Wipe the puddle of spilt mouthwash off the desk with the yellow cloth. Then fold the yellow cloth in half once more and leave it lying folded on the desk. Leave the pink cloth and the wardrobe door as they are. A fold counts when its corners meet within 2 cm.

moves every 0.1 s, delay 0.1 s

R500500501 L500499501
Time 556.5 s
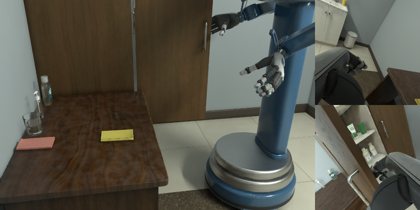C525 R575588704436548440431500573136t521485675i530649677m506649678r482650673l460647646e704553805 L603618577414549489483491598137t521515675i530352677m506351678r482350673l460353646e684524534

R500499503 L496498500499502500500t500497501i500503501m500504500r500504500l500503501
R501499506 L489495498497505501500t500493501i500507501m500507500r500507500l500505503
R502499508 L479492495494510501500t500490501i500510501m500510500r500510500l500507504
R503500508 L471489492491513501500t500489500i500510500m500511500r500510500
R503500508 L467487491490515502500t500490500i500509500m500511500r500511500l501506503
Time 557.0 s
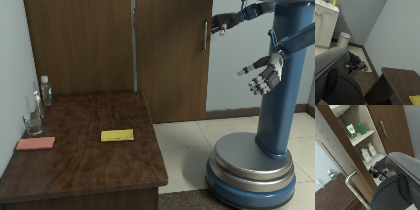C525 R576587706436548440431500573136t521485675i530649677m506649678r482650673l460647646e704551807 L597616575413548495493497600125t522506677i530361678m506360678r482359673l460359649e683522532

R502500508 L466487491490516502500t500490500i500510500m500511500r500511500l501506503
R502500508 L466487490490517501500t500490500i500510500m500510500r500511500l500508503
R503500508 L465486490490517501500t500489500i500511500m500510500r500510500l500509503
R503500508 L465486491489516502500t500489500i500510500m500511500r500510500l500507503
R503499508 L466486491489516502500t500489500i500511500m500511500r500511500l500507502
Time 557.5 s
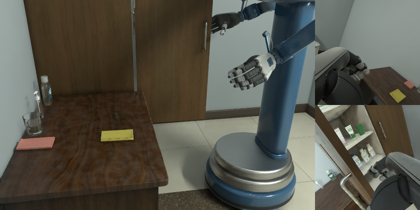C525 R577588710436548440431500573136t521485675i530649677m506649678r482650673l460647646e705548811 L579609571412546512521516597092t522490677i530378678m506377678r482376673l461371654e677513526

R502499507 L466486491490516502500t500490500i500511500m500511500r500511500l500509501
L465486490490517501500t500490500i500511500m500511500r500511500l500510500
L465486491490517501500t500491500i500505500m500505500r500505500l500510499
L465485490490516502500t500498500i500505500m500505500r500505500l500510500
L466485490490516502500t500498500l500504500
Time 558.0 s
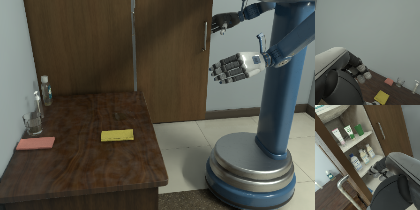C525 R577587712436548440431500573136t521485675i530649677m506649678r482650673l460647646e705547814 L559603566417547530549535580061t522475677i530392678m506392678r482391673l461388655e671502522

L465485491490516502500t500501500i500502500m500501500l500503500
L465484491489516501500t500492499i500505499m500502499
L465484491489516501500t500499500i500501500m500501500
L465484491490516502500t500498500i500501500
L464485491490516502500i500498500
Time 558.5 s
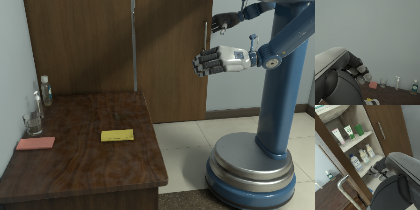C525 R577587712436548440431500573136t521485675i530649677m506649678r482650673l460647646e705547814 L543597562426552543567548557055t522472676i530397678m506395678r482394673l461391655e667497520

L465485491490516502500
L465484491489515502500
L465484492489515502500
L465484492490516502500
L466484492490515501500
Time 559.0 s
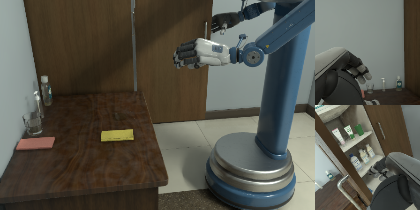C525 R577587712436549440431500573136t521485675i530649677m506649678r482650673l460647646e705547814 L523590558440559554578559522056t521472676i530395678m506395678r482394673l461391655e661499520

L467485492490515501500e477507501
L469486493489511500500e477502500
L470486494488504498500
L472485497487497495500
L474485499487492493500
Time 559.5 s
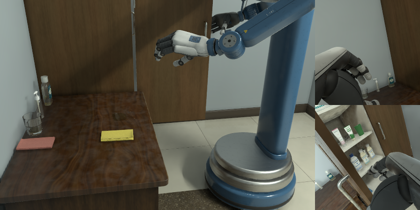C525 R577588711436549440432500573136t521485675i530649677m506649678r482650673l460647646e705547814 L508585553450569552581559500056t521472676i530395678m506395678r482394673l461391655e652500520

L476485499486489492500
L476486500486488492500
L476487500485488493500
L475488500485489493500
L475489500486489492500
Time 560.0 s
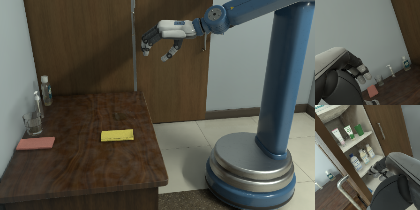C525 R577587712436548440432500573136t521485675i530649677m506649678r482650673l460647646e705547814 L495580551454586524588547503056t521472676i530395678m506395678r482394673l461391655e650498519

L474486499486488492500
L479489501487490493500
L483490501489492495500
L490493502493495497500
L496495502
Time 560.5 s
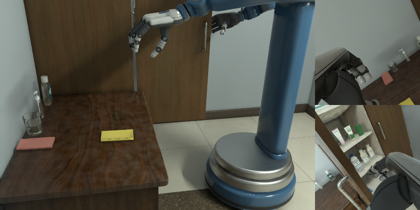C525 R577588712436549440431500573136t521485675i530649677m506649678r482650673l460647646e705547814 L484576548464593498593536510056t521472676i530395678m506395678r482394673l461391655e640506522

hold
L501499501499500501500
hold
hold
hold
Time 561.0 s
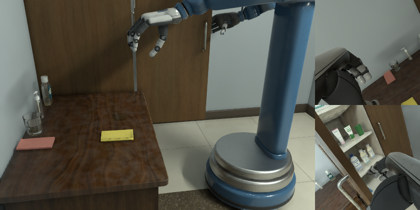C525 R577587712436548440431500573136t521485675i530649677m506649678r482650673l460647646e705547814 L484575548464593496593536510056t521472676i530395678m506395678r482394673l461391655e639508523

hold
L502498501
R502499502 L503497502
hold
L502498502
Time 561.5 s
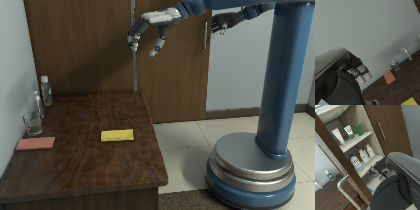C525 R577587712436548440431500573136t521485675i530649677m506649678r482650673l460647646e705546814 L484575548464593496593536510056t521472676i530395678m506395678r482394673l461391655e639508523

hold
hold
hold
R501501501 L501500501
R501505502e500506499 L501504501e500508501
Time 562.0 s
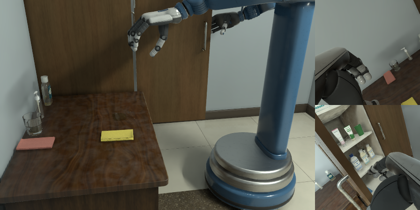C525 R577588712436549440431500573136t521485675i530649677m506649678r482650673l460647646e705546814 L484575548464593496593536510056t521472676i530395678m506395678r482394673l461391655e639508523

R501509502e500511499 L501508502e500514501
R501514501e500516499 L501513502e500517501
R501517501e499519499 L500515501e499518500
R501521501e499522499 L501520501e499521500
R501524501e499523499 L501523501e499524501
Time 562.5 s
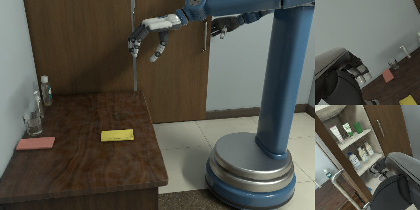C525 R577596712436549440431500573136t521485675i530649677m506649678r482650673l460647646e705554814 L484584549464593496593536510056t521472676i530395678m506395678r482394673l461391655e639516523

R501525501e499523499 L501523501e499524501
R501524502e499523499 L501523501e499524501
R501522502e500523499 L501521502e499523500
R501521501e500523499 L501519502e499522500
R501521501e500523498 L501519502e499522500
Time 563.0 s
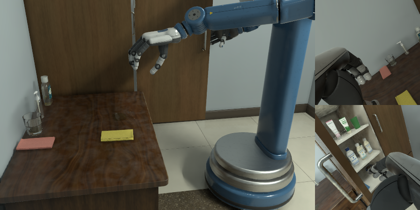C525 R577607712436548440431500573136t521485675i530649677m506649678r482650673l460647646e705563814 L484595549464593496593536510056t521472676i530395678m506395678r482394673l461391655e639526523

R501521501e500523499 L501520501e499522500
R501522501e500523499 L501522501e499523500
R501521501e500523499 L501520501e500522500
R501521501e500523499 L501520502e500523500
R501520502e500523499 L501519501e500522500
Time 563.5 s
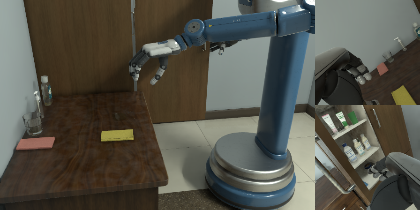C525 R577619712436548440431500573136t521485675i530649677m506649678r482650673l460647646e705575814 L484606548464593496593536510056t521472676i530395678m506395678r482394673l461391655e639537523

R501522502e500523499 L501521501e499523500
R501521501e500523499 L501520501e499523500
R501522501e499523499 L501521502e499523501
R500521501e499523499 L501519501e499522500
R501522501e500523499 L501521501e499522500
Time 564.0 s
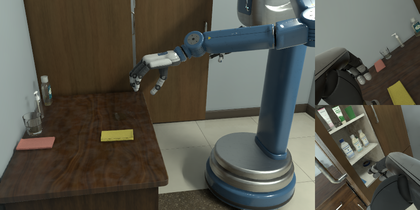C525 R578630712436548440431500573136t521485675i530649677m506649678r482650673l460647646e705586814 L484618549464593496593536510056t521472676i530395678m506395678r482394673l461391655e639549523

R501522501e500523499 L501521501e499523500
R501521501e500523499 L501520501e499522500
R500520501e500523499 L501518501e500522500
R501520501e500523499 L501519501e499522500
R501522501e500523499 L501521502e499523500
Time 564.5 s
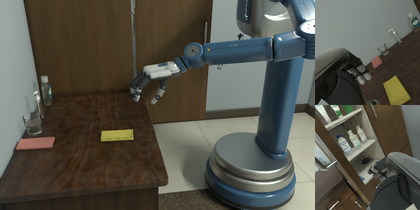C525 R577641712436548440431500573136t521485675i530649677m506649678r482650673l460647646e705598814 L484629548464593496593536510056t521472676i530395678m506395678r482394673l461391655e639560523

R501522501e500523499 L501522501e499523501
R501522501e500523499 L501521501e499523501
R501521501e500523499 L501520501e499523500
R501521501e500523499 L501519501e499523500
R500521501e500523499 L501519501e499522500
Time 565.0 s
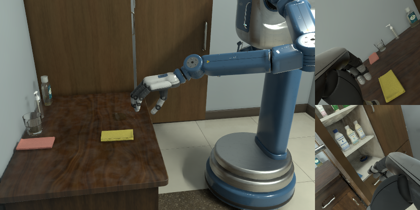C525 R578653712436548440431500573136t521485675i530649677m506649678r482650673l460647646e705609814 L484641549464593496593536510056t521472676i530395678m506395678r482394673l461391655e639572523

R501520501e500522499 L501519501e499521500
R501517501e500521499 L501516501e499520500
R501512501e501518500 L501511501e499516499
R500507501e500513499 L501506501e499511500
R501503501 L501502501
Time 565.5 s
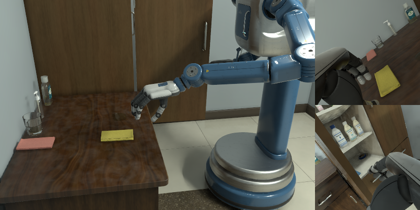C525 R577662712436549440431500573136t521485675i530649677m506649678r482650673l460647646e705621814 L484650549464593496593536510056t521472676i530395678m506395678r482394673l461391655e640583523

R501501501
hold
hold
hold
L485509504501500492500e476515509
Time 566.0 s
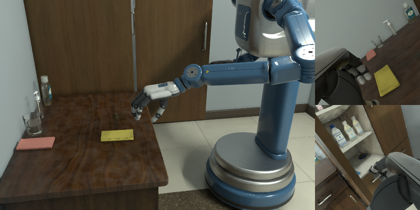C525 R578662712436548440431500573136t521485675i530649677m506649678r482650673l460647646e705621814 L484650549464593496593536510056t521472676i530395678m506395678r482394673l461391655e640583523

L470519509501500484500e451522517
L460524515502501480500e435522524
L461522514501501481500e435515526
L468520512501501484500
L477519510500500488500
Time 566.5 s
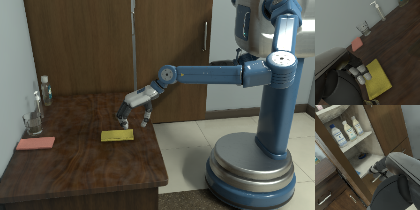C525 R577662712436549440432500573136t521484675i530649677m506649678r482650673l460647646e705621814 L469663553495600501599505509056t521472676i530395678m506395678r482394673l461391655e611592534

R502499501 L488515506
L497510503499500499500
L501505501
hold
hold
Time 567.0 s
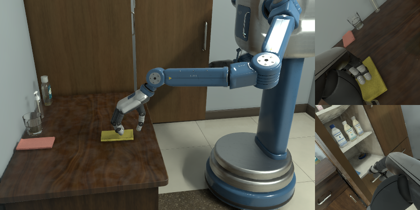C525 R578662712436548440432500573136t521484675i530649677m506649678r482650673l460647646e705621814 L466668555501600500600499509056t521472676i530395678m506395678r482394673l461391655e605594538

hold
hold
hold
L501498500
L501498499
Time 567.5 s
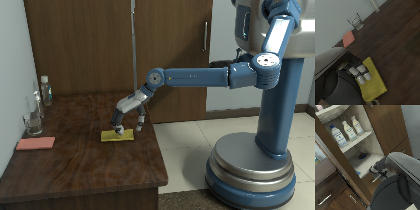C525 R577662712436548440432500573136t521484675i530649677m506649678r482650673l460647646e705621814 L466668555500600500600500509056t521472676i530395678m506395678r482394673l461391655e605594538

hold
hold
hold
L500499501
L500501501
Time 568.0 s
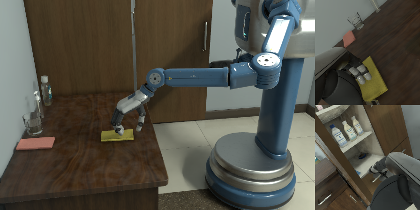C525 R577662712436548440431500573136t521484675i530649677m506649678r482650673l460647646e705621814 L466668554500600500600500509056t521472676i530395678m506395678r482394673l461391655e605594538

L501503501
L501504502
L501504502
L501504502
L501503501
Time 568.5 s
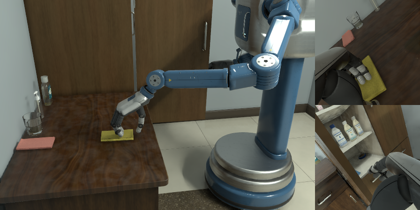C525 R577662712436548440431500573136t521484675i530649677m506649678r482650673l460647646e705621814 L466670555500600500600500509056t521472676i530395678m506395678r482394673l461391655e604595538

L501503501
L501504501
L501498501m500499500
hold
hold
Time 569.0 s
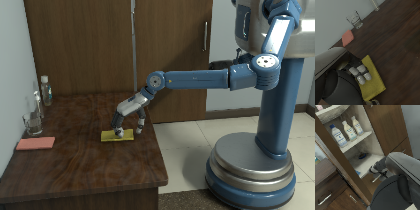C525 R577662712436548440431500573136t521484675i530649677m506649678r482650673l460647646e705621814 L466671554500600500600500509056t521472676i530395678m506395678r482394673l461391655e605596539

hold
hold
hold
hold
L501500501i500499501
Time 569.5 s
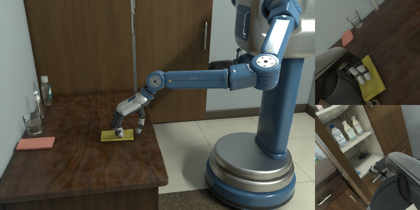C525 R577662712436548440431500573136t521484675i530649677m506649678r482650673l460647646e705621814 L466671554500600500600500509056t521472676i530395678m506395678r482394673l461391655e605596538

L501500501499499500500m500499501
L506500502
L513501503
L523501504
L532501505
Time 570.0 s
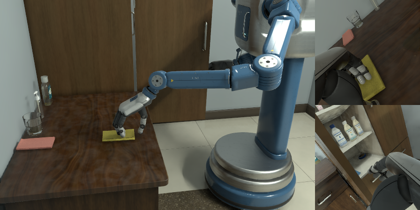C525 R577662712436548440431500573136t521484675i530649677m506649678r482650673l460647646e705621814 L469671555499600499600501510057t521472676i530394679m506394678r482394673l461391655e607596537

L537502506i501501499m499501500
L537502506
L537501507
L537502507
L532504505500500503500m500501500
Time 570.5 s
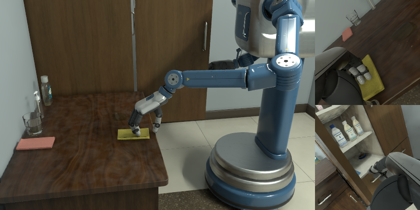C525 R577662712436548440431500573136t521484675i530649677m506649678r482650673l460647646e705621814 L486671558498600499599502510056t521472676i530395678m505394678r482394673l461391655e621593530

L524506504500500511500i500501500
L519507503500501516500
L516506503499501517500m501502499
L514506503499500518500i499500500
L512505504499500519500
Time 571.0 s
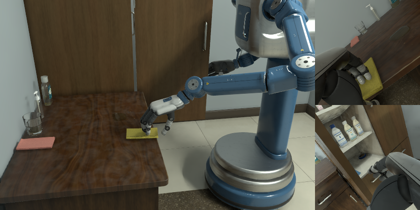C525 R578662712436548440431500573136t521484675i530649677m506649678r482650673l460647646e705621814 L496673559471596496595529509055t521472676i530395678m506395677r482394673l461391655e643594527

L508501503499501519500
L504499503499501520500m500499500
L506507503499500520500
L512518503498500519500
L513516495496500519500
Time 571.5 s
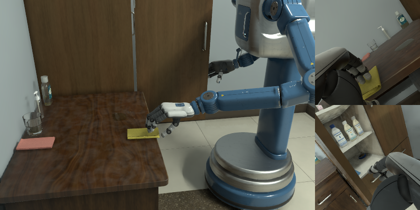C525 R577662712436548440431500573136t521484675i530649677m506649678r482650673l460647646e705621814 L498675561441581495580559507056t521472676i529395678m506395677r482394673l461391655e662617540

L510506479492500519500
L506494465489502518500
L506492461488502518500
L504511496499500514500
L501528538511497509500
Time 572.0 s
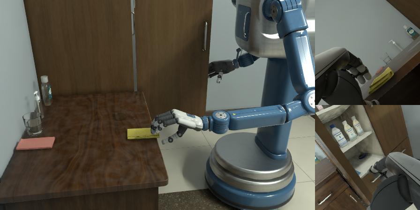C525 R578662712436549440431500573136t521484675i530649677m506649678r482650673l460647646e705622814 L500674548422561488562578495056t521472676i529395678m506395677r482394673l461391655e672644571

L499525543511496505500
hold
Li501503500m500503500
Li501504500
L500502500
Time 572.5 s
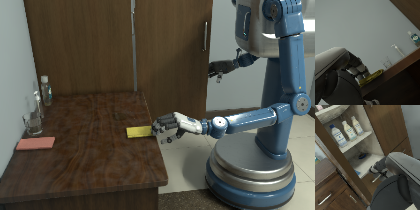C525 R578662712436548440431500573136t521484675i530649677m506649678r482650673l460647646e705622814 L499681560418557492556582506059t522472676i530392678m506392678r482394673l461391655e669658598

Li500505500m500504500
Li500505500
Li500506500m499505500
hold
L500503501
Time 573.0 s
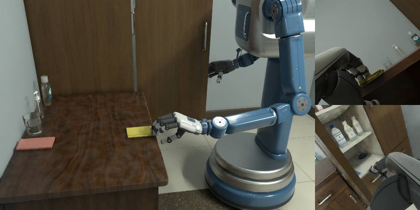C525 R578662712436548440432500573136t521484675i530649677m506649678r482650673l460647646e705622814 L499681560418556492556583506057t522472676i530394679m505394678r482394673l461391655e669658598

Li501506499
Lm500504499
hold
Li500506499
Lm500504499
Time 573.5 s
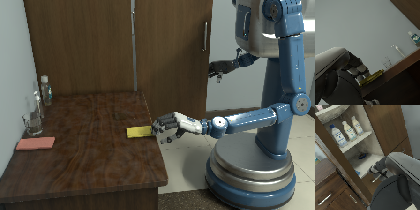C525 R578662712436548440431500573136t521484675i530649677m506649678r482650673l460647646e705622814 L499680560418556492556583506057t522472676i530394678m505394678r482394673l461391655e669658598

hold
Li500506499
Lm500504499
hold
hold
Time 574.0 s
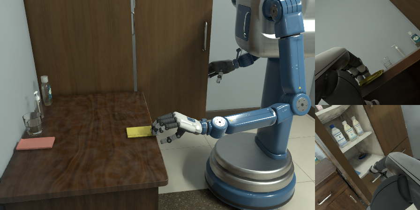C525 R578662712436548440431500573136t521484675i530649677m506649678r482650673l460647646e705622814 L499680560418556492556583506056t522472676i530394678m505395678r482394673l461391655e669658598

Li500507499
hold
Lm501505499
hold
hold
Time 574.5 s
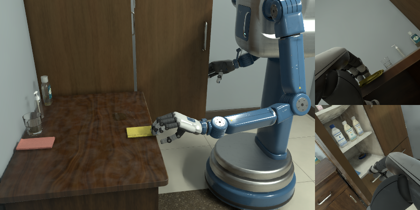C525 R578662712436548440431500573136t521484675i530649677m506649678r482650673l460647646e705622814 L499680560418556492556583506056t522472676i530394678m506395678r482394673l461391655e669658598

hold
Lm500505500
hold
Li500507499
hold
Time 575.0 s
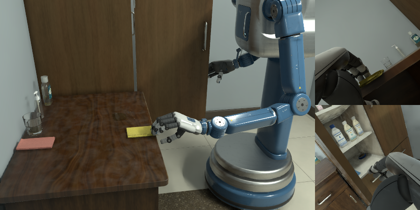C525 R578662712436548440431500573136t521484675i530649677m506649678r482650673l460647646e705622814 L499680560418556492556583506056t522472676i530395678m506395678r482394673l461391655e669658598

hold
hold
hold
Lm500505498
hold
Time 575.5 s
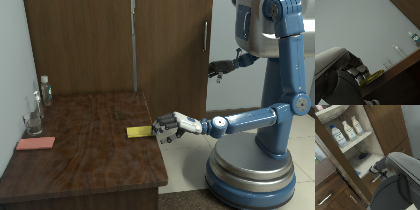C525 R578662712436548440431500573136t521484675i530649677m506649678r482650673l460647646e705622814 L499680560418556492556583506056t522472676i530395678m506395678r482394673l461391655e669658598

hold
Li500507499m500504499
hold
hold
hold
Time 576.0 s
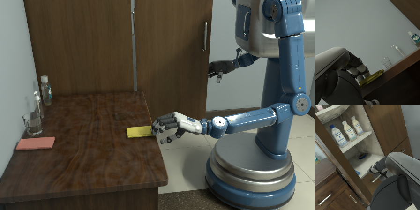C525 R578662712436548440431500573136t521484675i530649677m506649678r482650673l460647646e705622814 L499680560418556492556583506056t522472676i530395678m506395678r482394673l461391655e669658598

hold
hold
hold
Li500508500
Lm500504500
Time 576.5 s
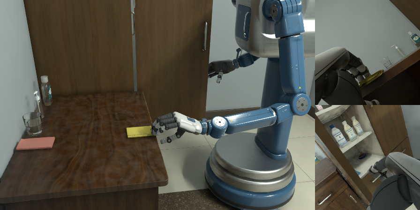C525 R578662712436548440431500573136t521484675i530649677m506649678r482650673l460647646e705622814 L499680560418556492556583506056t522472676i530395678m506395678r482394673l461391655e669658598

hold
hold
hold
L499496501i500507498
L498492503500499498500
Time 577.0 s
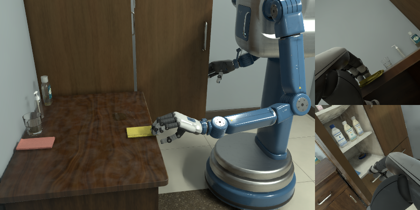C525 R578662712436548440431500573136t521484675i530649677m506649678r482650673l460647646e705622814 L499680560418556492556583506056t522472676i530395679m506395678r482394673l461391655e669658598

L495493506500497498500
L493497508500496499500m500499500
L493501509500497500500i500499500m500497500
L494505507500497500500i500498501
L497507504i500497501m500498500
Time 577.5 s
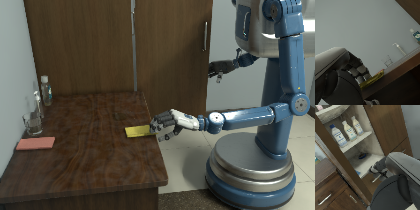C525 R577662712436548440431500573136t521484675i530649677m506649678r482650673l460647646e705622814 L496679563419558488557582509053t522472676i530400677m506396678r482394673l461391655e668658598

L500507502i500498501m500499500
L504506500
L506504501t500498500m500502500r500502500l500502500
L506502501500500500500t500496500i500502500m500505500r500505500l500505500
L505500500500500501500t500498500i500504499m500502499r500505500l500505500
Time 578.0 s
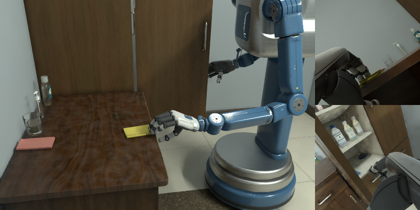C525 R578662712436548440431500573136t521484675i530649677m506649678r482650673l460647646e705622814 L497681564419557487556582510057t522471676i530392679m506392678r482395673l461392655e667659602

L503498500499500501500t500491499i500508499m500504499r500504500l500504500
L501497500499500502500t500499500i500502499m500501499
L500496500500500503500t500496500r500504500l500504500
L501497501500500504500t500496500m500499500r500506500l500507500
L502496500499500505500t500491500r500509500l500509500
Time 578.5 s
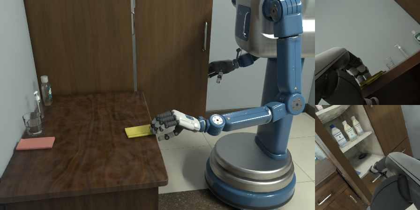C525 R577662712436548440431500573136t521484675i530649677m506649678r482650673l460647646e705622814 L497679564417554487553584509049t522465676i530395678m506394678r482402673l461399655e667661607

L503496502499500505500t500490500i500499500r500510500l500510500
L503495501499500504500t499491500r500511500l500511500
L504495501500500503500t500491500r500505500l500505500
L503495501t500492500i500499500r500505500l500505500
L503495500t500500499i500502500m500502500r500485500l500484500
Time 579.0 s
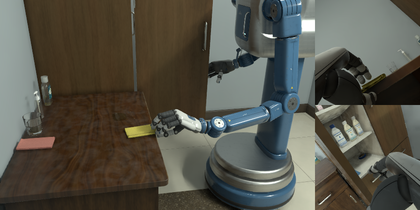C525 R577662712436548440431500573136t521484675i530649677m506649678r482650673l460647646e705622814 L499677564413548486547588508036t522451676i530394678m506394678r482415673l461412655e664663616

L502495500t500502500i500500501m500501500r500501500l500501500
L502496501t500500501i500504500m500504500r500505500l501506500
L502495501500500499500t500499501i500504500m500504500r500506500l501506500
L501494501500500498500t500497500i500505500m500504500r500503500l501503500
Lt500496499i500504500m500504500r500504500l500504500
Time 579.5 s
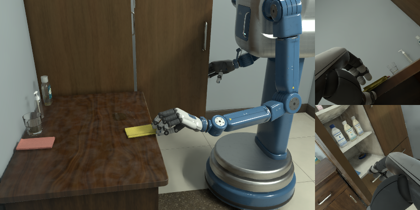C525 R577662712436548440431500573136t521484675i530649677m506649678r482650673l460647646e705622814 L499676564414549486548587508030t522450677i530398678m506399678r482415673l461413655e666662615

Lt500496500i500504500m500504500r500506500
Li500505500m500504500r500506500l500506500
Lt500498500i500505500m500504500r500506500l500506500
Lt500496500i500505500m500504500r500506500l500506500
Li500505500m500504500r500506499l500506500
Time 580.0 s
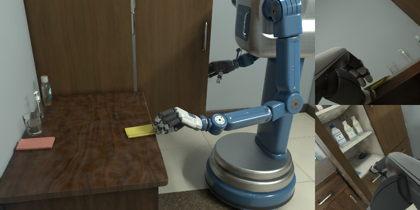C525 R577662712436548440431500573136t521484675i530649677m506649678r482650673l460647646e705622814 L499675564414550486549587508019t522445677i530405678m506405678r482424673l461421655e667662613

Lt500497500i500505500m500504500r500505499l500505500
Lt499496500i500505500m500504500
Li500505500m500504500r500502500
Lt500496500i500505500m500504500
Lt500496500i500505500m500504500
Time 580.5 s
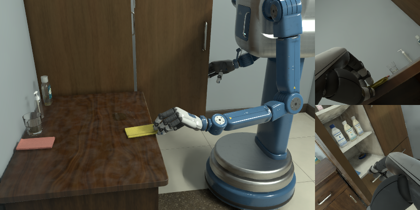C525 R577662712436548440431500573136t521484675i530649677m506649678r482650673l460647646e705622814 L499675564414549486549587508007t521440677i530413678m506411678r482430672l461427655e667662613

Li500505500m500504500
Li500506499m500504500
Li500506499m500505500
Li500506499m500505500
Li500506500m500505500
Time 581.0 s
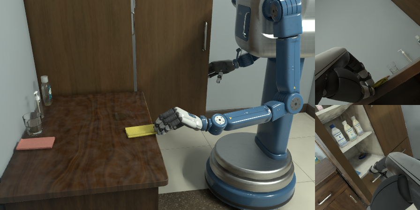C525 R577662712436548440431500573136t521484675i530649677m506649678r482650673l460647646e705622814 L499675564414549486549587508000t521438677i530418678m506417678r482430672l461427655e667662613

Li500506500m500505500
Li499502499m500505500
Lm500506500
Lt501497499m500506500
Lm500507499
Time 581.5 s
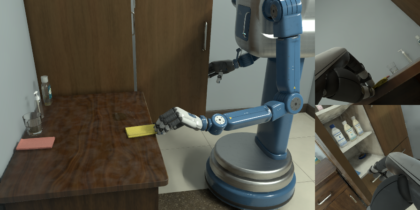C525 R577662712436548440431500573136t521484675i530649677m506649678r482650673l460647646e705622814 L499675564414549486549587508000t521439678i530419678m505423680r482430672l461427655e667662613

Lt501495498i500503499m500502498r500498500l500498500
Lt501504500i500497500m500494499r499490501l499492500
L501500501499499501500t501518500i500484500m500481499r500482501l498482501
L502499501499499500500t501525500i500477500m500476499r500469501l501475501
L503497502500500498500t500527499i500480500m501484499r501476500l500477500
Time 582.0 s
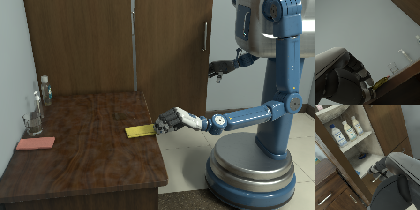C525 R577662712436548440431500573136t521484675i530649677m506649678r482650673l460647646e705622814 L499675564414549486548587508017t522449678i530410678m505411679r482416673l459414656e666662614

L502494502501499496500t499519499m500488499r501486499l501487499
L501492502501498494500t499510500m500494500r500494499l500490499
L497491504501497492500
L495491504502497490500t500501500
L492492504502497489500
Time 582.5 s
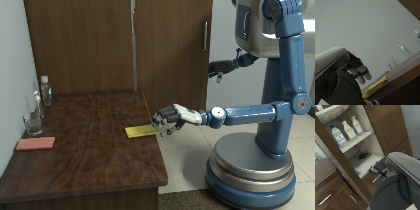C525 R577662712436548440431500573136t521484675i530649677m506649678r482650673l460647646e705622814 L499673565420558484556582511057t521473677i530395678m505395678r482394673l461392655e671659602

L490494504502496487500
L489497505502496487500
L490500505502496489500
L492503505501497493500
L495506504
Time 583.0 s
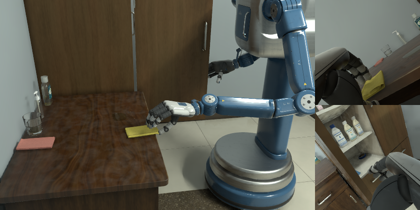C525 R577662712436549440431500573136t521484675i530649677m506649678r482650673l460647646e705622814 L494674567435574481571568521057t521473677i530395678m505395678r482394673l461391655e665644568

L498509502500500499500
L499510501
L500509501
L501508501
L502506501499500502500
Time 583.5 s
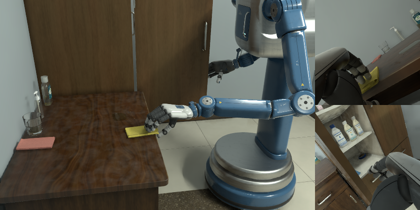C525 R577662712436548440431500573136t521484675i530649677m506649678r482650673l460647646e705622814 L493678568436574481571567521057t521473677i530395678m505394678r482394673l461391655e664646571

L504506502499500505500
L506507502498500508500
L509507503498500509500
L510506503498499509500i500503499m501504499
L509504503498499508500i500505499
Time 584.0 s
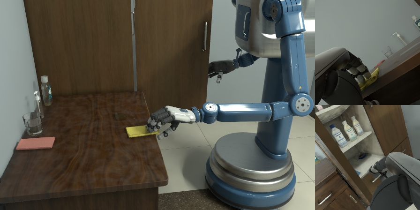C525 R577662712436548440431500573136t521484675i530649677m506649678r482650673l460647646e705622814 L495680568426564479562577518059t521473677i530392678m506392678r482394673l461391655e668657596

L508505503498499508500m500505499
L508506502498499506500
L506506502i500504500
hold
Lm500505499
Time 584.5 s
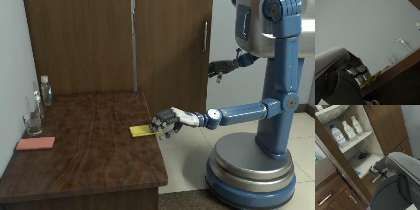C525 R577662712436548440431500573136t521484675i530649677m506649678r482650673l460647646e705622814 L498680569421557477555582515059t521473677i530393678m505393678r482394673l461391655e666663621

Li500506499
L501502500t500497500i500502500m500502500r500503500l500502500
L499501500500500500500t500495500i500501500m500501500r500505500l500504500
L499500499500500501500t500495500r500505500l500506500
L499498499500500502500t500496500m500501500r500505500
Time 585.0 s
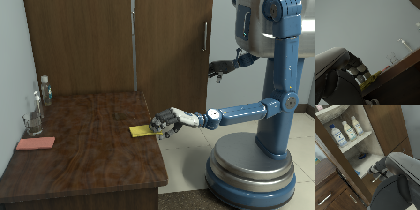C525 R578662712436548440431500573136t521484675i530649677m506649678r482650673l460647646e705622814 L497680569421556477554583515055t521469677i530393678m505393678r482397673l461394655e665663622

L499497499500500502500t500494500r500507500l500505500
L500496500500500503500t500492500r500505500l500505500
L501496501499500504500t500490500r500506500l500507500
L502496501499500505500t500500499i500502500m500502500r500497500l500498500
L502496501499499505500t500496498i500506499m500504499r500497500l500497500
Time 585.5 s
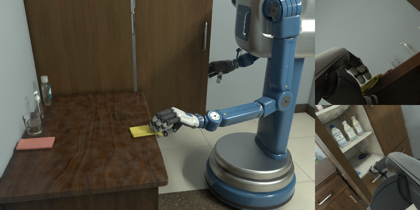C525 R577662712436548440431500573136t521484675i530649677m506649678r482650673l460647646e705622814 L497679569417551476549586514043t521459677i530394678m506394678r482405673l460403655e660664633

L503495501499499504500t500499500i500503500m500503500r500503500l500504500e495500514
L504495501t500495501i500504500m500505500r500510500l500510500
L504495500t500493501i500506500m500507500r500512500l501513499
L503495500t500498500i500505500m500505500r500505500l501505499e505500496
L502496501t500497500i500505500m500505500r500504500l500505500e504500496
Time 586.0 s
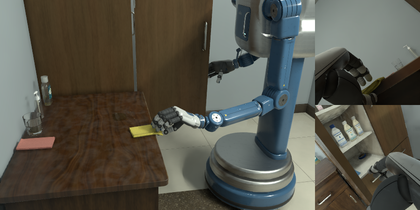C525 R577662712436548440431500573136t521484675i530649677m506649678r482650673l460647646e705622814 L498677569416548475546588514030t522454677i530402678m506402678r482413673l461411655e659664637

L502496501t500497500i500504500m500505500r500506500l500504500e504500495
L501495501t500497500i500505500m500505500
L501494500500500499500t500496500i500505500m500505500r500506500l500505500
Lt500496500i500505500m500505500r500506500l500505500
Li500505500m500505500r500506500l500505500
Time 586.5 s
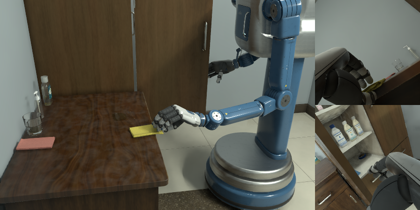C525 R577662712436548440431500573136t521484675i530649677m506649678r482650673l460647646e705622814 L499675569416549475547587514020t522450677i530409678m506409678r482420673l461417655e662664634

Lt500496500i500505500m500505500r500506500l500505500
Lt499496500i500505500m500505500r500506500l500505500
Lt499496500i500505500m500505500l500505500
Lt500496500i500505500m500505500r500503499l500504500
Lt500495500i500505500m500505500
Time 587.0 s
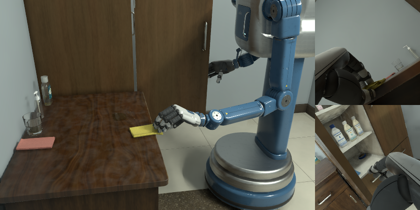C525 R577662712436548440431500573136t521484675i530649677m506649678r482650673l460647646e705622814 L499675569416549475547587514006t521444677i530417678m506417678r482429673l461425655e662664633

Lt500495500i500506500m500505500
Lt500494499i500507499m500506499
Lt500497499i500508499m500507499
Li500504499m500507499
Lm500507499
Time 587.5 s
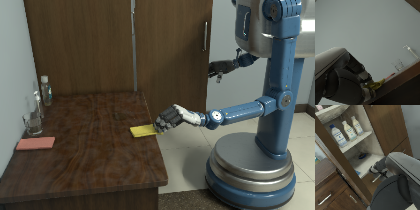C525 R577662712436548440431500573136t521484675i530649677m506649678r482650673l460647646e705622814 L499675569416549475547587514002t521445678i530421679m505423679r482430672l461427655e662664633

Lt501489497i499507498m501503498
Lt502480494i499512496m501505497
Lt502472490i499516494m501507495
Lt503472490
hold
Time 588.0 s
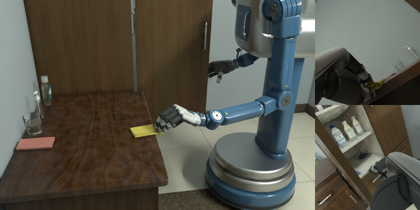C525 R577662712436548440431500573136t521484675i530649677m506649678r482650673l460647646e705622814 L499675569416549475547587514000t521443678i531421679m506423679r482430672l461427655e662664633

Lt502473490i498517494
hold
hold
hold
L498493499501501498500
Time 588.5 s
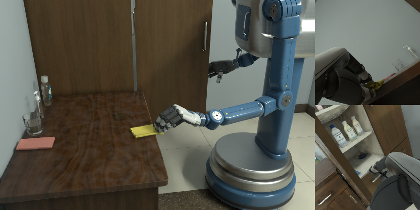C525 R577662712436548440431500573136t521484675i530649677m506649678r482650673l460647646e705622814 L499675569416549475547587514000t522443678i530420680m506423678r482430672l461427655e662664633

L496487499501502496500
L494482499501502495500
L494481501501502494500
L491481504501503494500
L486487508501504492500e498476421
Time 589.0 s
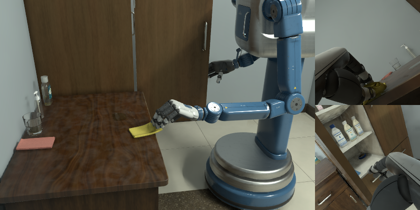C525 R577662712436548440431500573136t521484675i530649677m506649678r482650673l460647646e705622814 L496669569420556479554583515000t522443678i530420680m506423678r482430672l461427655e668661610

L481491512501504490500e486474427
L477493515500504488500
L471494520500504487500
L465495523499504485500e448466441
L463496524500505484500e442471458
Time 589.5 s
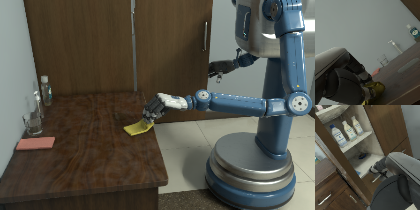C525 R577662712436548440432500573136t521484675i530649677m506649678r482650673l460647646e705622814 L484666577431571484570571512000t522443678i530421680m506423678r482430672l461427655e659648574

L463495524500505483500e441478476
L463494525500505484500e439481486
L462495526500505484500e437479491
L463498523500502483500
L464499522500499482500
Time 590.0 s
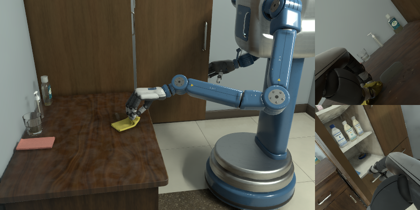C525 R577662712436548440432500573136t521484675i530649677m506649678r482650673l460647646e705622814 L465668589454588488588547506000t522443678i530421680m506423678r482430672l461427655e629637562

L466502522499497482500
L468502521499497483500
L475502517499498486500
L483500512499498491500
L492500506499499496500
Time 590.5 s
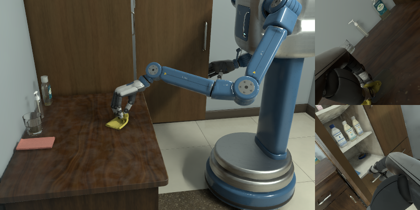C525 R577662712436548440432500573136t521484675i530649677m506649678r482650673l460647646e705621814 L451671598483597485598519510000t521443678i530421680m506423678r482430672l461427655e597630571

hold
hold
hold
hold
hold
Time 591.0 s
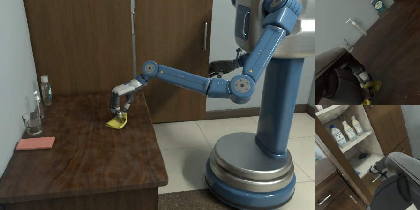C525 R577662712436548440432500573136t521484675i530649677m506649678r482650673l460647646e705621814 L450671599485598484598517511000t521443678i530421680m506423678r482430672l461427655e593629574

L501499501
hold
hold
hold
hold
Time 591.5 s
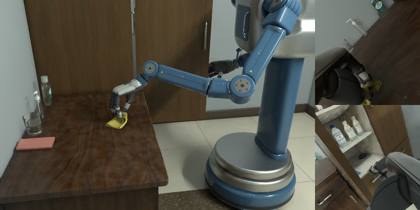C525 R577662712436548440431500573136t521484675i530649677m506649678r482650673l460647646e705621814 L450671599484598484598517511000t521443678i530421680m506423678r482430672l461427655e593629574

L503498501500499503500
L506496501501497507500
L510493501501496512500
L513491501501495515500
L517492502500495515500
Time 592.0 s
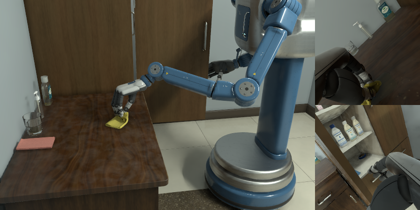C525 R577662712436548440431500573136t521484675i530649677m506649678r482650673l460647646e705621814 L452668599471594485594531516000t521443678i530421680m506423678r482430672l461427655e602634573

L520495502500496512500e531516500
L524497503500498508500e528511496
L526499502499499504500
L528500503499500502500
L528500502
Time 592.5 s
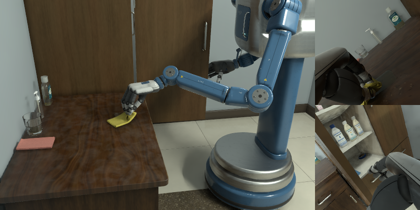C525 R577662712436548440431500573136t521484675i530649677m506649678r482650673l460647646e705621814 L464667600459590483588543519000t521443678i530421680m506423678r482430672l461427655e617640572

L526502502500501496500
L523503502500501490500
L520504502500502485500
L518504502500502483500
L514503502500502485500
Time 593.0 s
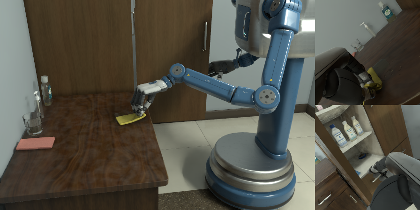C525 R577662712436548440431500573136t521484675i530649677m506649678r482650673l460647646e705621814 L475669601472595484593531517000t521443678i530421680m506423678r482430672l461427655e621639568

L511502502500501489500
L507500501500501493500
hold
hold
hold
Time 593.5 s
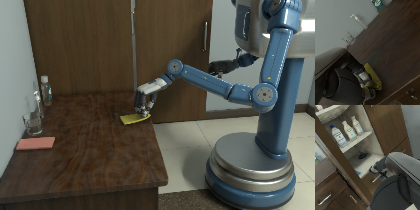C525 R577662712436548440431500573136t521484675i530649677m506649678r482650673l460647646e705621814 L480671602484597484597518516000t521443678i530421680m506423678r482430672l461427655e617636566

hold
hold
L500500501500503500500
L499500501499507500500
L497500500499511499500
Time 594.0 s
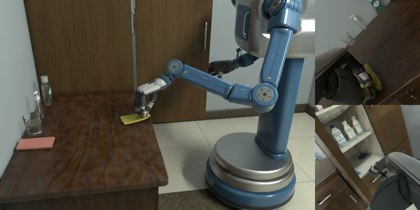C525 R577662712436548440431500573136t521484675i530649677m506649678r482650673l460647646e705621814 L479671602484597484598518513000t521443678i530421680m506423678r482430672l461427655e617636565

L494500500500513499500
L490500499500510500500
L486500500501507500500
L483500500501505500500
L482500499
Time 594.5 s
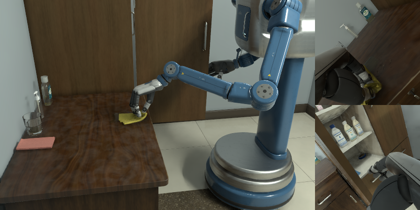C525 R577662712436548440431500573136t521484675i530649677m506649678r482650673l460647646e705622814 L474671602483598486599517496000t521443678i530421679m506423678r482430672l461427655e615631561

L480500499500502501500
L478500500
L477500500
L478500500
L478500500
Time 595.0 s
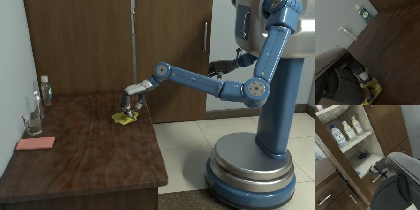C525 R577662712436548440432500573136t521484675i530649677m506649678r482650673l460647646e705622814 L463671601483598487598517493000t521443678i530421680m506423678r482430672l461427655e606629564

L478499499
L477500499
L477500500500501501500
L478499500
L478499500
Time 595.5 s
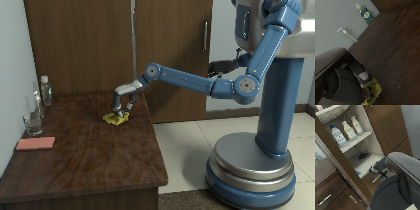C525 R577662712436548440432500573136t521484675i530649677m506649678r482650673l460647646e705621814 L451671601483598488598517492000t522443678i530421679m506423678r482430672l461427655e597627569

L478500500
L478499499
L482499500
L487499500
L494500501
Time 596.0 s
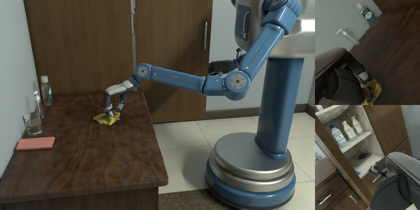C525 R577662712436548440432500573136t521484675i530649677m506649678r482650673l460647646e705621814 L441671600483598488598516492000t522443678i530421680m506423678r482430672l461427655e587624574

hold
hold
L503495500501499503500
L505491500502498507500
L509486500504497512500
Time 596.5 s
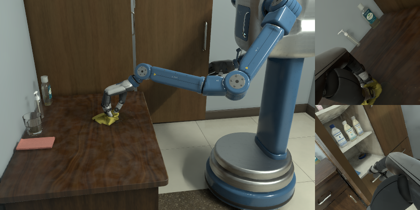C525 R577662712436548440431500573136t521484675i530649677m506649678r482650673l460647646e705621814 L440669600478597488598521494000t522443678i530421680m506423678r482430672l461427655e589625574

L513482501505496515500
L518484502504495513500
L522490504502495510500
L525496505501494507500
L528499505500494505500
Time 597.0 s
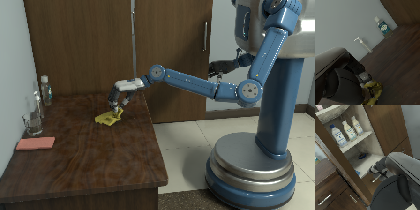C525 R578662712436548440431500573136t521484675i530649677m506649678r482650673l460647646e705621814 L448663602460591491591541504000t521442678i530421680m506423678r482430672l461427655e605636574

L529501505499494503500
L529502505499495502500
L529505506499497500500
L528506505499499498500
L527506504499500496500e515501492
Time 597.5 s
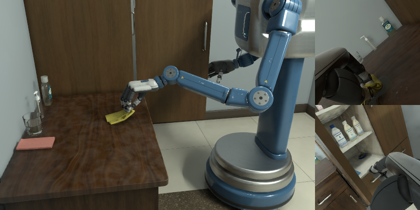C525 R577662712436548440431500573136t521484675i530649677m506649678r482650673l460647646e705621814 L463666604458590488590543510000t521442678i530421680m506423678r482430672l461427655e618644576

L527506504499500493500e511498491
L526506505499500490500e505496491
L525506505500500488500e499495492
L521504504500499489500e496495493
L516502503500499491500e496496496
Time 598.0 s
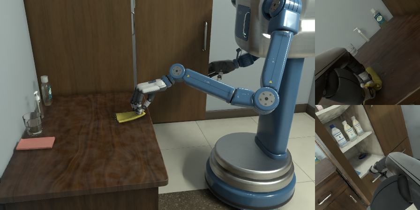C525 R577662712436548440431500573136t521484675i530649677m506649678r482650673l460647646e705622814 L475670606471595487595531510000t521442678i530421680m506423678r482430672l461427655e622643573

L509500502
hold
hold
hold
L500494500500501503500
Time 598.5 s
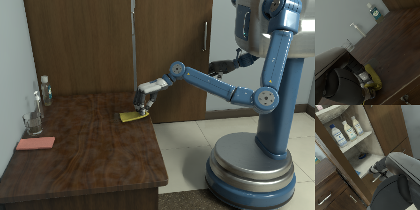C525 R577662712436548440431500573136t521484675i530649677m506649678r482650673l460647646e705621814 L478670607476596487596525510000t521442678i530421680m506423678r482430672l461427655e621642572

L500489500501503508500
L500483500502504513500
L499480500502504517500
L496477499503505519500
L494478500503505519500
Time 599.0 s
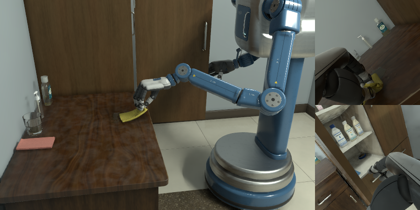C525 R577662712436548440431500573136t521484675i530649677m506649678r482650673l460647646e705621814 L476663607457590491590543506000t521442678i530421680m506423678r482430672l461427655e628643570

L489478499502505520500
L485478501502505520500
L479479501502505519500
L474481501502504518500
L467485502501503517500
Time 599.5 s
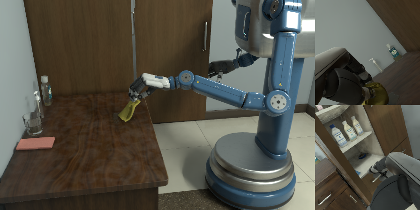C525 R577662712436548440431500573136t521484675i530649677m506649678r482650673l460647646e705622814 L466651607430572498572570500000t521442677i530420680m506423678r482430672l461427655e635646573

L460488503500502514500
L455493504500501510500
L453496503501500506500
L453500503
L454501503
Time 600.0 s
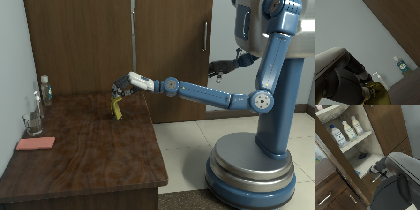C525 R577662712436549440432500573136t521484675i530649677m506649678r482650673l460647646e705622814 L444647608419559501559581499000t521442677i530420680m506423678r482430672l461427655e621650587

L461501503
L472501502
L486500501
hold
hold
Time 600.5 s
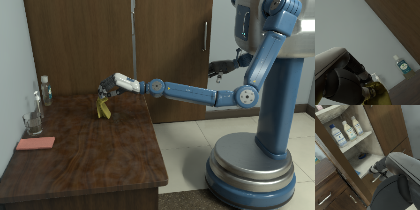C525 R577662712436548440431500573136t521484675i530649677m506649678r482650673l460647646e705621814 L428648609419558501558581499000t521442677i530420680m506423678r482430672l461427655e604646593

hold
hold
hold
hold
hold
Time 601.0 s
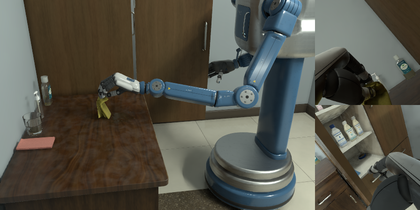C525 R577662712436548440431500573136t521484675i530649677m506649678r482650673l460647646e705621814 L428648609419558501558581499000t521442677i530420680m506423678r482430672l461427655e604646594

hold
hold
hold
hold
hold
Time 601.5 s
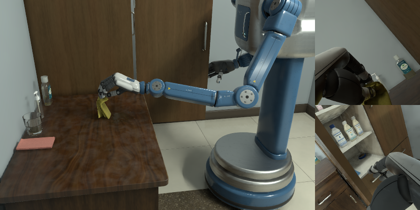C525 R577662712436548440431500573136t521484675i530649677m506649678r482650673l460647646e705621814 L428648609419558501558581499000t521442677i530420680m506423678r482430672l461427655e604646594

hold
hold
hold
hold
hold
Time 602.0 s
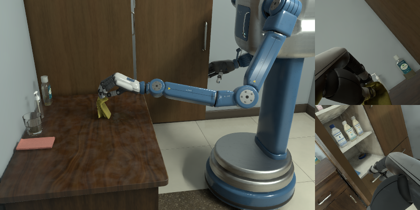C525 R577662712436548440431500573136t521484675i530649677m506649678r482650673l460647646e705621814 L428648609419558501558581499000t521442677i530420680m506423678r482430672l461427655e604646594

hold
hold
hold
L492493499
L481487498500500498500
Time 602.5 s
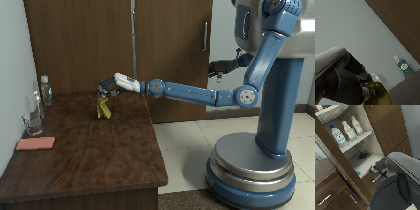C525 R577662712436548440431500573136t521484675i530649677m506649678r482650673l460647646e705621814 L428648609419558501558581499000t521442677i530420680m506423678r482430672l461427655e604646594

L466483498500500496500
L458487497499500493500
L457494498500500492500
L466502498500500491500e460462488
L490513501499500488500e478470480
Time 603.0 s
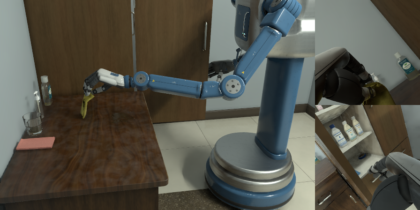C525 R577662712436548440432500573136t521484675i530649677m506649678r482650673l460647646e705621814 L409644608425566501566575499000t521442677i530420680m506423678r482430672l461427655e586633589

L512520501499499484500e494477471
L526526503499499481500
L529526505498500480500
L529526506498500480500
L529526506498500479500
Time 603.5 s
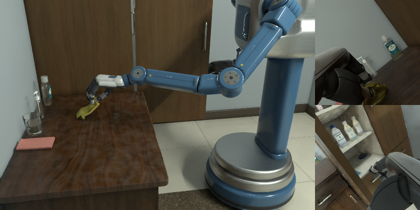C525 R578662712436548440431500573136t521484675i530649677m506649678r482650673l460647646e705621814 L417657609447585499585553499000t521442677i530420680m506423678r482430672l461427655e582621577

L528525506498500478500
L527522506499500479500
L524519505499500482500
L520514503499501486500
L516508503500501491500
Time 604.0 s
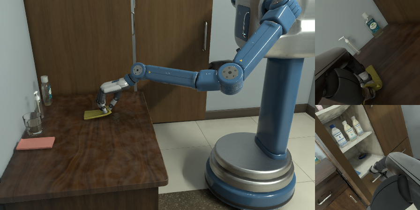C525 R577662712436548440431500573136t521484675i530649677m506649678r482650673l460647646e705622814 L432670611477597496597523499000t521442678i530421680m506423678r482430672l461427655e580615572

L514503502
L513501503
L512501503
L511502502
L511502502e505500495
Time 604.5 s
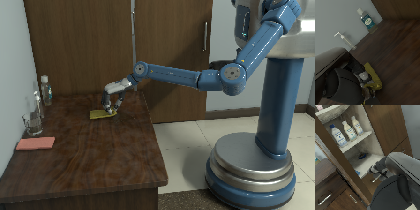C525 R577662712436548440431500573136t521484675i530649677m506649678r482650673l460647646e705621814 L438671612481598497598519498000t521442678i530420680m506423678r482430672l461427655e582615570

L512501502
L512501502
L512502502
L511501503
L512502502
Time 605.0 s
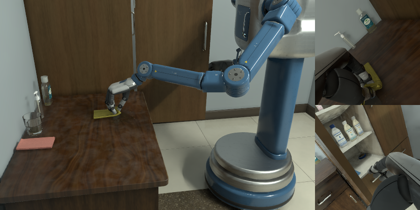C525 R577662712436548440431500573136t521484675i530649677m506649678r482650673l460647646e705621814 L443671613481598497598519498000t521442678i530420680m506423678r482430672l461427655e585616567

L512502502
L512501502
L511501503
L511502503
L512502502
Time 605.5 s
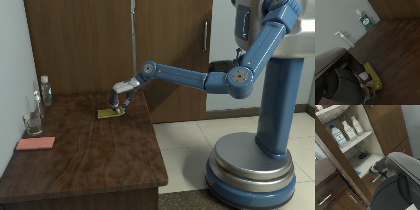C525 R577662712436548440431500573136t521484675i530649677m506649678r482650673l460647646e705621814 L448671614481598497598519498000t521442678i530420680m506423678r482430672l461427655e589617564

L512501502
L512501502
L512501503
L512502503
L511502503
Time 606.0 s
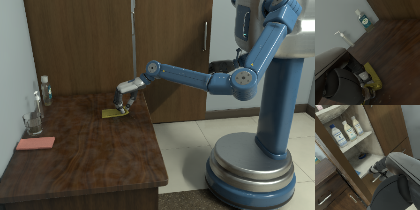C525 R577662712436548440431500573136t521484675i530649677m506649678r482650673l460647646e705622814 L454671615481598497598519498000t521442678i530420680m506423678r482430672l461427655e593618562

L511501502
L512501502
L512501502
L512502502e505499496
L512502502
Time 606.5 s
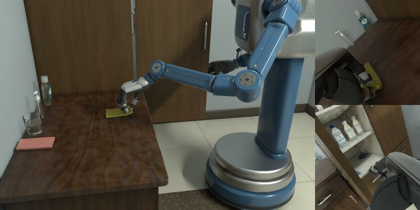C525 R577662712436548440431500573136t521484675i530649677m506649678r482650673l460647646e705621814 L459671616481598497598519498000t521442678i530420680m506423678r482430672l461427655e597619560

L514501503
L516502503
L519502504
L521501504
L519502503
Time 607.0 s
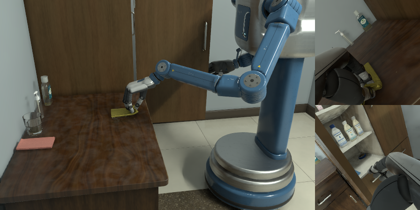C525 R577662712436548440431500573136t521484675i530649677m506649678r482650673l460647646e705621814 L466671617481598497598519498000t521442678i530420680m506423678r482430672l461427655e601620558

L514502502
L508501502
hold
hold
hold
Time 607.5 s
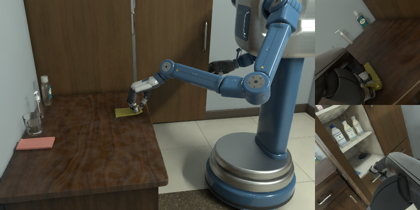C525 R577662712436548440431500573136t521484675i530649677m506649678r482650673l460647646e705621814 L471671617481598497598519498000t521442678i530420680m506423678r482430672l461427655e605620556

L502495501500500503500
L501488501500500508500
L501478500501500514500
L499471499502501517500e521505493
L495468498502501519500e520507495
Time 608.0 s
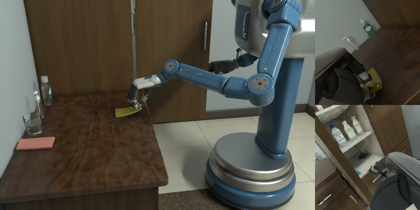C525 R577662712436548440431500573136t521484675i530649677m506649678r482650673l460647646e705621814 L470665617468595498595532499000t521442677i530421680m506423678r482430672l461427655e609622555

L489468496502501520500e517510501
L483470495502500520500e514515507
L478470492502500520500
L471473490501501520500
L463476486500500520500
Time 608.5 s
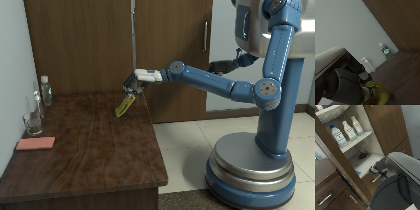C525 R577662712436548440431500573136t521484675i530649677m506649678r482650673l460647646e705622814 L460648614439579501579561499000t521442677i530420680m506423678r482430672l461427655e617627555

L457484484500500515500
L454491483500500509500
L452495482501499505500e467497518
L451498483
L451499483
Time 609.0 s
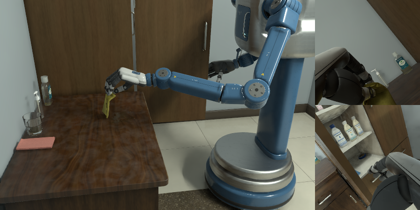C525 R577662712436549440432500573136t521484675i530649677m506649678r482650673l460647646e705622814 L436643605426567501567574499000t521442677i530420680m506423678r482430672l461427655e607631565

L452499482
L452499482
L453498483
L462497487
L473498491
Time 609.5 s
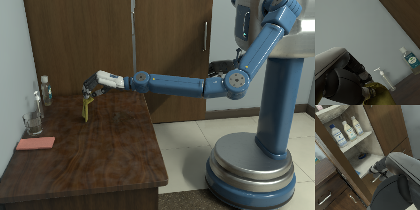C525 R577662712436549440432500573136t521484675i530649677m506649678r482650673l460647646e705621814 L410643596426567501567574499000t521442677i530420680m506423678r482430672l461427655e586622573

L487498496
L496498498
hold
hold
hold
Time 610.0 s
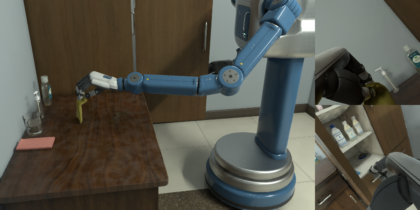C525 R578662712436548440431500573136t521484675i530649677m506649678r482650673l460647646e705621814 L405643594425567501567575499000t521442677i530420680m506423678r482430672l461427655e580619577

hold
L501498501
hold
hold
hold
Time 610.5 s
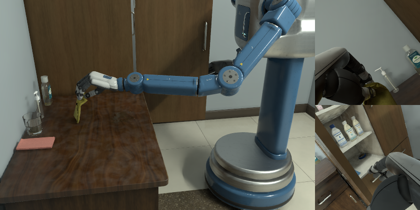C525 R577662712436548440431500573136t521484675i530649677m506649678r482650673l460647646e705621814 L405643594425567501567575499000t521442677i530420680m506423678r482430672l461427655e580620577

hold
hold
hold
hold
hold
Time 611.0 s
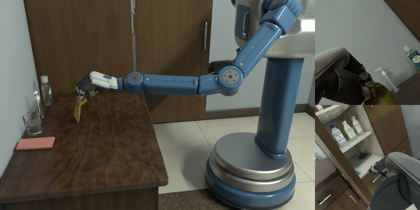C525 R577662712436548440431500573136t521484675i530649677m506649678r482650673l460647646e705621814 L405643594425567501567575499000t521442677i530420680m506423678r482430672l461427655e580620577

hold
hold
hold
hold
hold
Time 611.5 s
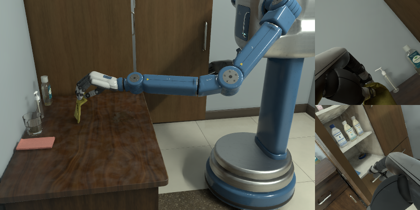C525 R577662712436548440431500573136t521484675i530649677m506649678r482650673l460647646e705621814 L405643594425567501567575499000t521442677i530420680m506423678r482430672l461427655e580620577

hold
hold
hold
hold
hold
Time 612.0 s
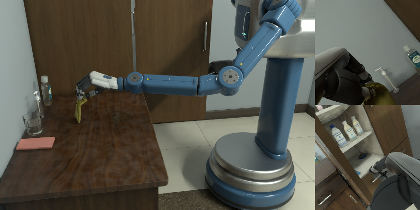C525 R577662712436548440431500573136t521484675i530649677m506649678r482650673l460647646e705621814 L405643594425567501567575499000t521442677i530420680m506423678r482430672l461427655e580620577

hold
hold
hold
hold
hold
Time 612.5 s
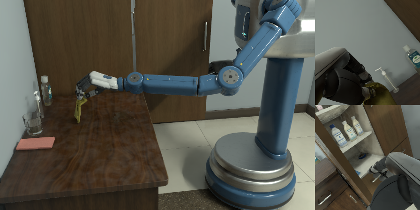C525 R577662712436548440431500573136t521484675i530649677m506649678r482650673l460647646e705621814 L405643594425567501567575499000t521442677i530420680m506423678r482430672l461427655e580620577

hold
hold
hold
hold
hold
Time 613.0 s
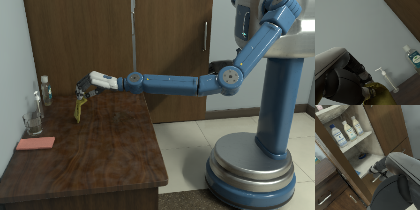C525 R577662712436548440431500573136t521484675i530649677m506649678r482650673l460647646e705621814 L405643594425567501567575499000t521442677i530420680m506423678r482430672l461427655e580620577

hold
hold
hold
hold
hold
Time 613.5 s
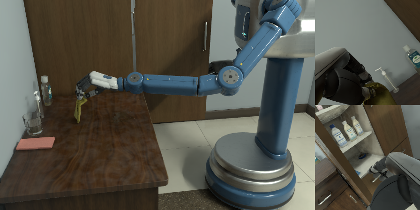C525 R577662712436548440431500573136t521484675i530649677m506649678r482650673l460647646e705621814 L405643594425567501567575499000t521442677i530420680m506423678r482430672l461427655e580620577

hold
hold
hold
hold
hold
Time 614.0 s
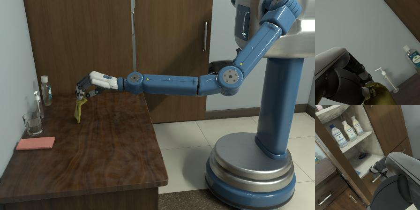C525 R577662712436548440431500573136t521484675i530649677m506649678r482650673l460647646e705621814 L405643594425567501567575499000t521442677i530420680m506423678r482430672l461427655e580620577

hold
hold
hold
hold
hold
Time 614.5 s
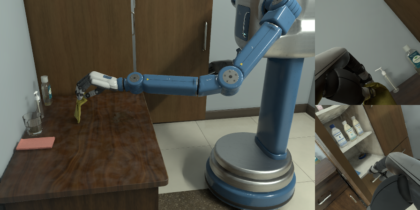C525 R577662712436548440431500573136t521484675i530649677m506649678r482650673l460647646e705621814 L405643594425567501567575499000t521442677i530420680m506423678r482430672l461427655e580620577

hold
hold
hold
hold
hold
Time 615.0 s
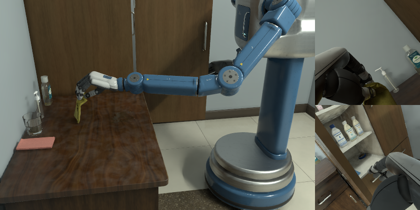C525 R577662712436548440431500573136t521484675i530649677m506649678r482650673l460647646e705621814 L405643594425567501567575499000t521442677i530420680m506423678r482430672l461427655e580620577

hold
hold
hold
hold
L505504498499500497500
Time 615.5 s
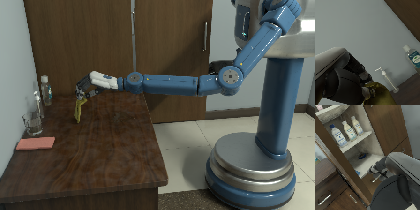C525 R577662712436548440431500573136t521484675i530649677m506649678r482650673l460647646e705621814 L405643594425567501567575499000t521442677i530420680m506423678r482430672l461427655e580620577

L511511497499500493500
L519518497499500488500
L525524499500500484500
L528526501499500481500e496456463
L529527504499500479500
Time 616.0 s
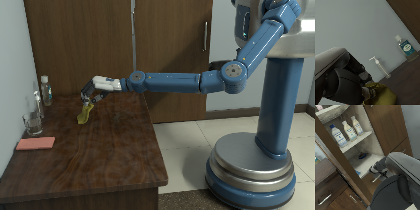C525 R577662712436548440431500573136t521484675i530649677m506649678r482650673l460647646e705621814 L415654593441581499581559499000t521442677i530420680m506423678r482430672l461427655e581608563

L529525504498500478500
L529525505498500478500
L528523505498500479500
L526521505499500480500
L521515504499500484500
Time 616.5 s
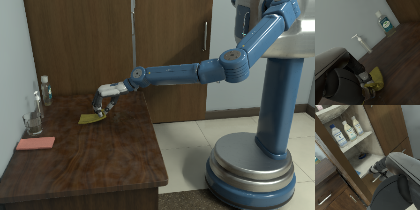C525 R577662712436548440431500573136t521484675i530649677m506649678r482650673l460647646e705621814 L429668595469595497595531499000t521442677i530421680m506423678r482430672l461427655e579595556

L517509504499501489500
L515504504500501494500
L514501503
L514501503
L514501502
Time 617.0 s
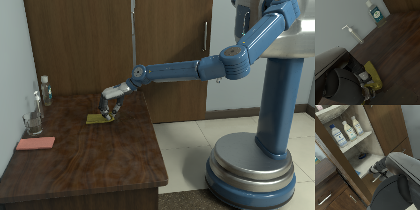C525 R577662712436548440431500573136t521484675i530649677m506649678r482650673l460647646e705621814 L439671597481598497598519498000t521442677i530420680m506423678r482430672l461427655e579591553

L513501503e505498495
L513501503
L513501503
L514502502
L514501503
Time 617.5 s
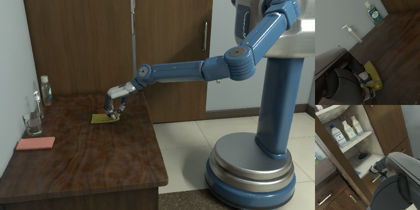C525 R577662712436548440431500573136t521484675i530649677m506649678r482650673l460647646e705621814 L444671598481598497598519499000t521442677i530420680m506423678r482430672l461427655e582590551

L514501503
L513501502
L513501502
L512501503
L512501503
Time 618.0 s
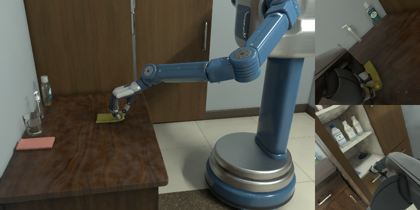C525 R577662712436548440431500573136t521484675i530649677m506649678r482650673l460647646e705621814 L450671599481598497598519498000t521442677i530420680m506423678r482430672l461427655e587591547

L510501502
L508501502
L507501502
L507501502
L507501502
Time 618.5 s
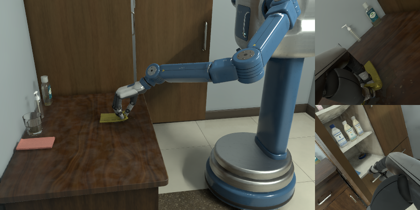C525 R577662712436548440431500573136t521484675i530649677m506649678r482650673l460647646e705621814 L454671599481598497598519498000t521442677i530420680m506423678r482430672l461427655e590592545

L507501502
L507501501
L507501501
L507502502e501498498
L507502502
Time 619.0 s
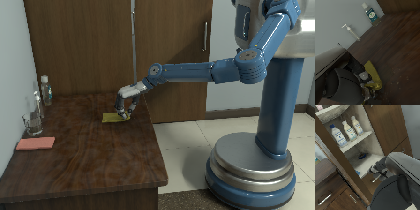C525 R577662712436548440431500573136t521484675i530649677m506649678r482650673l460647646e705621814 L457671600481598497598519498000t521442677i530420680m506423678r482430672l461427655e592591544

L507501502
L508501502
L508501502
L507501502
L507501502
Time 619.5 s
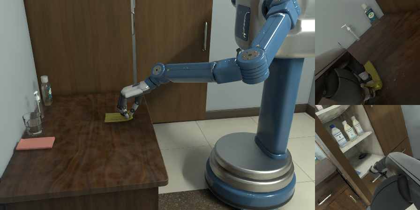C525 R577662712436548440431500573136t521484675i530649677m506649678r482650673l460647646e705621814 L460671600481598497598519498000t521442677i530420680m506423678r482430672l461427655e593591543

L507501502
L507501501
L507501501
L507501501
L507501502
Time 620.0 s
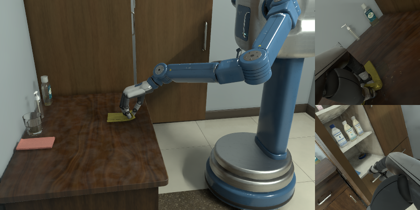C525 R577662712436548440431500573136t521484675i530649677m506649678r482650673l460647646e705621814 L463671601481598497598519498000t521442677i530420680m506423678r482430672l461427655e595591541

L507501502
L507501502
L507502502
L507502502
L507501502
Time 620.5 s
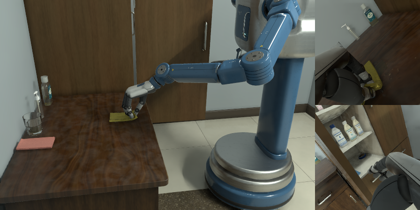C525 R577662712436548440431500573136t521484675i530649677m506649678r482650673l460647646e705621814 L466671601481598497598519499000t521442677i530420680m506423678r482430672l461427655e598592540

L508501502
L508502502
L507501502
L509501502
L512501502
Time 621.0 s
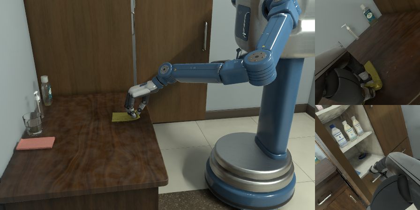C525 R577662712436548440431500573136t521484675i530649677m506649678r482650673l460647646e705621814 L470671602481598497598519498000t521442677i530420680m506423678r482430672l461427655e600592539

L513500503
L512497503500500501500
L509487502500500507500e513500493
L504476500501500515500e521503491
L498468500502501519500
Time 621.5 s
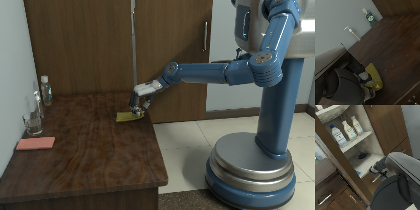C525 R577662712436548440431500573136t521484675i530649677m506649678r482650673l460647646e705622814 L474668602474597497597525499000t521442677i530420680m506423678r482430672l461427655e604592537

L494468500502501520500
L488468501502501520500
L482470502502501520500
L473470504501501521500
L465473505501500521500e496532520
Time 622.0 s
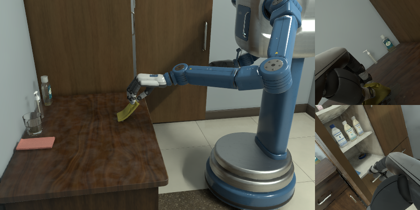C525 R577662712436548440431500573136t521484675i530649677m506649678r482650673l460647646e705621814 L466651602443582500582557498000t521442677i530420680m506423678r482430672l461427655e615598535

L457478506501500518500
L452483506501500514500
L449491507500500509500e469523533
L447497507e462513532
L447499507e458507533
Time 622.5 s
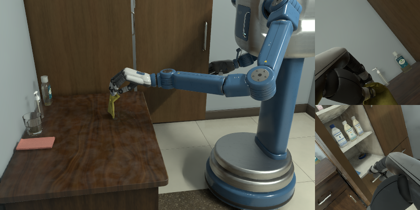C525 R577662712436549440431500573136t521484675i530649677m506649678r482650673l460647646e705621814 L441642605426567501567574498000t521442677i530420680m505423678r482430672l461427655e606611547

L451499507500499501500e461505532
L469497505e475503522
L489497503
hold
hold
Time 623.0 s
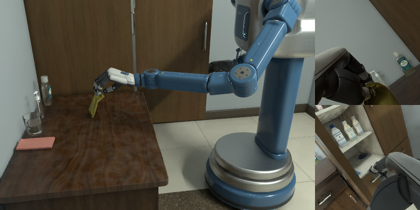C525 R577662712436548440431500573136t521484675i530649677m506649678r482650673l460647646e705621814 L425643606426567501567574499000t521442677i530420680m505423678r482430672l461427655e591612558

hold
hold
L500500501
L500500501
hold
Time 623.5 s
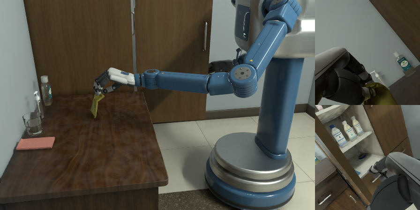C525 R577662712436548440431500573136t521484675i530649677m506649678r482650673l460647646e705621814 L424643607425567501567575499000t521442677i530420680m505423678r482430672l461427655e591613559

hold
hold
hold
L479499503
L459499506
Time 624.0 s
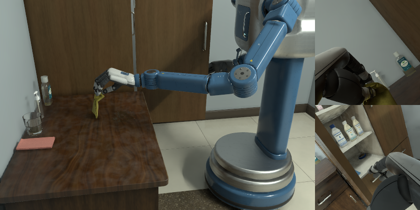C525 R577662712436548440431500573136t521484675i530649677m506649678r482650673l460647646e705621814 L424643607425567501567575499000t521442677i530420680m505423678r482430672l461427655e591613559

L456499508e464497534
L470499504e475496525
L486497501e487499514
L497496501
hold
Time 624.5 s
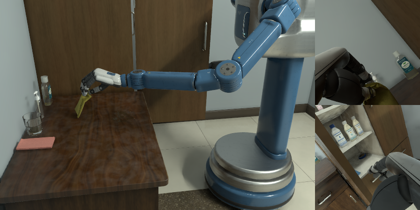C525 R577662712436548440431500573136t521484675i530649677m506649678r482650673l460647646e705621814 L408644608426567501567574499000t521442677i530420680m505423678r482430672l461427655e578612571

hold
hold
hold
hold
L501497500
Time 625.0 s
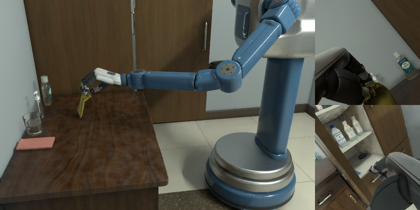C525 R577662712436548440432500573136t521484675i530649677m506649678r482650673l460647646e705621814 L408644609425567501567575499000t521442677i530420680m505423678r482430672l461427655e578612571

hold
hold
hold
hold
hold
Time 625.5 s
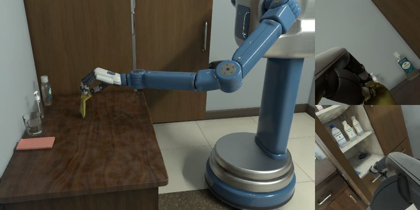C525 R577662712436548440431500573136t521484675i530649677m506649678r482650673l460647646e705621814 L408643608425567501567575499000t521442677i530420680m505423678r482430672l461427655e578612571

hold
hold
hold
hold
hold
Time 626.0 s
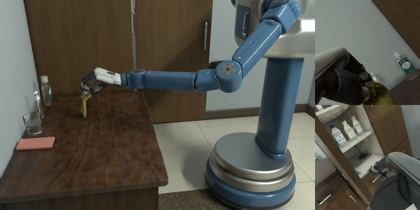C525 R577662712436548440431500573136t521484675i530649677m506649678r482650673l460647646e705621814 L408643608425567501567575499000t521442677i530420680m505423678r482430672l461427655e578612571

hold
hold
hold
hold
hold
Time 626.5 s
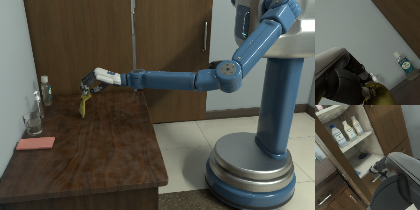C525 R577662712436548440431500573136t521484675i530649677m506649678r482650673l460647646e705621814 L408643608425567501567575499000t521442677i530420680m505423678r482430672l461427655e578612571

hold
hold
hold
hold
hold
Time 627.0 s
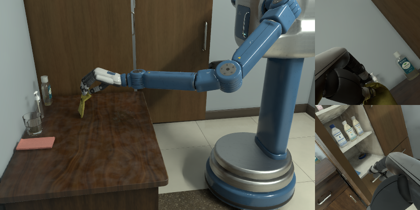C525 R577662712436548440431500573136t521484675i530649677m506649678r482650673l460647646e705621814 L408643608425567501567575499000t521442677i530420680m505423678r482430672l461427655e578612571

L506505501500500497500
L511512502500500493500
L518519503499500488500
L524524504499500483500
L527525505498500481500
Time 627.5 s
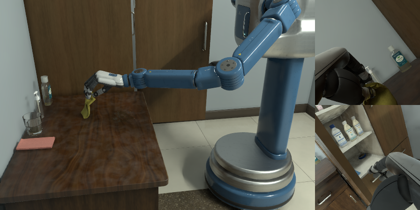C525 R577662712436548440431500573136t521484675i530649677m506649678r482650673l460647646e705621814 L413650610434575500575566499000t521442677i530420680m505423678r482430672l461427655e577607567

L528525505498500479500
L529525505498499478500e485458489
L528524505498499478500e485461494
L527523505498500479500e485468499
L525520504498500481500e486474502
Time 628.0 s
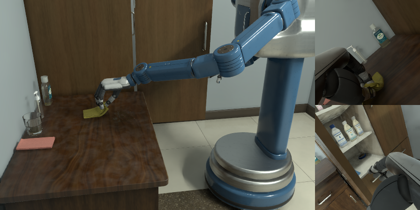C525 R577662712436548440431500573136t521484675i530649677m506649678r482650673l460647646e705621814 L429665612463593497593537499000t521442677i530420680m505423678r482430672l461427655e573590559

L522514504499500485500
L519509504500500489500
L518504504500501493500
L518501503
L518501503
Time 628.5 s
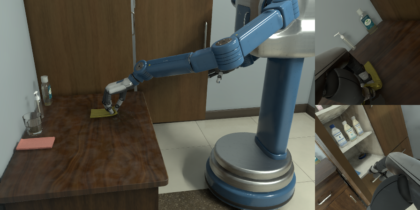C525 R577662712436548440431500573136t521484675i530649677m506649678r482650673l460647646e705621814 L440671614481598497598519498000t521442677i530420680m505423678r482430672l461427655e571582558

L518502503
L518502503
L518502504e506500494
L518502503e505499494
L518502503
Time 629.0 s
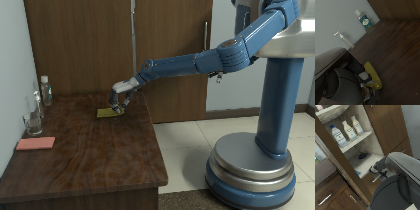C525 R577662712436548440431500573136t521484675i530649677m506649678r482650673l460647646e705621814 L449671615481598497598519498000t521442677i530420680m505423678r482430672l461427655e576582552

L518502503
L518502503
L518502503
L518502504
L519502504
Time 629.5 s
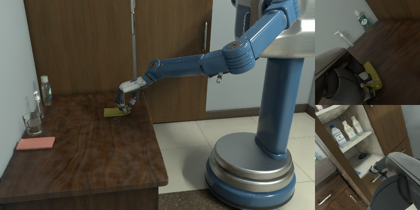C525 R577662712436548440431500573136t521484675i530649677m506649678r482650673l460647646e705621814 L457671617481598497598519498000t521442677i530420680m505423678r482430672l461427655e581583548

L519502503e506498494
L518502503e506499495
L518502503e506502496
L518502503e507502495
L518502503e506500495
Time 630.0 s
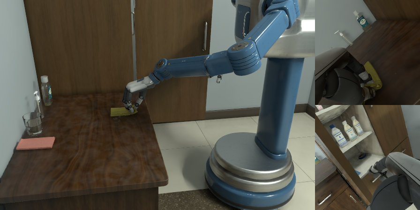C525 R577662712436548440431500573136t521484675i530649677m506649678r482650673l460647646e705621814 L465671618481598497598519498000t521442677i530420680m505423678r482430672l461427655e585583545

L518502504
L518501503
L516499503500500501500
L514496502500500503500
L513494502500500504500
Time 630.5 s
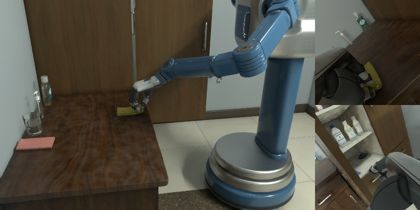C525 R577662712436548440431500573136t521484675i530649677m506649678r482650673l460647646e705621814 L473671619480598497598520498000t521442677i530420680m505423678r482430672l461427655e589584542

L512491502501500504500
L512491503501500504500
L511491502500500504500
L511491502500501505500
L511491502501501505500
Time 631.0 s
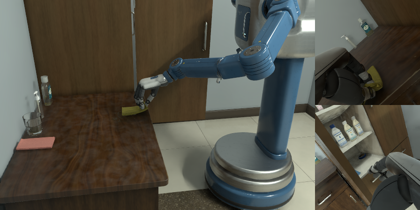C525 R577662712436548440431500573136t521484675i530649677m506649678r482650673l460647646e705621814 L479667620472596497596528499000t521442677i530420680m505423678r482430672l461427655e596586539

L510489502501500505500
L508487502501500506500e509499495
L507487502501500506500
L507487502501501506500
L507487501501501506500
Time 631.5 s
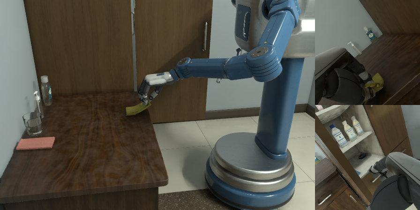C525 R577662712436548440431500573136t521484675i530649677m506649678r482650673l460647646e705621814 L483660621461592499592539499000t521442677i530420680m505423678r482430672l461427655e603586535

L507486501501500507500
L506485501500500507500
L505482500500500507500
L503476498500500509500
L501472496501500510500e511496493
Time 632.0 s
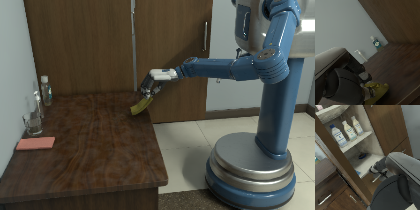C525 R577662712436548440431500573136t521484675i530649677m506649678r482650673l460647646e705621814 L485653620451587500587549499000t521442677i530420680m505423678r482430672l461427655e608587533

L499473496501500509500
L499480497500500507500
L500489499
L501496500500500502500
hold
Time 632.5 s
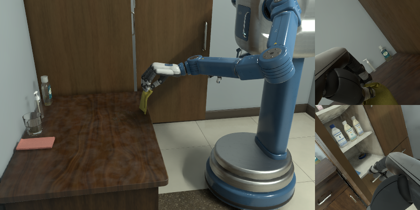C525 R577662712436548440431500573136t521484675i530649677m506649678r482650673l460647646e705621814 L484643619441581500581559499000t521442677i531420680m505423678r482430672l461427655e612586531

L501499501
hold
hold
hold
hold
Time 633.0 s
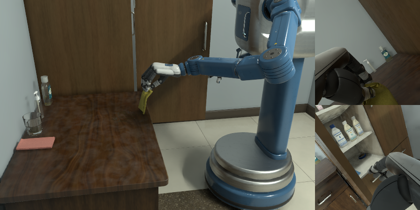C525 R577662712436548440431500573136t521484675i530649677m506649678r482650673l460647646e705621814 L484643619441580500580559499000t521442677i531420680m505423678r482430672l461427655e612586531

hold
hold
hold
hold
hold
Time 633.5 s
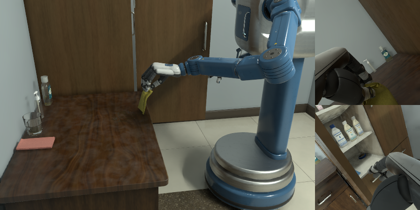C525 R577662712436548440431500573136t521484675i530649677m506649678r482650673l460647646e705621814 L484643619441580500580559499000t521442677i531420680m505423678r482430672l461427655e612586531

hold
hold
hold
hold
hold
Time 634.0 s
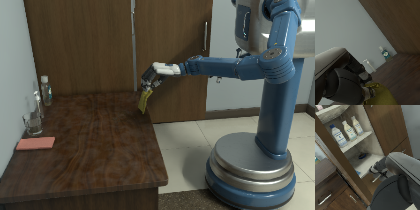C525 R577662712436548440431500573136t521484675i530649677m506649678r482650673l460647646e705621814 L484643619441580500580559499000t521442677i531420680m505423678r482430672l461427655e612586531

hold
hold
hold
hold
L494500500500498497500
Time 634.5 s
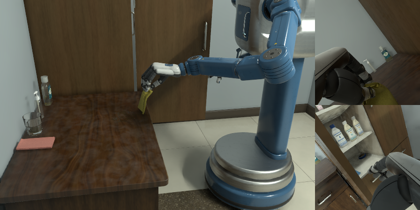C525 R577662712436548440431500573136t521484675i530649677m506649678r482650673l460647646e705621814 L484643619441580500580559499000t521442677i531420680m505423678r482430672l461427655e612586531

L487502498500496493500
L478504496500494488500
L473507495500492485500e465491514
L470510495501492484500e462490517
L471514496501493484500e463492519
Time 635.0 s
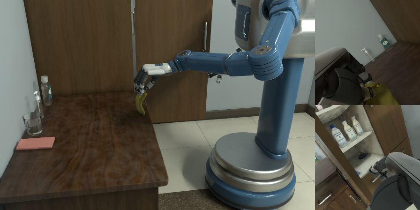C525 R577662712436549440432500573136t521484675i530649677m506649678r482650673l460647646e705621814 L473648616459591496591541509000t521442677i531420680m505423678r482430672l461427655e599583536

L471518496501494485500e466496520
L470521496501495487500e467499522
L469523496502496487500e468499523
L469524496502496487500e468501526
L469525495501496488500e468501528
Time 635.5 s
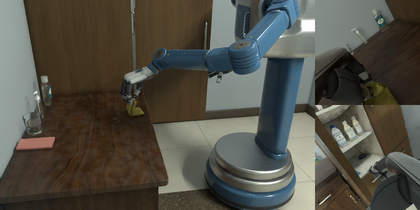C525 R577662712436549440432500573136t521484675i530649677m506649678r482650673l460647646e705621814 L460659614483598498597517518000t521442677i531420680m505423678r482430672l461427655e585582545

L470525496501496488500
L473521496501497490500
L478515497501498492500
L484510497501499495500
L488505498500500498500
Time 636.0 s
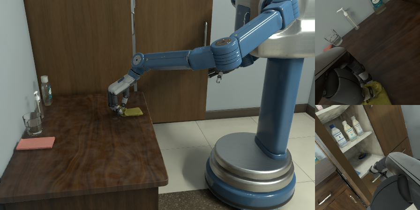C525 R577662712436549440432500573136t521484675i530649677m506649678r482650673l460647646e705621814 L447670612504600501597496523000t521442677i531420680m505423678r482430672l461427655e570583559

L492502498
L494502498
L494502498
L494502499
L494502499
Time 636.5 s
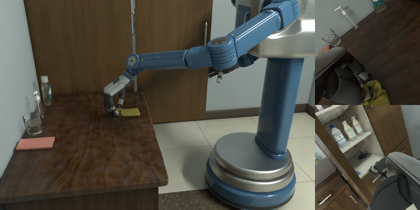C525 R578662712436548440431500573136t521484675i530649677m506649678r482650673l460647646e705621814 L443671611505600501597495522000t521442677i531420680m505423678r482430672l461427655e566583563

L494502499
L494502498
L494502498
L494501498e495498506
L494501498
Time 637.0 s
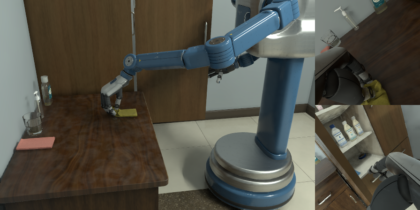C525 R577662712436548440431500573136t521484675i530649677m506649678r482650673l460647646e705622814 L439671610505600501597495522000t521442677i530420680m505423678r482430672l461427655e564583566

L494502499
L495502499
L495502499
L495502498
L494502498
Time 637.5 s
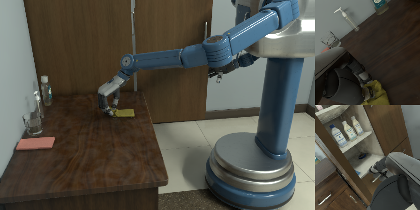C525 R577662712436548440431500573136t521484675i530649677m506649678r482650673l460647646e705621814 L436671610505600501597495522000t521442677i531420680m505423678r482430672l461427655e562582569

L494502499
L495502499
L495502499
L495502498
L494502498
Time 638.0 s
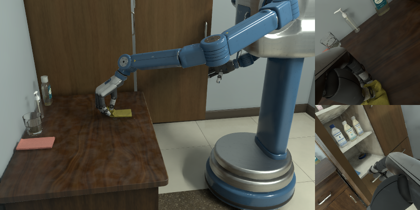C525 R577662712436548440431500573136t521484675i530649677m506649678r482650673l460647646e705621814 L433671609505600501597495522000t521442677i530420680m505423678r482430672l461427655e560582571

L494502498
L494502499
L495501499
L494501498
L493500498500500502500
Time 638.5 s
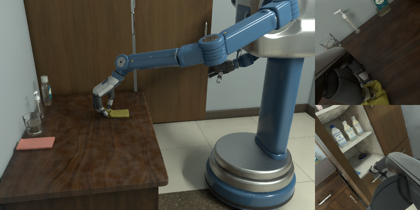C525 R577662712436548440431500573136t521484675i530649677m506649678r482650673l460647646e705621814 L429671609505600501597495522000t521442677i531420680m505423678r482430672l461427655e558582574

L493498499499500503500
L492496498498501506500
L490492498498501508500
L490490498498501509500
L490489499498502509500
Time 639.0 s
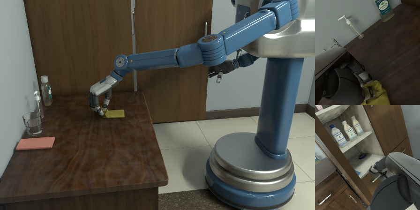C525 R577662712436548440431500573136t521484675i530649677m506649678r482650673l460647646e705621814 L424669608497600499598503521000t521442677i531420680m505423678r482430672l461427655e558583575

L490489499498502509500
L489487498499502510500e502499496
L490484498498502512500
L492480498498503515500
L494478500498504517500
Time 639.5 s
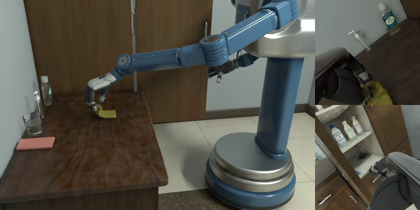C525 R577662712436548440431500573136t521484675i530649677m506649678r482650673l460647646e705621814 L417662606479598495596522517000t521442677i531420680m505423678r482430672l461427655e559582572

L493477498498505517500
L493477498498505518500
L494478497499505519500
L495478496499506519500
L495478495499506519500e518526495
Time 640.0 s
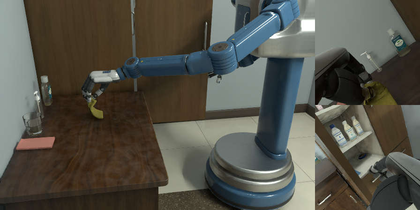C525 R577662712436548440431500573136t521484675i530649677m506649678r482650673l460647646e705621814 L411649605447585495584553506000t521442677i531420680m505423678r482430672l461427655e569591564

L497482496500505516500
L498487498500504512500
L499492498500502507500
hold
hold
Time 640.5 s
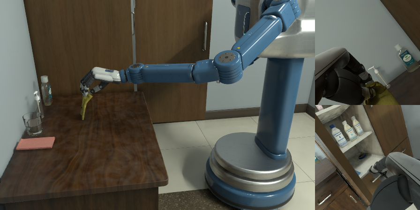C525 R577662712436548440431500573136t521484675i530649677m506649678r482650673l460647646e705621814 L409643604433574498574567501000t521442677i531420680m505423678r482430672l461427655e574598563

hold
hold
hold
hold
hold
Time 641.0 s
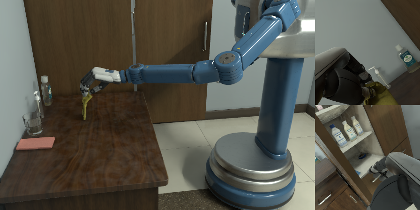C525 R577662712436548440431500573136t521484675i530649677m506649678r482650673l460647646e705621814 L409643604433574498574567502000t521442677i531420680m505423678r482430672l461427655e575599564

hold
hold
hold
hold
hold
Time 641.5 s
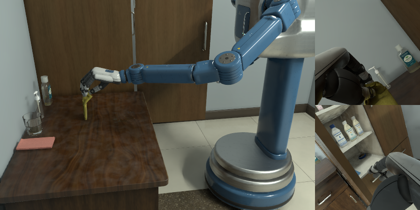C525 R577662712436548440431500573136t521484675i530649677m506649678r482650673l460647646e705621814 L409643604433574498574567502000t521442677i531420680m505423678r482430672l461427655e575599564

hold
hold
hold
hold
hold
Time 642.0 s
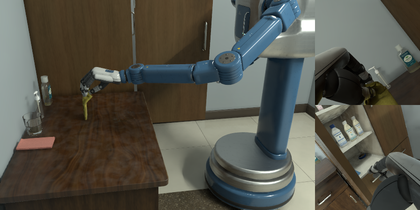C525 R577662712436548440431500573136t521484675i530649677m506649678r482650673l460647646e705621814 L409643604433574498574567502000t521442677i531420680m505423678r482430672l461427655e575599564

hold
hold
hold
hold
hold
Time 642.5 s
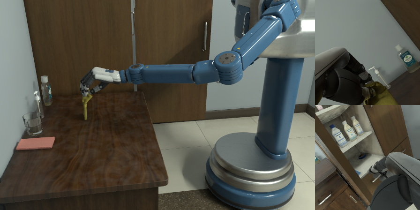C525 R577662712436548440431500573136t521484675i530649677m506649678r482650673l460647646e705621814 L409643604433574498574567502000t521442677i531420680m505423678r482430672l461427655e575599564

hold
hold
hold
L513498500
L527498499
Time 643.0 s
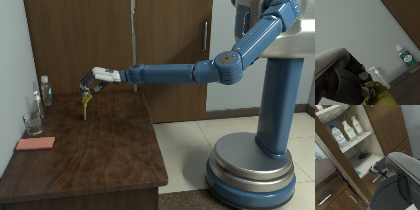C525 R577662712436548440431500573136t521484675i530649677m506649678r482650673l460647646e705621814 L409643604433574498574567502000t521442677i531420680m505423678r482430672l461427655e575599564

L544498495500498500500e530504473
L554497495500498500500e537503468
L560499494500498500500e541502467
L560500495500498500500e541500469
L558499496500498498500
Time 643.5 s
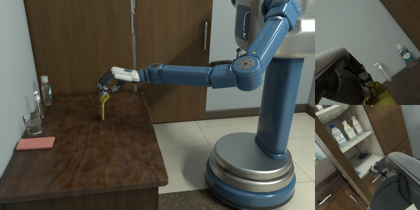C525 R578662712436548440431500573136t521484675i530649677m506649678r482650673l460647646e705621814 L434642601432573496573568504000t521442677i531420680m505423678r482430672l461427655e591601550

L557499497500498496500
L555499498501498493500e530485475
L554500499501498491500e527480476
L554500500501498489500e523478479
L552502501501498488500e522479481
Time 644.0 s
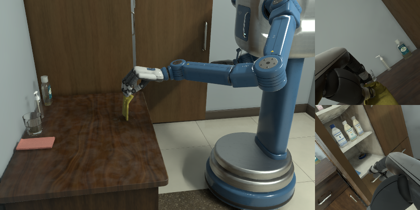C525 R577662712436548440431500573136t521484675i530649677m506649678r482650673l460647646e705622814 L463642600439579494578561508000t521442677i531420680m505423678r482430672l461427655e610597536

L542503500501499487500
L528506499501499486500
L505512498501499484500
L484517497502499482500
L471521497502498482500
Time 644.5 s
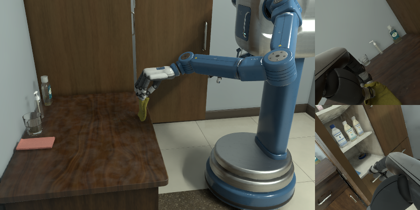C525 R578662712436548440432500573136t521484675i530649677m506649678r482650673l460647646e705621814 L476648599462592495592538512000t521442677i531420680m505423678r482430672l461427655e612588532

L468523497502497484500
L469523497502496486500e461499520
L469523496502496487500
L469524495502496487500
L469525496502496487500
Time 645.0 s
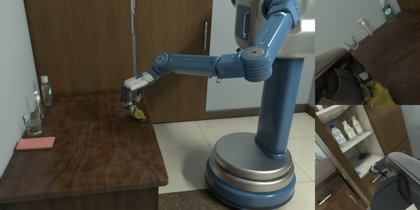C525 R577662712436549440432500573136t521484675i530649677m506649678r482650673l460647646e705621814 L463661597486599498597514518000t521442677i531420680m505423678r482430672l461427655e596588540

L472522496501496489500
L476518497500497491500
L482511497500499495500
L486506498500500497500
L489502498
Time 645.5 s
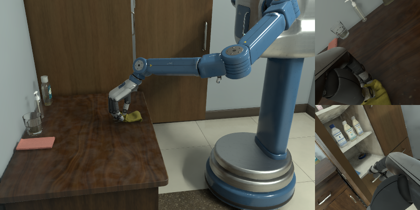C525 R577662712436549440432500573136t521484675i530649677m506649678r482650673l460647646e705621814 L451671595504600501597496522000t521442677i531420680m505423678r482430672l461427655e579589553

L491502499
L492502499
L492502499
L492502499
L493502498e494497505
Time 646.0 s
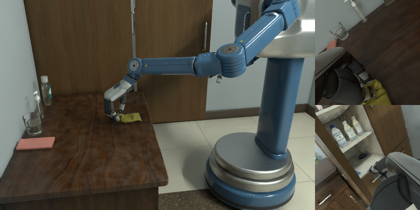C525 R577662712436548440431500573136t521484675i530649677m506649678r482650673l460647646e705621814 L445671594505600501597495522000t521442677i531420680m505423678r482430672l461427655e574589557

L493502499e494498506
L492501498
L492502499
L492502498
L492501499
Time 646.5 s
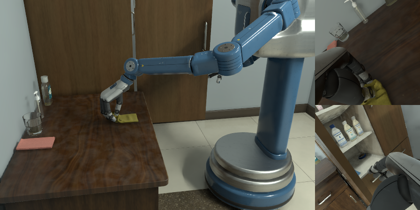C525 R577662712436548440431500573136t521484675i530649677m506649678r482650673l460647646e705621814 L442671594505600501597495522000t521442677i531420680m505423678r482430672l461427655e572588560

L492502499
L492502499
L492501498
L492502498
L492502499
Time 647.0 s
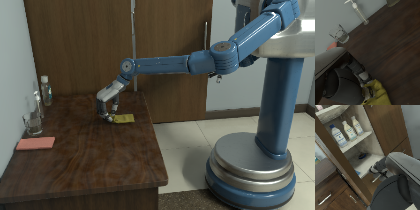C525 R577662712436548440431500573136t521484675i530649677m506649678r482650673l460647646e705621814 L437671593505600501597495522000t521442677i531420680m505423678r482430672l461427655e569588563

L493501500
L493502499
L492502498
L492501498
L492502499
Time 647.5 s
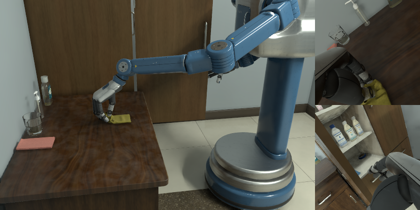C525 R577662712436548440431500573136t521484675i530649677m506649678r482650673l460647646e705621814 L433671592505600501597495522000t521442677i531420680m505423678r482430672l461427655e565588567

L492501499
L492501498
L492502499
L491501498499499503500
L489501498499499505500
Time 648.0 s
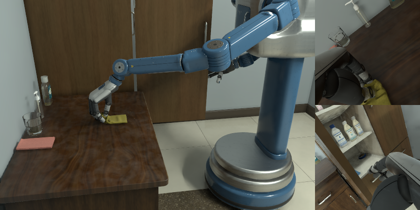C525 R577662712436548440431500573136t521484675i530649677m506649678r482650673l460647646e705621814 L428671591505600501597495522000t521442677i531420680m505423678r482430672l461427655e562587571

L488501498498500507500
L488501499498500508500
L488502498498500508500
L488502498498500507500
L487502498498500507500e496502507
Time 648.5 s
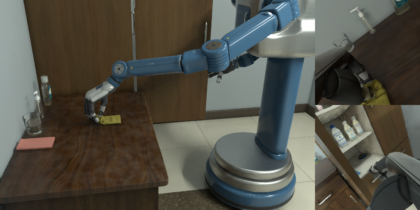C525 R578662712436548440431500573136t521484675i530649677m506649678r482650673l460647646e705621814 L420671590493600498597507522000t521442677i531420680m505423678r482430672l461427655e561589574

L487502498498500507500
L487502497498499508500
L488502498499499508500
L488502498498500508500
L488503498498500507500
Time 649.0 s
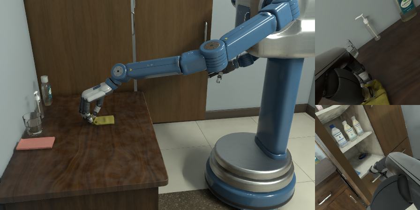C525 R577662712436548440431500573136t521484675i530649677m506649678r482650673l460647646e705621814 L413670589483599496596517522000t521442677i531420680m505423678r482430672l461427655e560590576

L490503499499500506500
L493503499499500505500
hold
hold
hold
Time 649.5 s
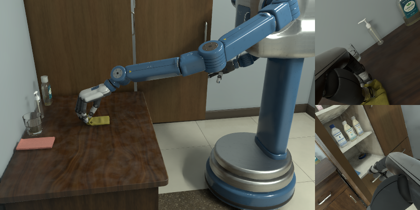C525 R577662712436548440431500573136t521484675i530649677m506649678r482650673l460647646e705621814 L409670588477597494595524522000t521442677i531420680m505423678r482430672l461427655e559591579

L506496501499500503500
L511489503498501505500
L519480504498501508500
L524471506498501511500
L530466507498502513500e534507462
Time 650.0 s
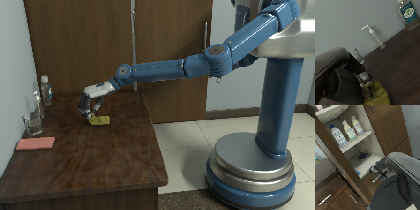C525 R577662712436548440431500573136t521484675i530649677m506649678r482650673l460647646e705621814 L413665589468594492592533521000t521442677i531420680m505423678r482430672l461427655e565593571

L533466510498503513500
L535467511498504512500
L537469512498504512500
L540473513499504511500
L543479516500504508500e534506476
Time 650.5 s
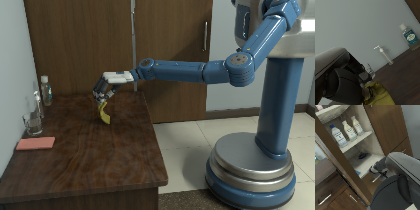C525 R577662712436548440431500573136t521484675i530649677m506649678r482650673l460647646e705621814 L432646595445583490582556514000t521441677i531420680m505423678r482430672l461427655e588599551

L544487516500503502500e527498478
L544494516500503497500e522493481
L543499515501502494500e519491483
L540502514501502492500e514490486
L522507510502501488500e499487493
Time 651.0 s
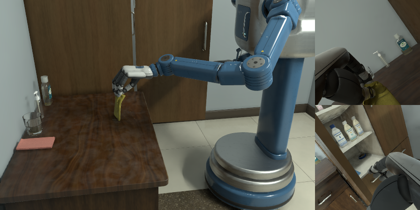C525 R577662712436548440431500573136t521484675i530649677m506649678r482650673l460647646e705621814 L452643602446584492583555511000t521441677i531420680m505423678r482430672l461427655e599598543

L501511504502501484500
L483516500502500483500
L474519498502498484500
L471522497502497485500
L470522496502496487500
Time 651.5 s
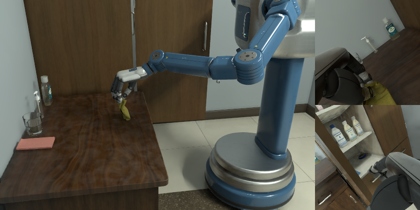C525 R577662712436549440432500573136t521484675i530649677m506649678r482650673l460647646e705622814 L449652603470595496594530514000t521442677i531420680m505423678r482430672l461427655e591593545

L471523496502496487500
L471524496502496487500e463495533
L470523496502496488500e462495538
L470522495501496489500e463497542
L475517496501497491500e467497540
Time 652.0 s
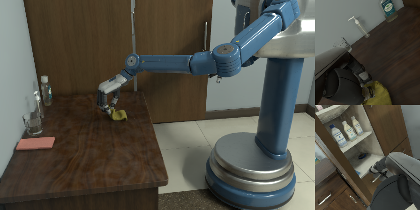C525 R577662712436549440432500573136t521484675i530649677m506649678r482650673l460647646e705621814 L434666601495600500598505521000t521442677i531420680m505423678r482430672l461427655e571590561

L480511497500498493500
L487504497500499497500
L491501498
L494500498
L495500499499500501500
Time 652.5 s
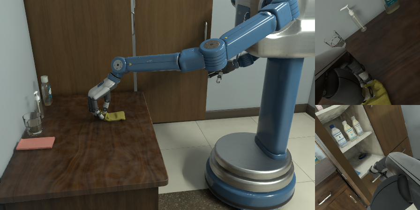C525 R577662712436548440431500573136t521484675i530649677m506649678r482650673l460647646e705621814 L426671599505600502597495522000t521442677i531420680m505423678r482430672l461427655e559588576

L495499499
L495499499
L495499500
L495499500
L495499500
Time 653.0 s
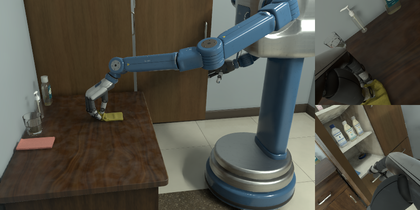C525 R577662712436548440431500573136t521484675i530649677m506649678r482650673l460647646e705621814 L423671599505600501597495522000t521442677i531420680m505423678r482430672l461427655e557588580

L495499499
L495499499
L494499499
L494498500
L495498499
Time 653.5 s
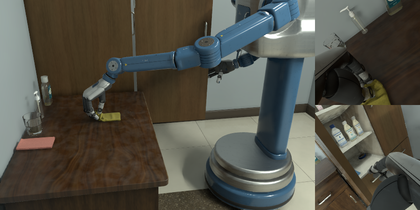C525 R577662712436548440431500573136t521484675i530649677m506649678r482650673l460647646e705621814 L419671598505600501597495522000t521442677i531420680m505423678r482430672l461427655e554587584

L495499499
L495499500
L495499500
L495499499
L495499499
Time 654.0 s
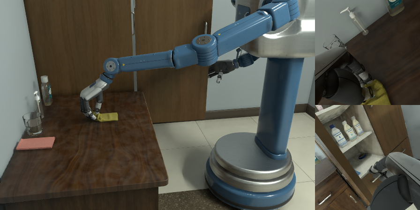C525 R577662712436548440431500573136t521484675i530649677m506649678r482650673l460647646e705621814 L416671598505600501597495522000t521442677i531420680m505423678r482430672l461427655e552586589

L495499499499500501500
L494498499498499504500
L493498500498500508500
L493499498498500509500
L494499499498500509500
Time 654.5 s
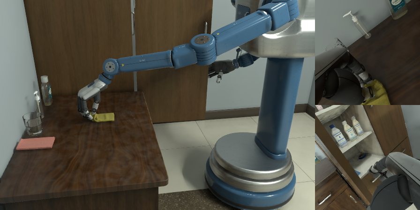C525 R577662712436548440431500573136t521484675i530649677m506649678r482650673l460647646e705621814 L412671597498600499597502522000t521442677i531420680m505423678r482430672l461427655e551586591

L493498499498500509500
L493498499498500509500
L494498500499500508500
L497499501499500506500
L499499501
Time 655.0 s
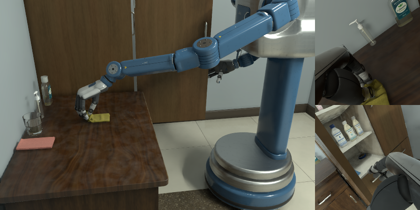C525 R577662712436548440431500573136t521484675i530649677m506649678r482650673l460647646e705621814 L407670596484599496596516522000t521442677i531420680m505423678r482430672l461427655e553589588

hold
hold
L501499500
hold
hold
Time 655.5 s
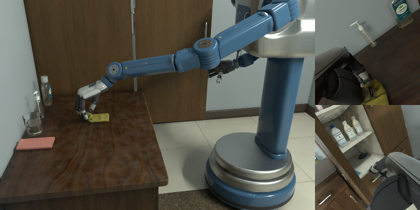C525 R577662712436548440431500573136t521484675i530649677m506649678r482650673l460647646e705621814 L407670596483598496596518522000t521442677i531420680m505423678r482430672l461427655e554590587

L501499500
L501499499
hold
hold
hold
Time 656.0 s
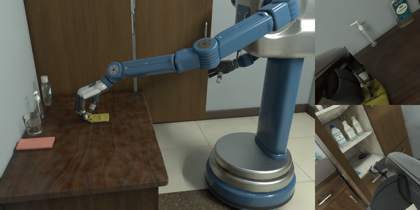C525 R577662712436548440431500573136t521484675i530649677m506649678r482650673l460647646e705621814 L407670596483598496596518522000t521442677i531420680m505423678r482430672l461427655e554590587

L504495500499500503500
L508490501499501506500e511502478
L513485501498501510500e519504467
L517481503498502512500
L521482504498503511500
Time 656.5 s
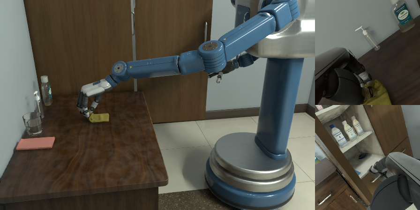C525 R577662712436548440431500573136t521484675i530649677m506649678r482650673l460647646e705621814 L410666596473596493594528521000t521442677i531420680m505423678r482430672l461427655e559591578

L522486504499504509500
L522491505500504503500
L522496504501504497500
L519502504502503490500
L517507503503503485500
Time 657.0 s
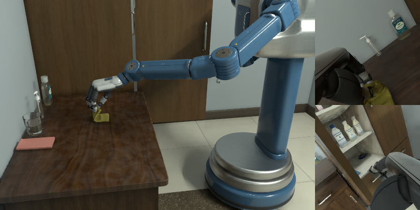C525 R577662712436548440431500573136t521484675i530649677m506649678r482650673l460647646e705621814 L420661598466594493592535515000t521441677i531420680m505423678r482430672l461427655e571594564

L513508504503503483500e486479504
L511509502503502483500e483481509
L508507502502501486500
L506505502501501490500
L504502501
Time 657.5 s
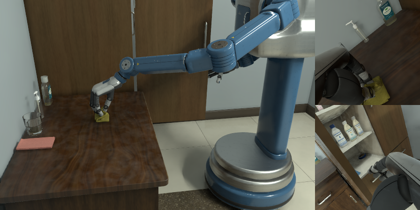C525 R577662712436548440431500573136t521484675i530649677m506649678r482650673l460647646e705621814 L427667599492600499599508513000t521442677i531420680m505423678r482430672l461427655e565586566

L502499501500501498500
hold
hold
hold
hold
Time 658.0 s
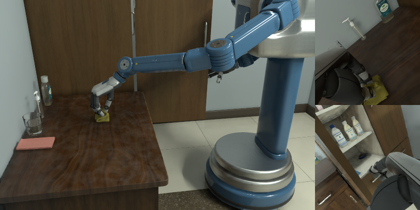C525 R577662712436548440431500573136t521484675i530649677m506649678r482650673l460647646e705621814 L428667599494600499599506512000t521442677i531420680m505423678r482430672l461427655e565585566

hold
L501498501
hold
hold
L501499501
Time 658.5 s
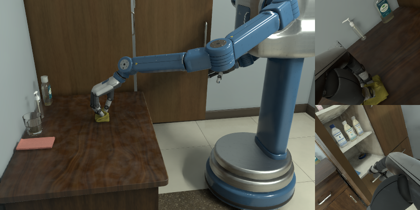C525 R577662712436548440431500573136t521484675i530649677m506649678r482650673l460647646e705621814 L428667599494600499599506512000t521442677i531420680m505423678r482430672l461427655e565585566

hold
hold
L499499499500500498500
L496500497501500495500
L496500497501500495500t502482493i499512495m500503498r500495501l499496501
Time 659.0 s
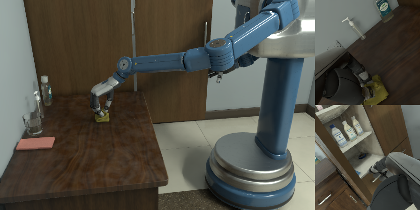C525 R577662712436548440431500573136t521484675i530649677m506649678r482650673l460647646e705621814 L427668599496600499599504512000t521442677i531420680m505423678r482430672l461427655e564585567

Lt501503498i499496498m500490500r500485501l498485501
L502499500t500524500i499482499m500479500r499468502l499475501
Lt500527500m501483499r501476501l501478500
Lt500525501i500482500m500485500r501488499
Lt500510499m500492500r501495498l501490499
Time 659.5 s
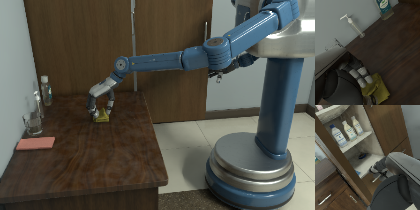C525 R577662712436548440431500573136t521484675i530649677m506649678r482650673l460647646e705621814 L427668598500600500599500512039t522464677i530404679m506404677r482401674l460402656e562585569

Lt500503500i500496500
Li500499500
L501498501
hold
L503498501
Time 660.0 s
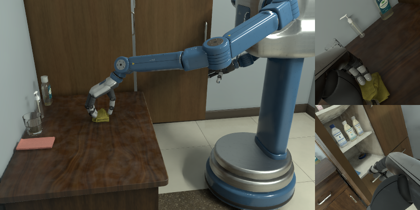C525 R577662712436548440431500573136t521484675i530649677m506649678r482650673l460647646e705621814 L427668598500600500599500512051t522470677i530398678m506398678r482397672l460394655e562585569

L504498501
L506499501
L506499501
L506499501
L506498501
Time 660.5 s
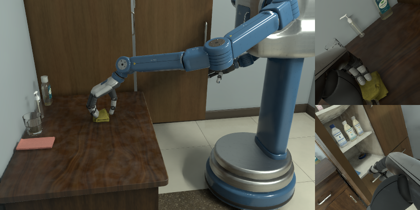C525 R577662712436548440431500573136t521484675i530649677m506649678r482650673l460647646e705621814 L429668599499600500599501512051t522470677i530398678m506398678r482397672l460394655e563585568

L506498501
L506498501
L506499502
L506499501
L505496501t500501500i500498500m500498500r500498500l501498500
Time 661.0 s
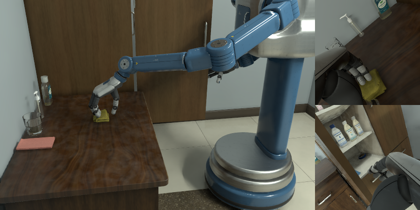C525 R577662712436548440431500573136t521484675i530649677m506649678r482650673l460647646e705621814 L432668599499600500599501512051t522470677i530398678m506398678r482397672l460394655e565585565

L504490501t500499500i500500499m501500500r500499500l501500500
L504483501500500502500t500503500i500497500m500497500r500497500l500497500e502492493
L505476501499500505500t500501500i500500501m500501500r500500501l500500499
L512469500499500510500t500504500i500496501m500497500r500497500l500497500
L522466497498500515500t500500499i500501500m500501500r500501500l500501500
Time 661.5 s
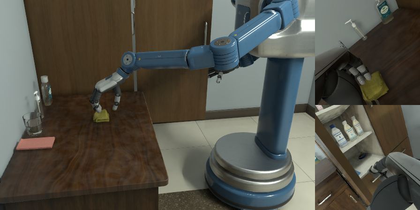C525 R577662712436548440431500573136t521484675i530649677m506649678r482650673l460647646e705621814 L433660599494600499599506512055t522471677i530395679m506396678r482395673l461392655e568583561

L532469494498499518500t500503500i500497499m500496500r500497500l500497500
L538475494498499519500t500506500i500494499m500494500r500494500l500494500
L542483493498499519500t500510500i500490500m500490500r500490500l500491500e550514467
L545488492498499519500t500511500i500489500m500489500r500489500l500489500e552516471
L540492493498499516500t500511500i500490500m500489500r500489500l501493500e545515479
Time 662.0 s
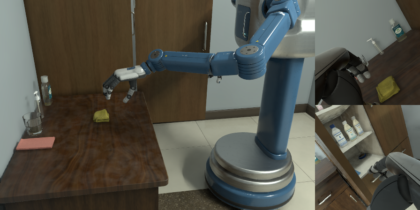C525 R578662712436548440431500573136t521484675i530649677m506649678r482650673l460647646e705621814 L449646596460592493591540513072t521480677i530387678m506387678r482386673l461384655e591586542

L531495495499499512500t500508500i500493500l500492500e533512487
L517497498500500506500
L507499500500500502500
hold
hold
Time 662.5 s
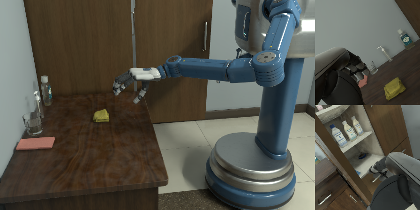C525 R577662712436548440431500573136t521484675i530649677m506649678r482650673l460647646e705621814 L459643594447584491583554513090t521489677i530378678m506378678r482378673l461374655e606591536

hold
hold
L496502504501500496500
L489507507502500492500
L480511512504501487500
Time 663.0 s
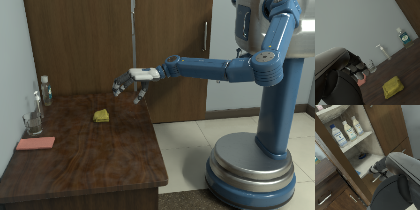C525 R578662712436548440431500573136t521484675i530649677m506649678r482650673l460647646e705621814 L458645595450586492585551514090t521489677i530378678m506378678r482377673l461374655e605591536

L476514514505501483500
L474515516505501482500
L474515516505501482500
L475516515505501482500
L476516513505500482500
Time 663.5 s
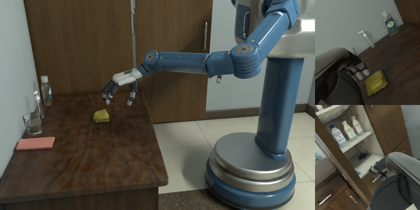C525 R577662712436549440432500573136t521484675i530649677m506649678r482650673l460647646e705621814 L445656603482598503597517515090t521489677i530378678m506378678r482377673l461374655e582585548

L483521510503500486500e466495529
L489522506502500491500
L496520502500499496500
L499514500
L501509500
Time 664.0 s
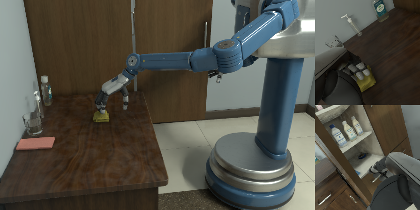C525 R577662712436549440432500573136t521484675i530649677m506649678r482650673l460647646e705621814 L441666606499600507599500516090t521489677i530378678m506378678r482377673l461374655e572585558

L502506500
L502503500
L503500499500500500500
L504499497
L506498496
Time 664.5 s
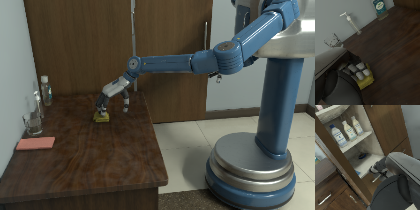C525 R577662712436548440431500573136t521484675i530649677m506649678r482650673l460647646e705621814 L441669605498600506599501516090t521489677i530378678m506378678r482377673l461374655e572586558

L506499497
L505499498
L503499499
L502498499
L501494500
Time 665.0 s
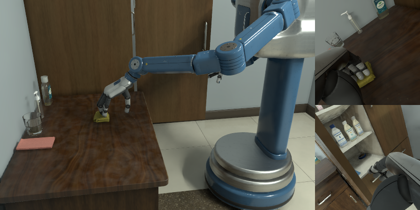C525 R577662712436548440431500573136t521484675i530649677m506649678r482650673l460647646e705622814 L443669604498600507599501516090t521489677i530378678m506378678r482377673l461374655e574586556

L501488500
L502479501
L504473500500500501500e502488493
L510474497498500507500e512491484
L517480492496500512500
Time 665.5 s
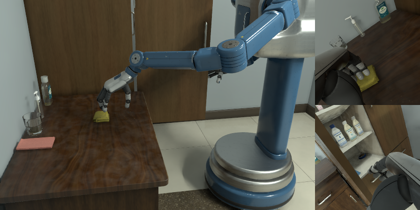C525 R577662712436548440431500573136t521484675i530649677m506649678r482650673l460647646e705621814 L444660603496600506599503516090t521489677i530378678m506378678r482377673l461374655e575583554

L522484491495500515500
L521483491496500516500
L520484492496500516500
L520485491496500516500
L520485492496500516500
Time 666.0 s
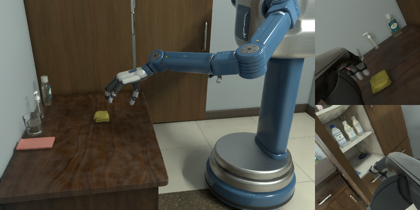C525 R577662712436548440431500573136t521484675i530649677m506649678r482650673l460647646e705621814 L452650598468595497594532516090t521489677i530378678m506378678r482377673l461374655e591585542

L520485492496500516500e529509487
L516488493496500513500
L511491495497500509500
L506496498499500504500
hold
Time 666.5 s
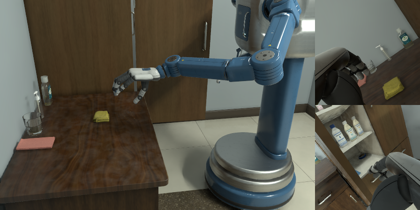C525 R578662712436548440431500573136t521484675i530649677m506649678r482650673l460647646e705621814 L459643594447585491584553513090t521489677i530378678m506378678r482377673l461374655e605590535

hold
hold
hold
hold
hold
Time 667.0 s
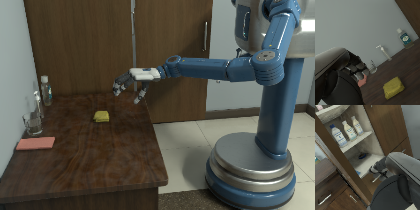C525 R577662712436548440431500573136t521484675i530649677m506649678r482650673l460647646e705621814 L459644594448585492584553513090t521489677i530378678m506378678r482377673l461374655e606590535

hold
hold
hold
hold
hold
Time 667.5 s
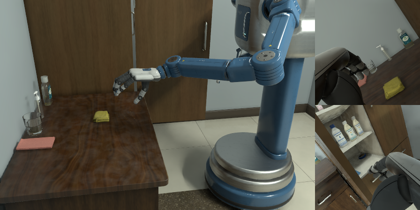C525 R577662712436548440431500573136t521484675i530649677m506649678r482650673l460647646e705621814 L459644594448585492584553513090t521489677i530378678m506378678r482377673l461374655e606590535

hold
hold
hold
hold
hold
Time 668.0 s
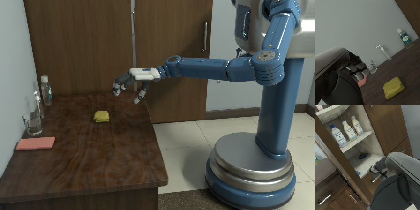C525 R577662712436548440431500573136t521484675i530649677m506649678r482650673l460647646e705621814 L459644594448585492584553513090t521489677i530378678m506378678r482377673l461374655e606590535

done
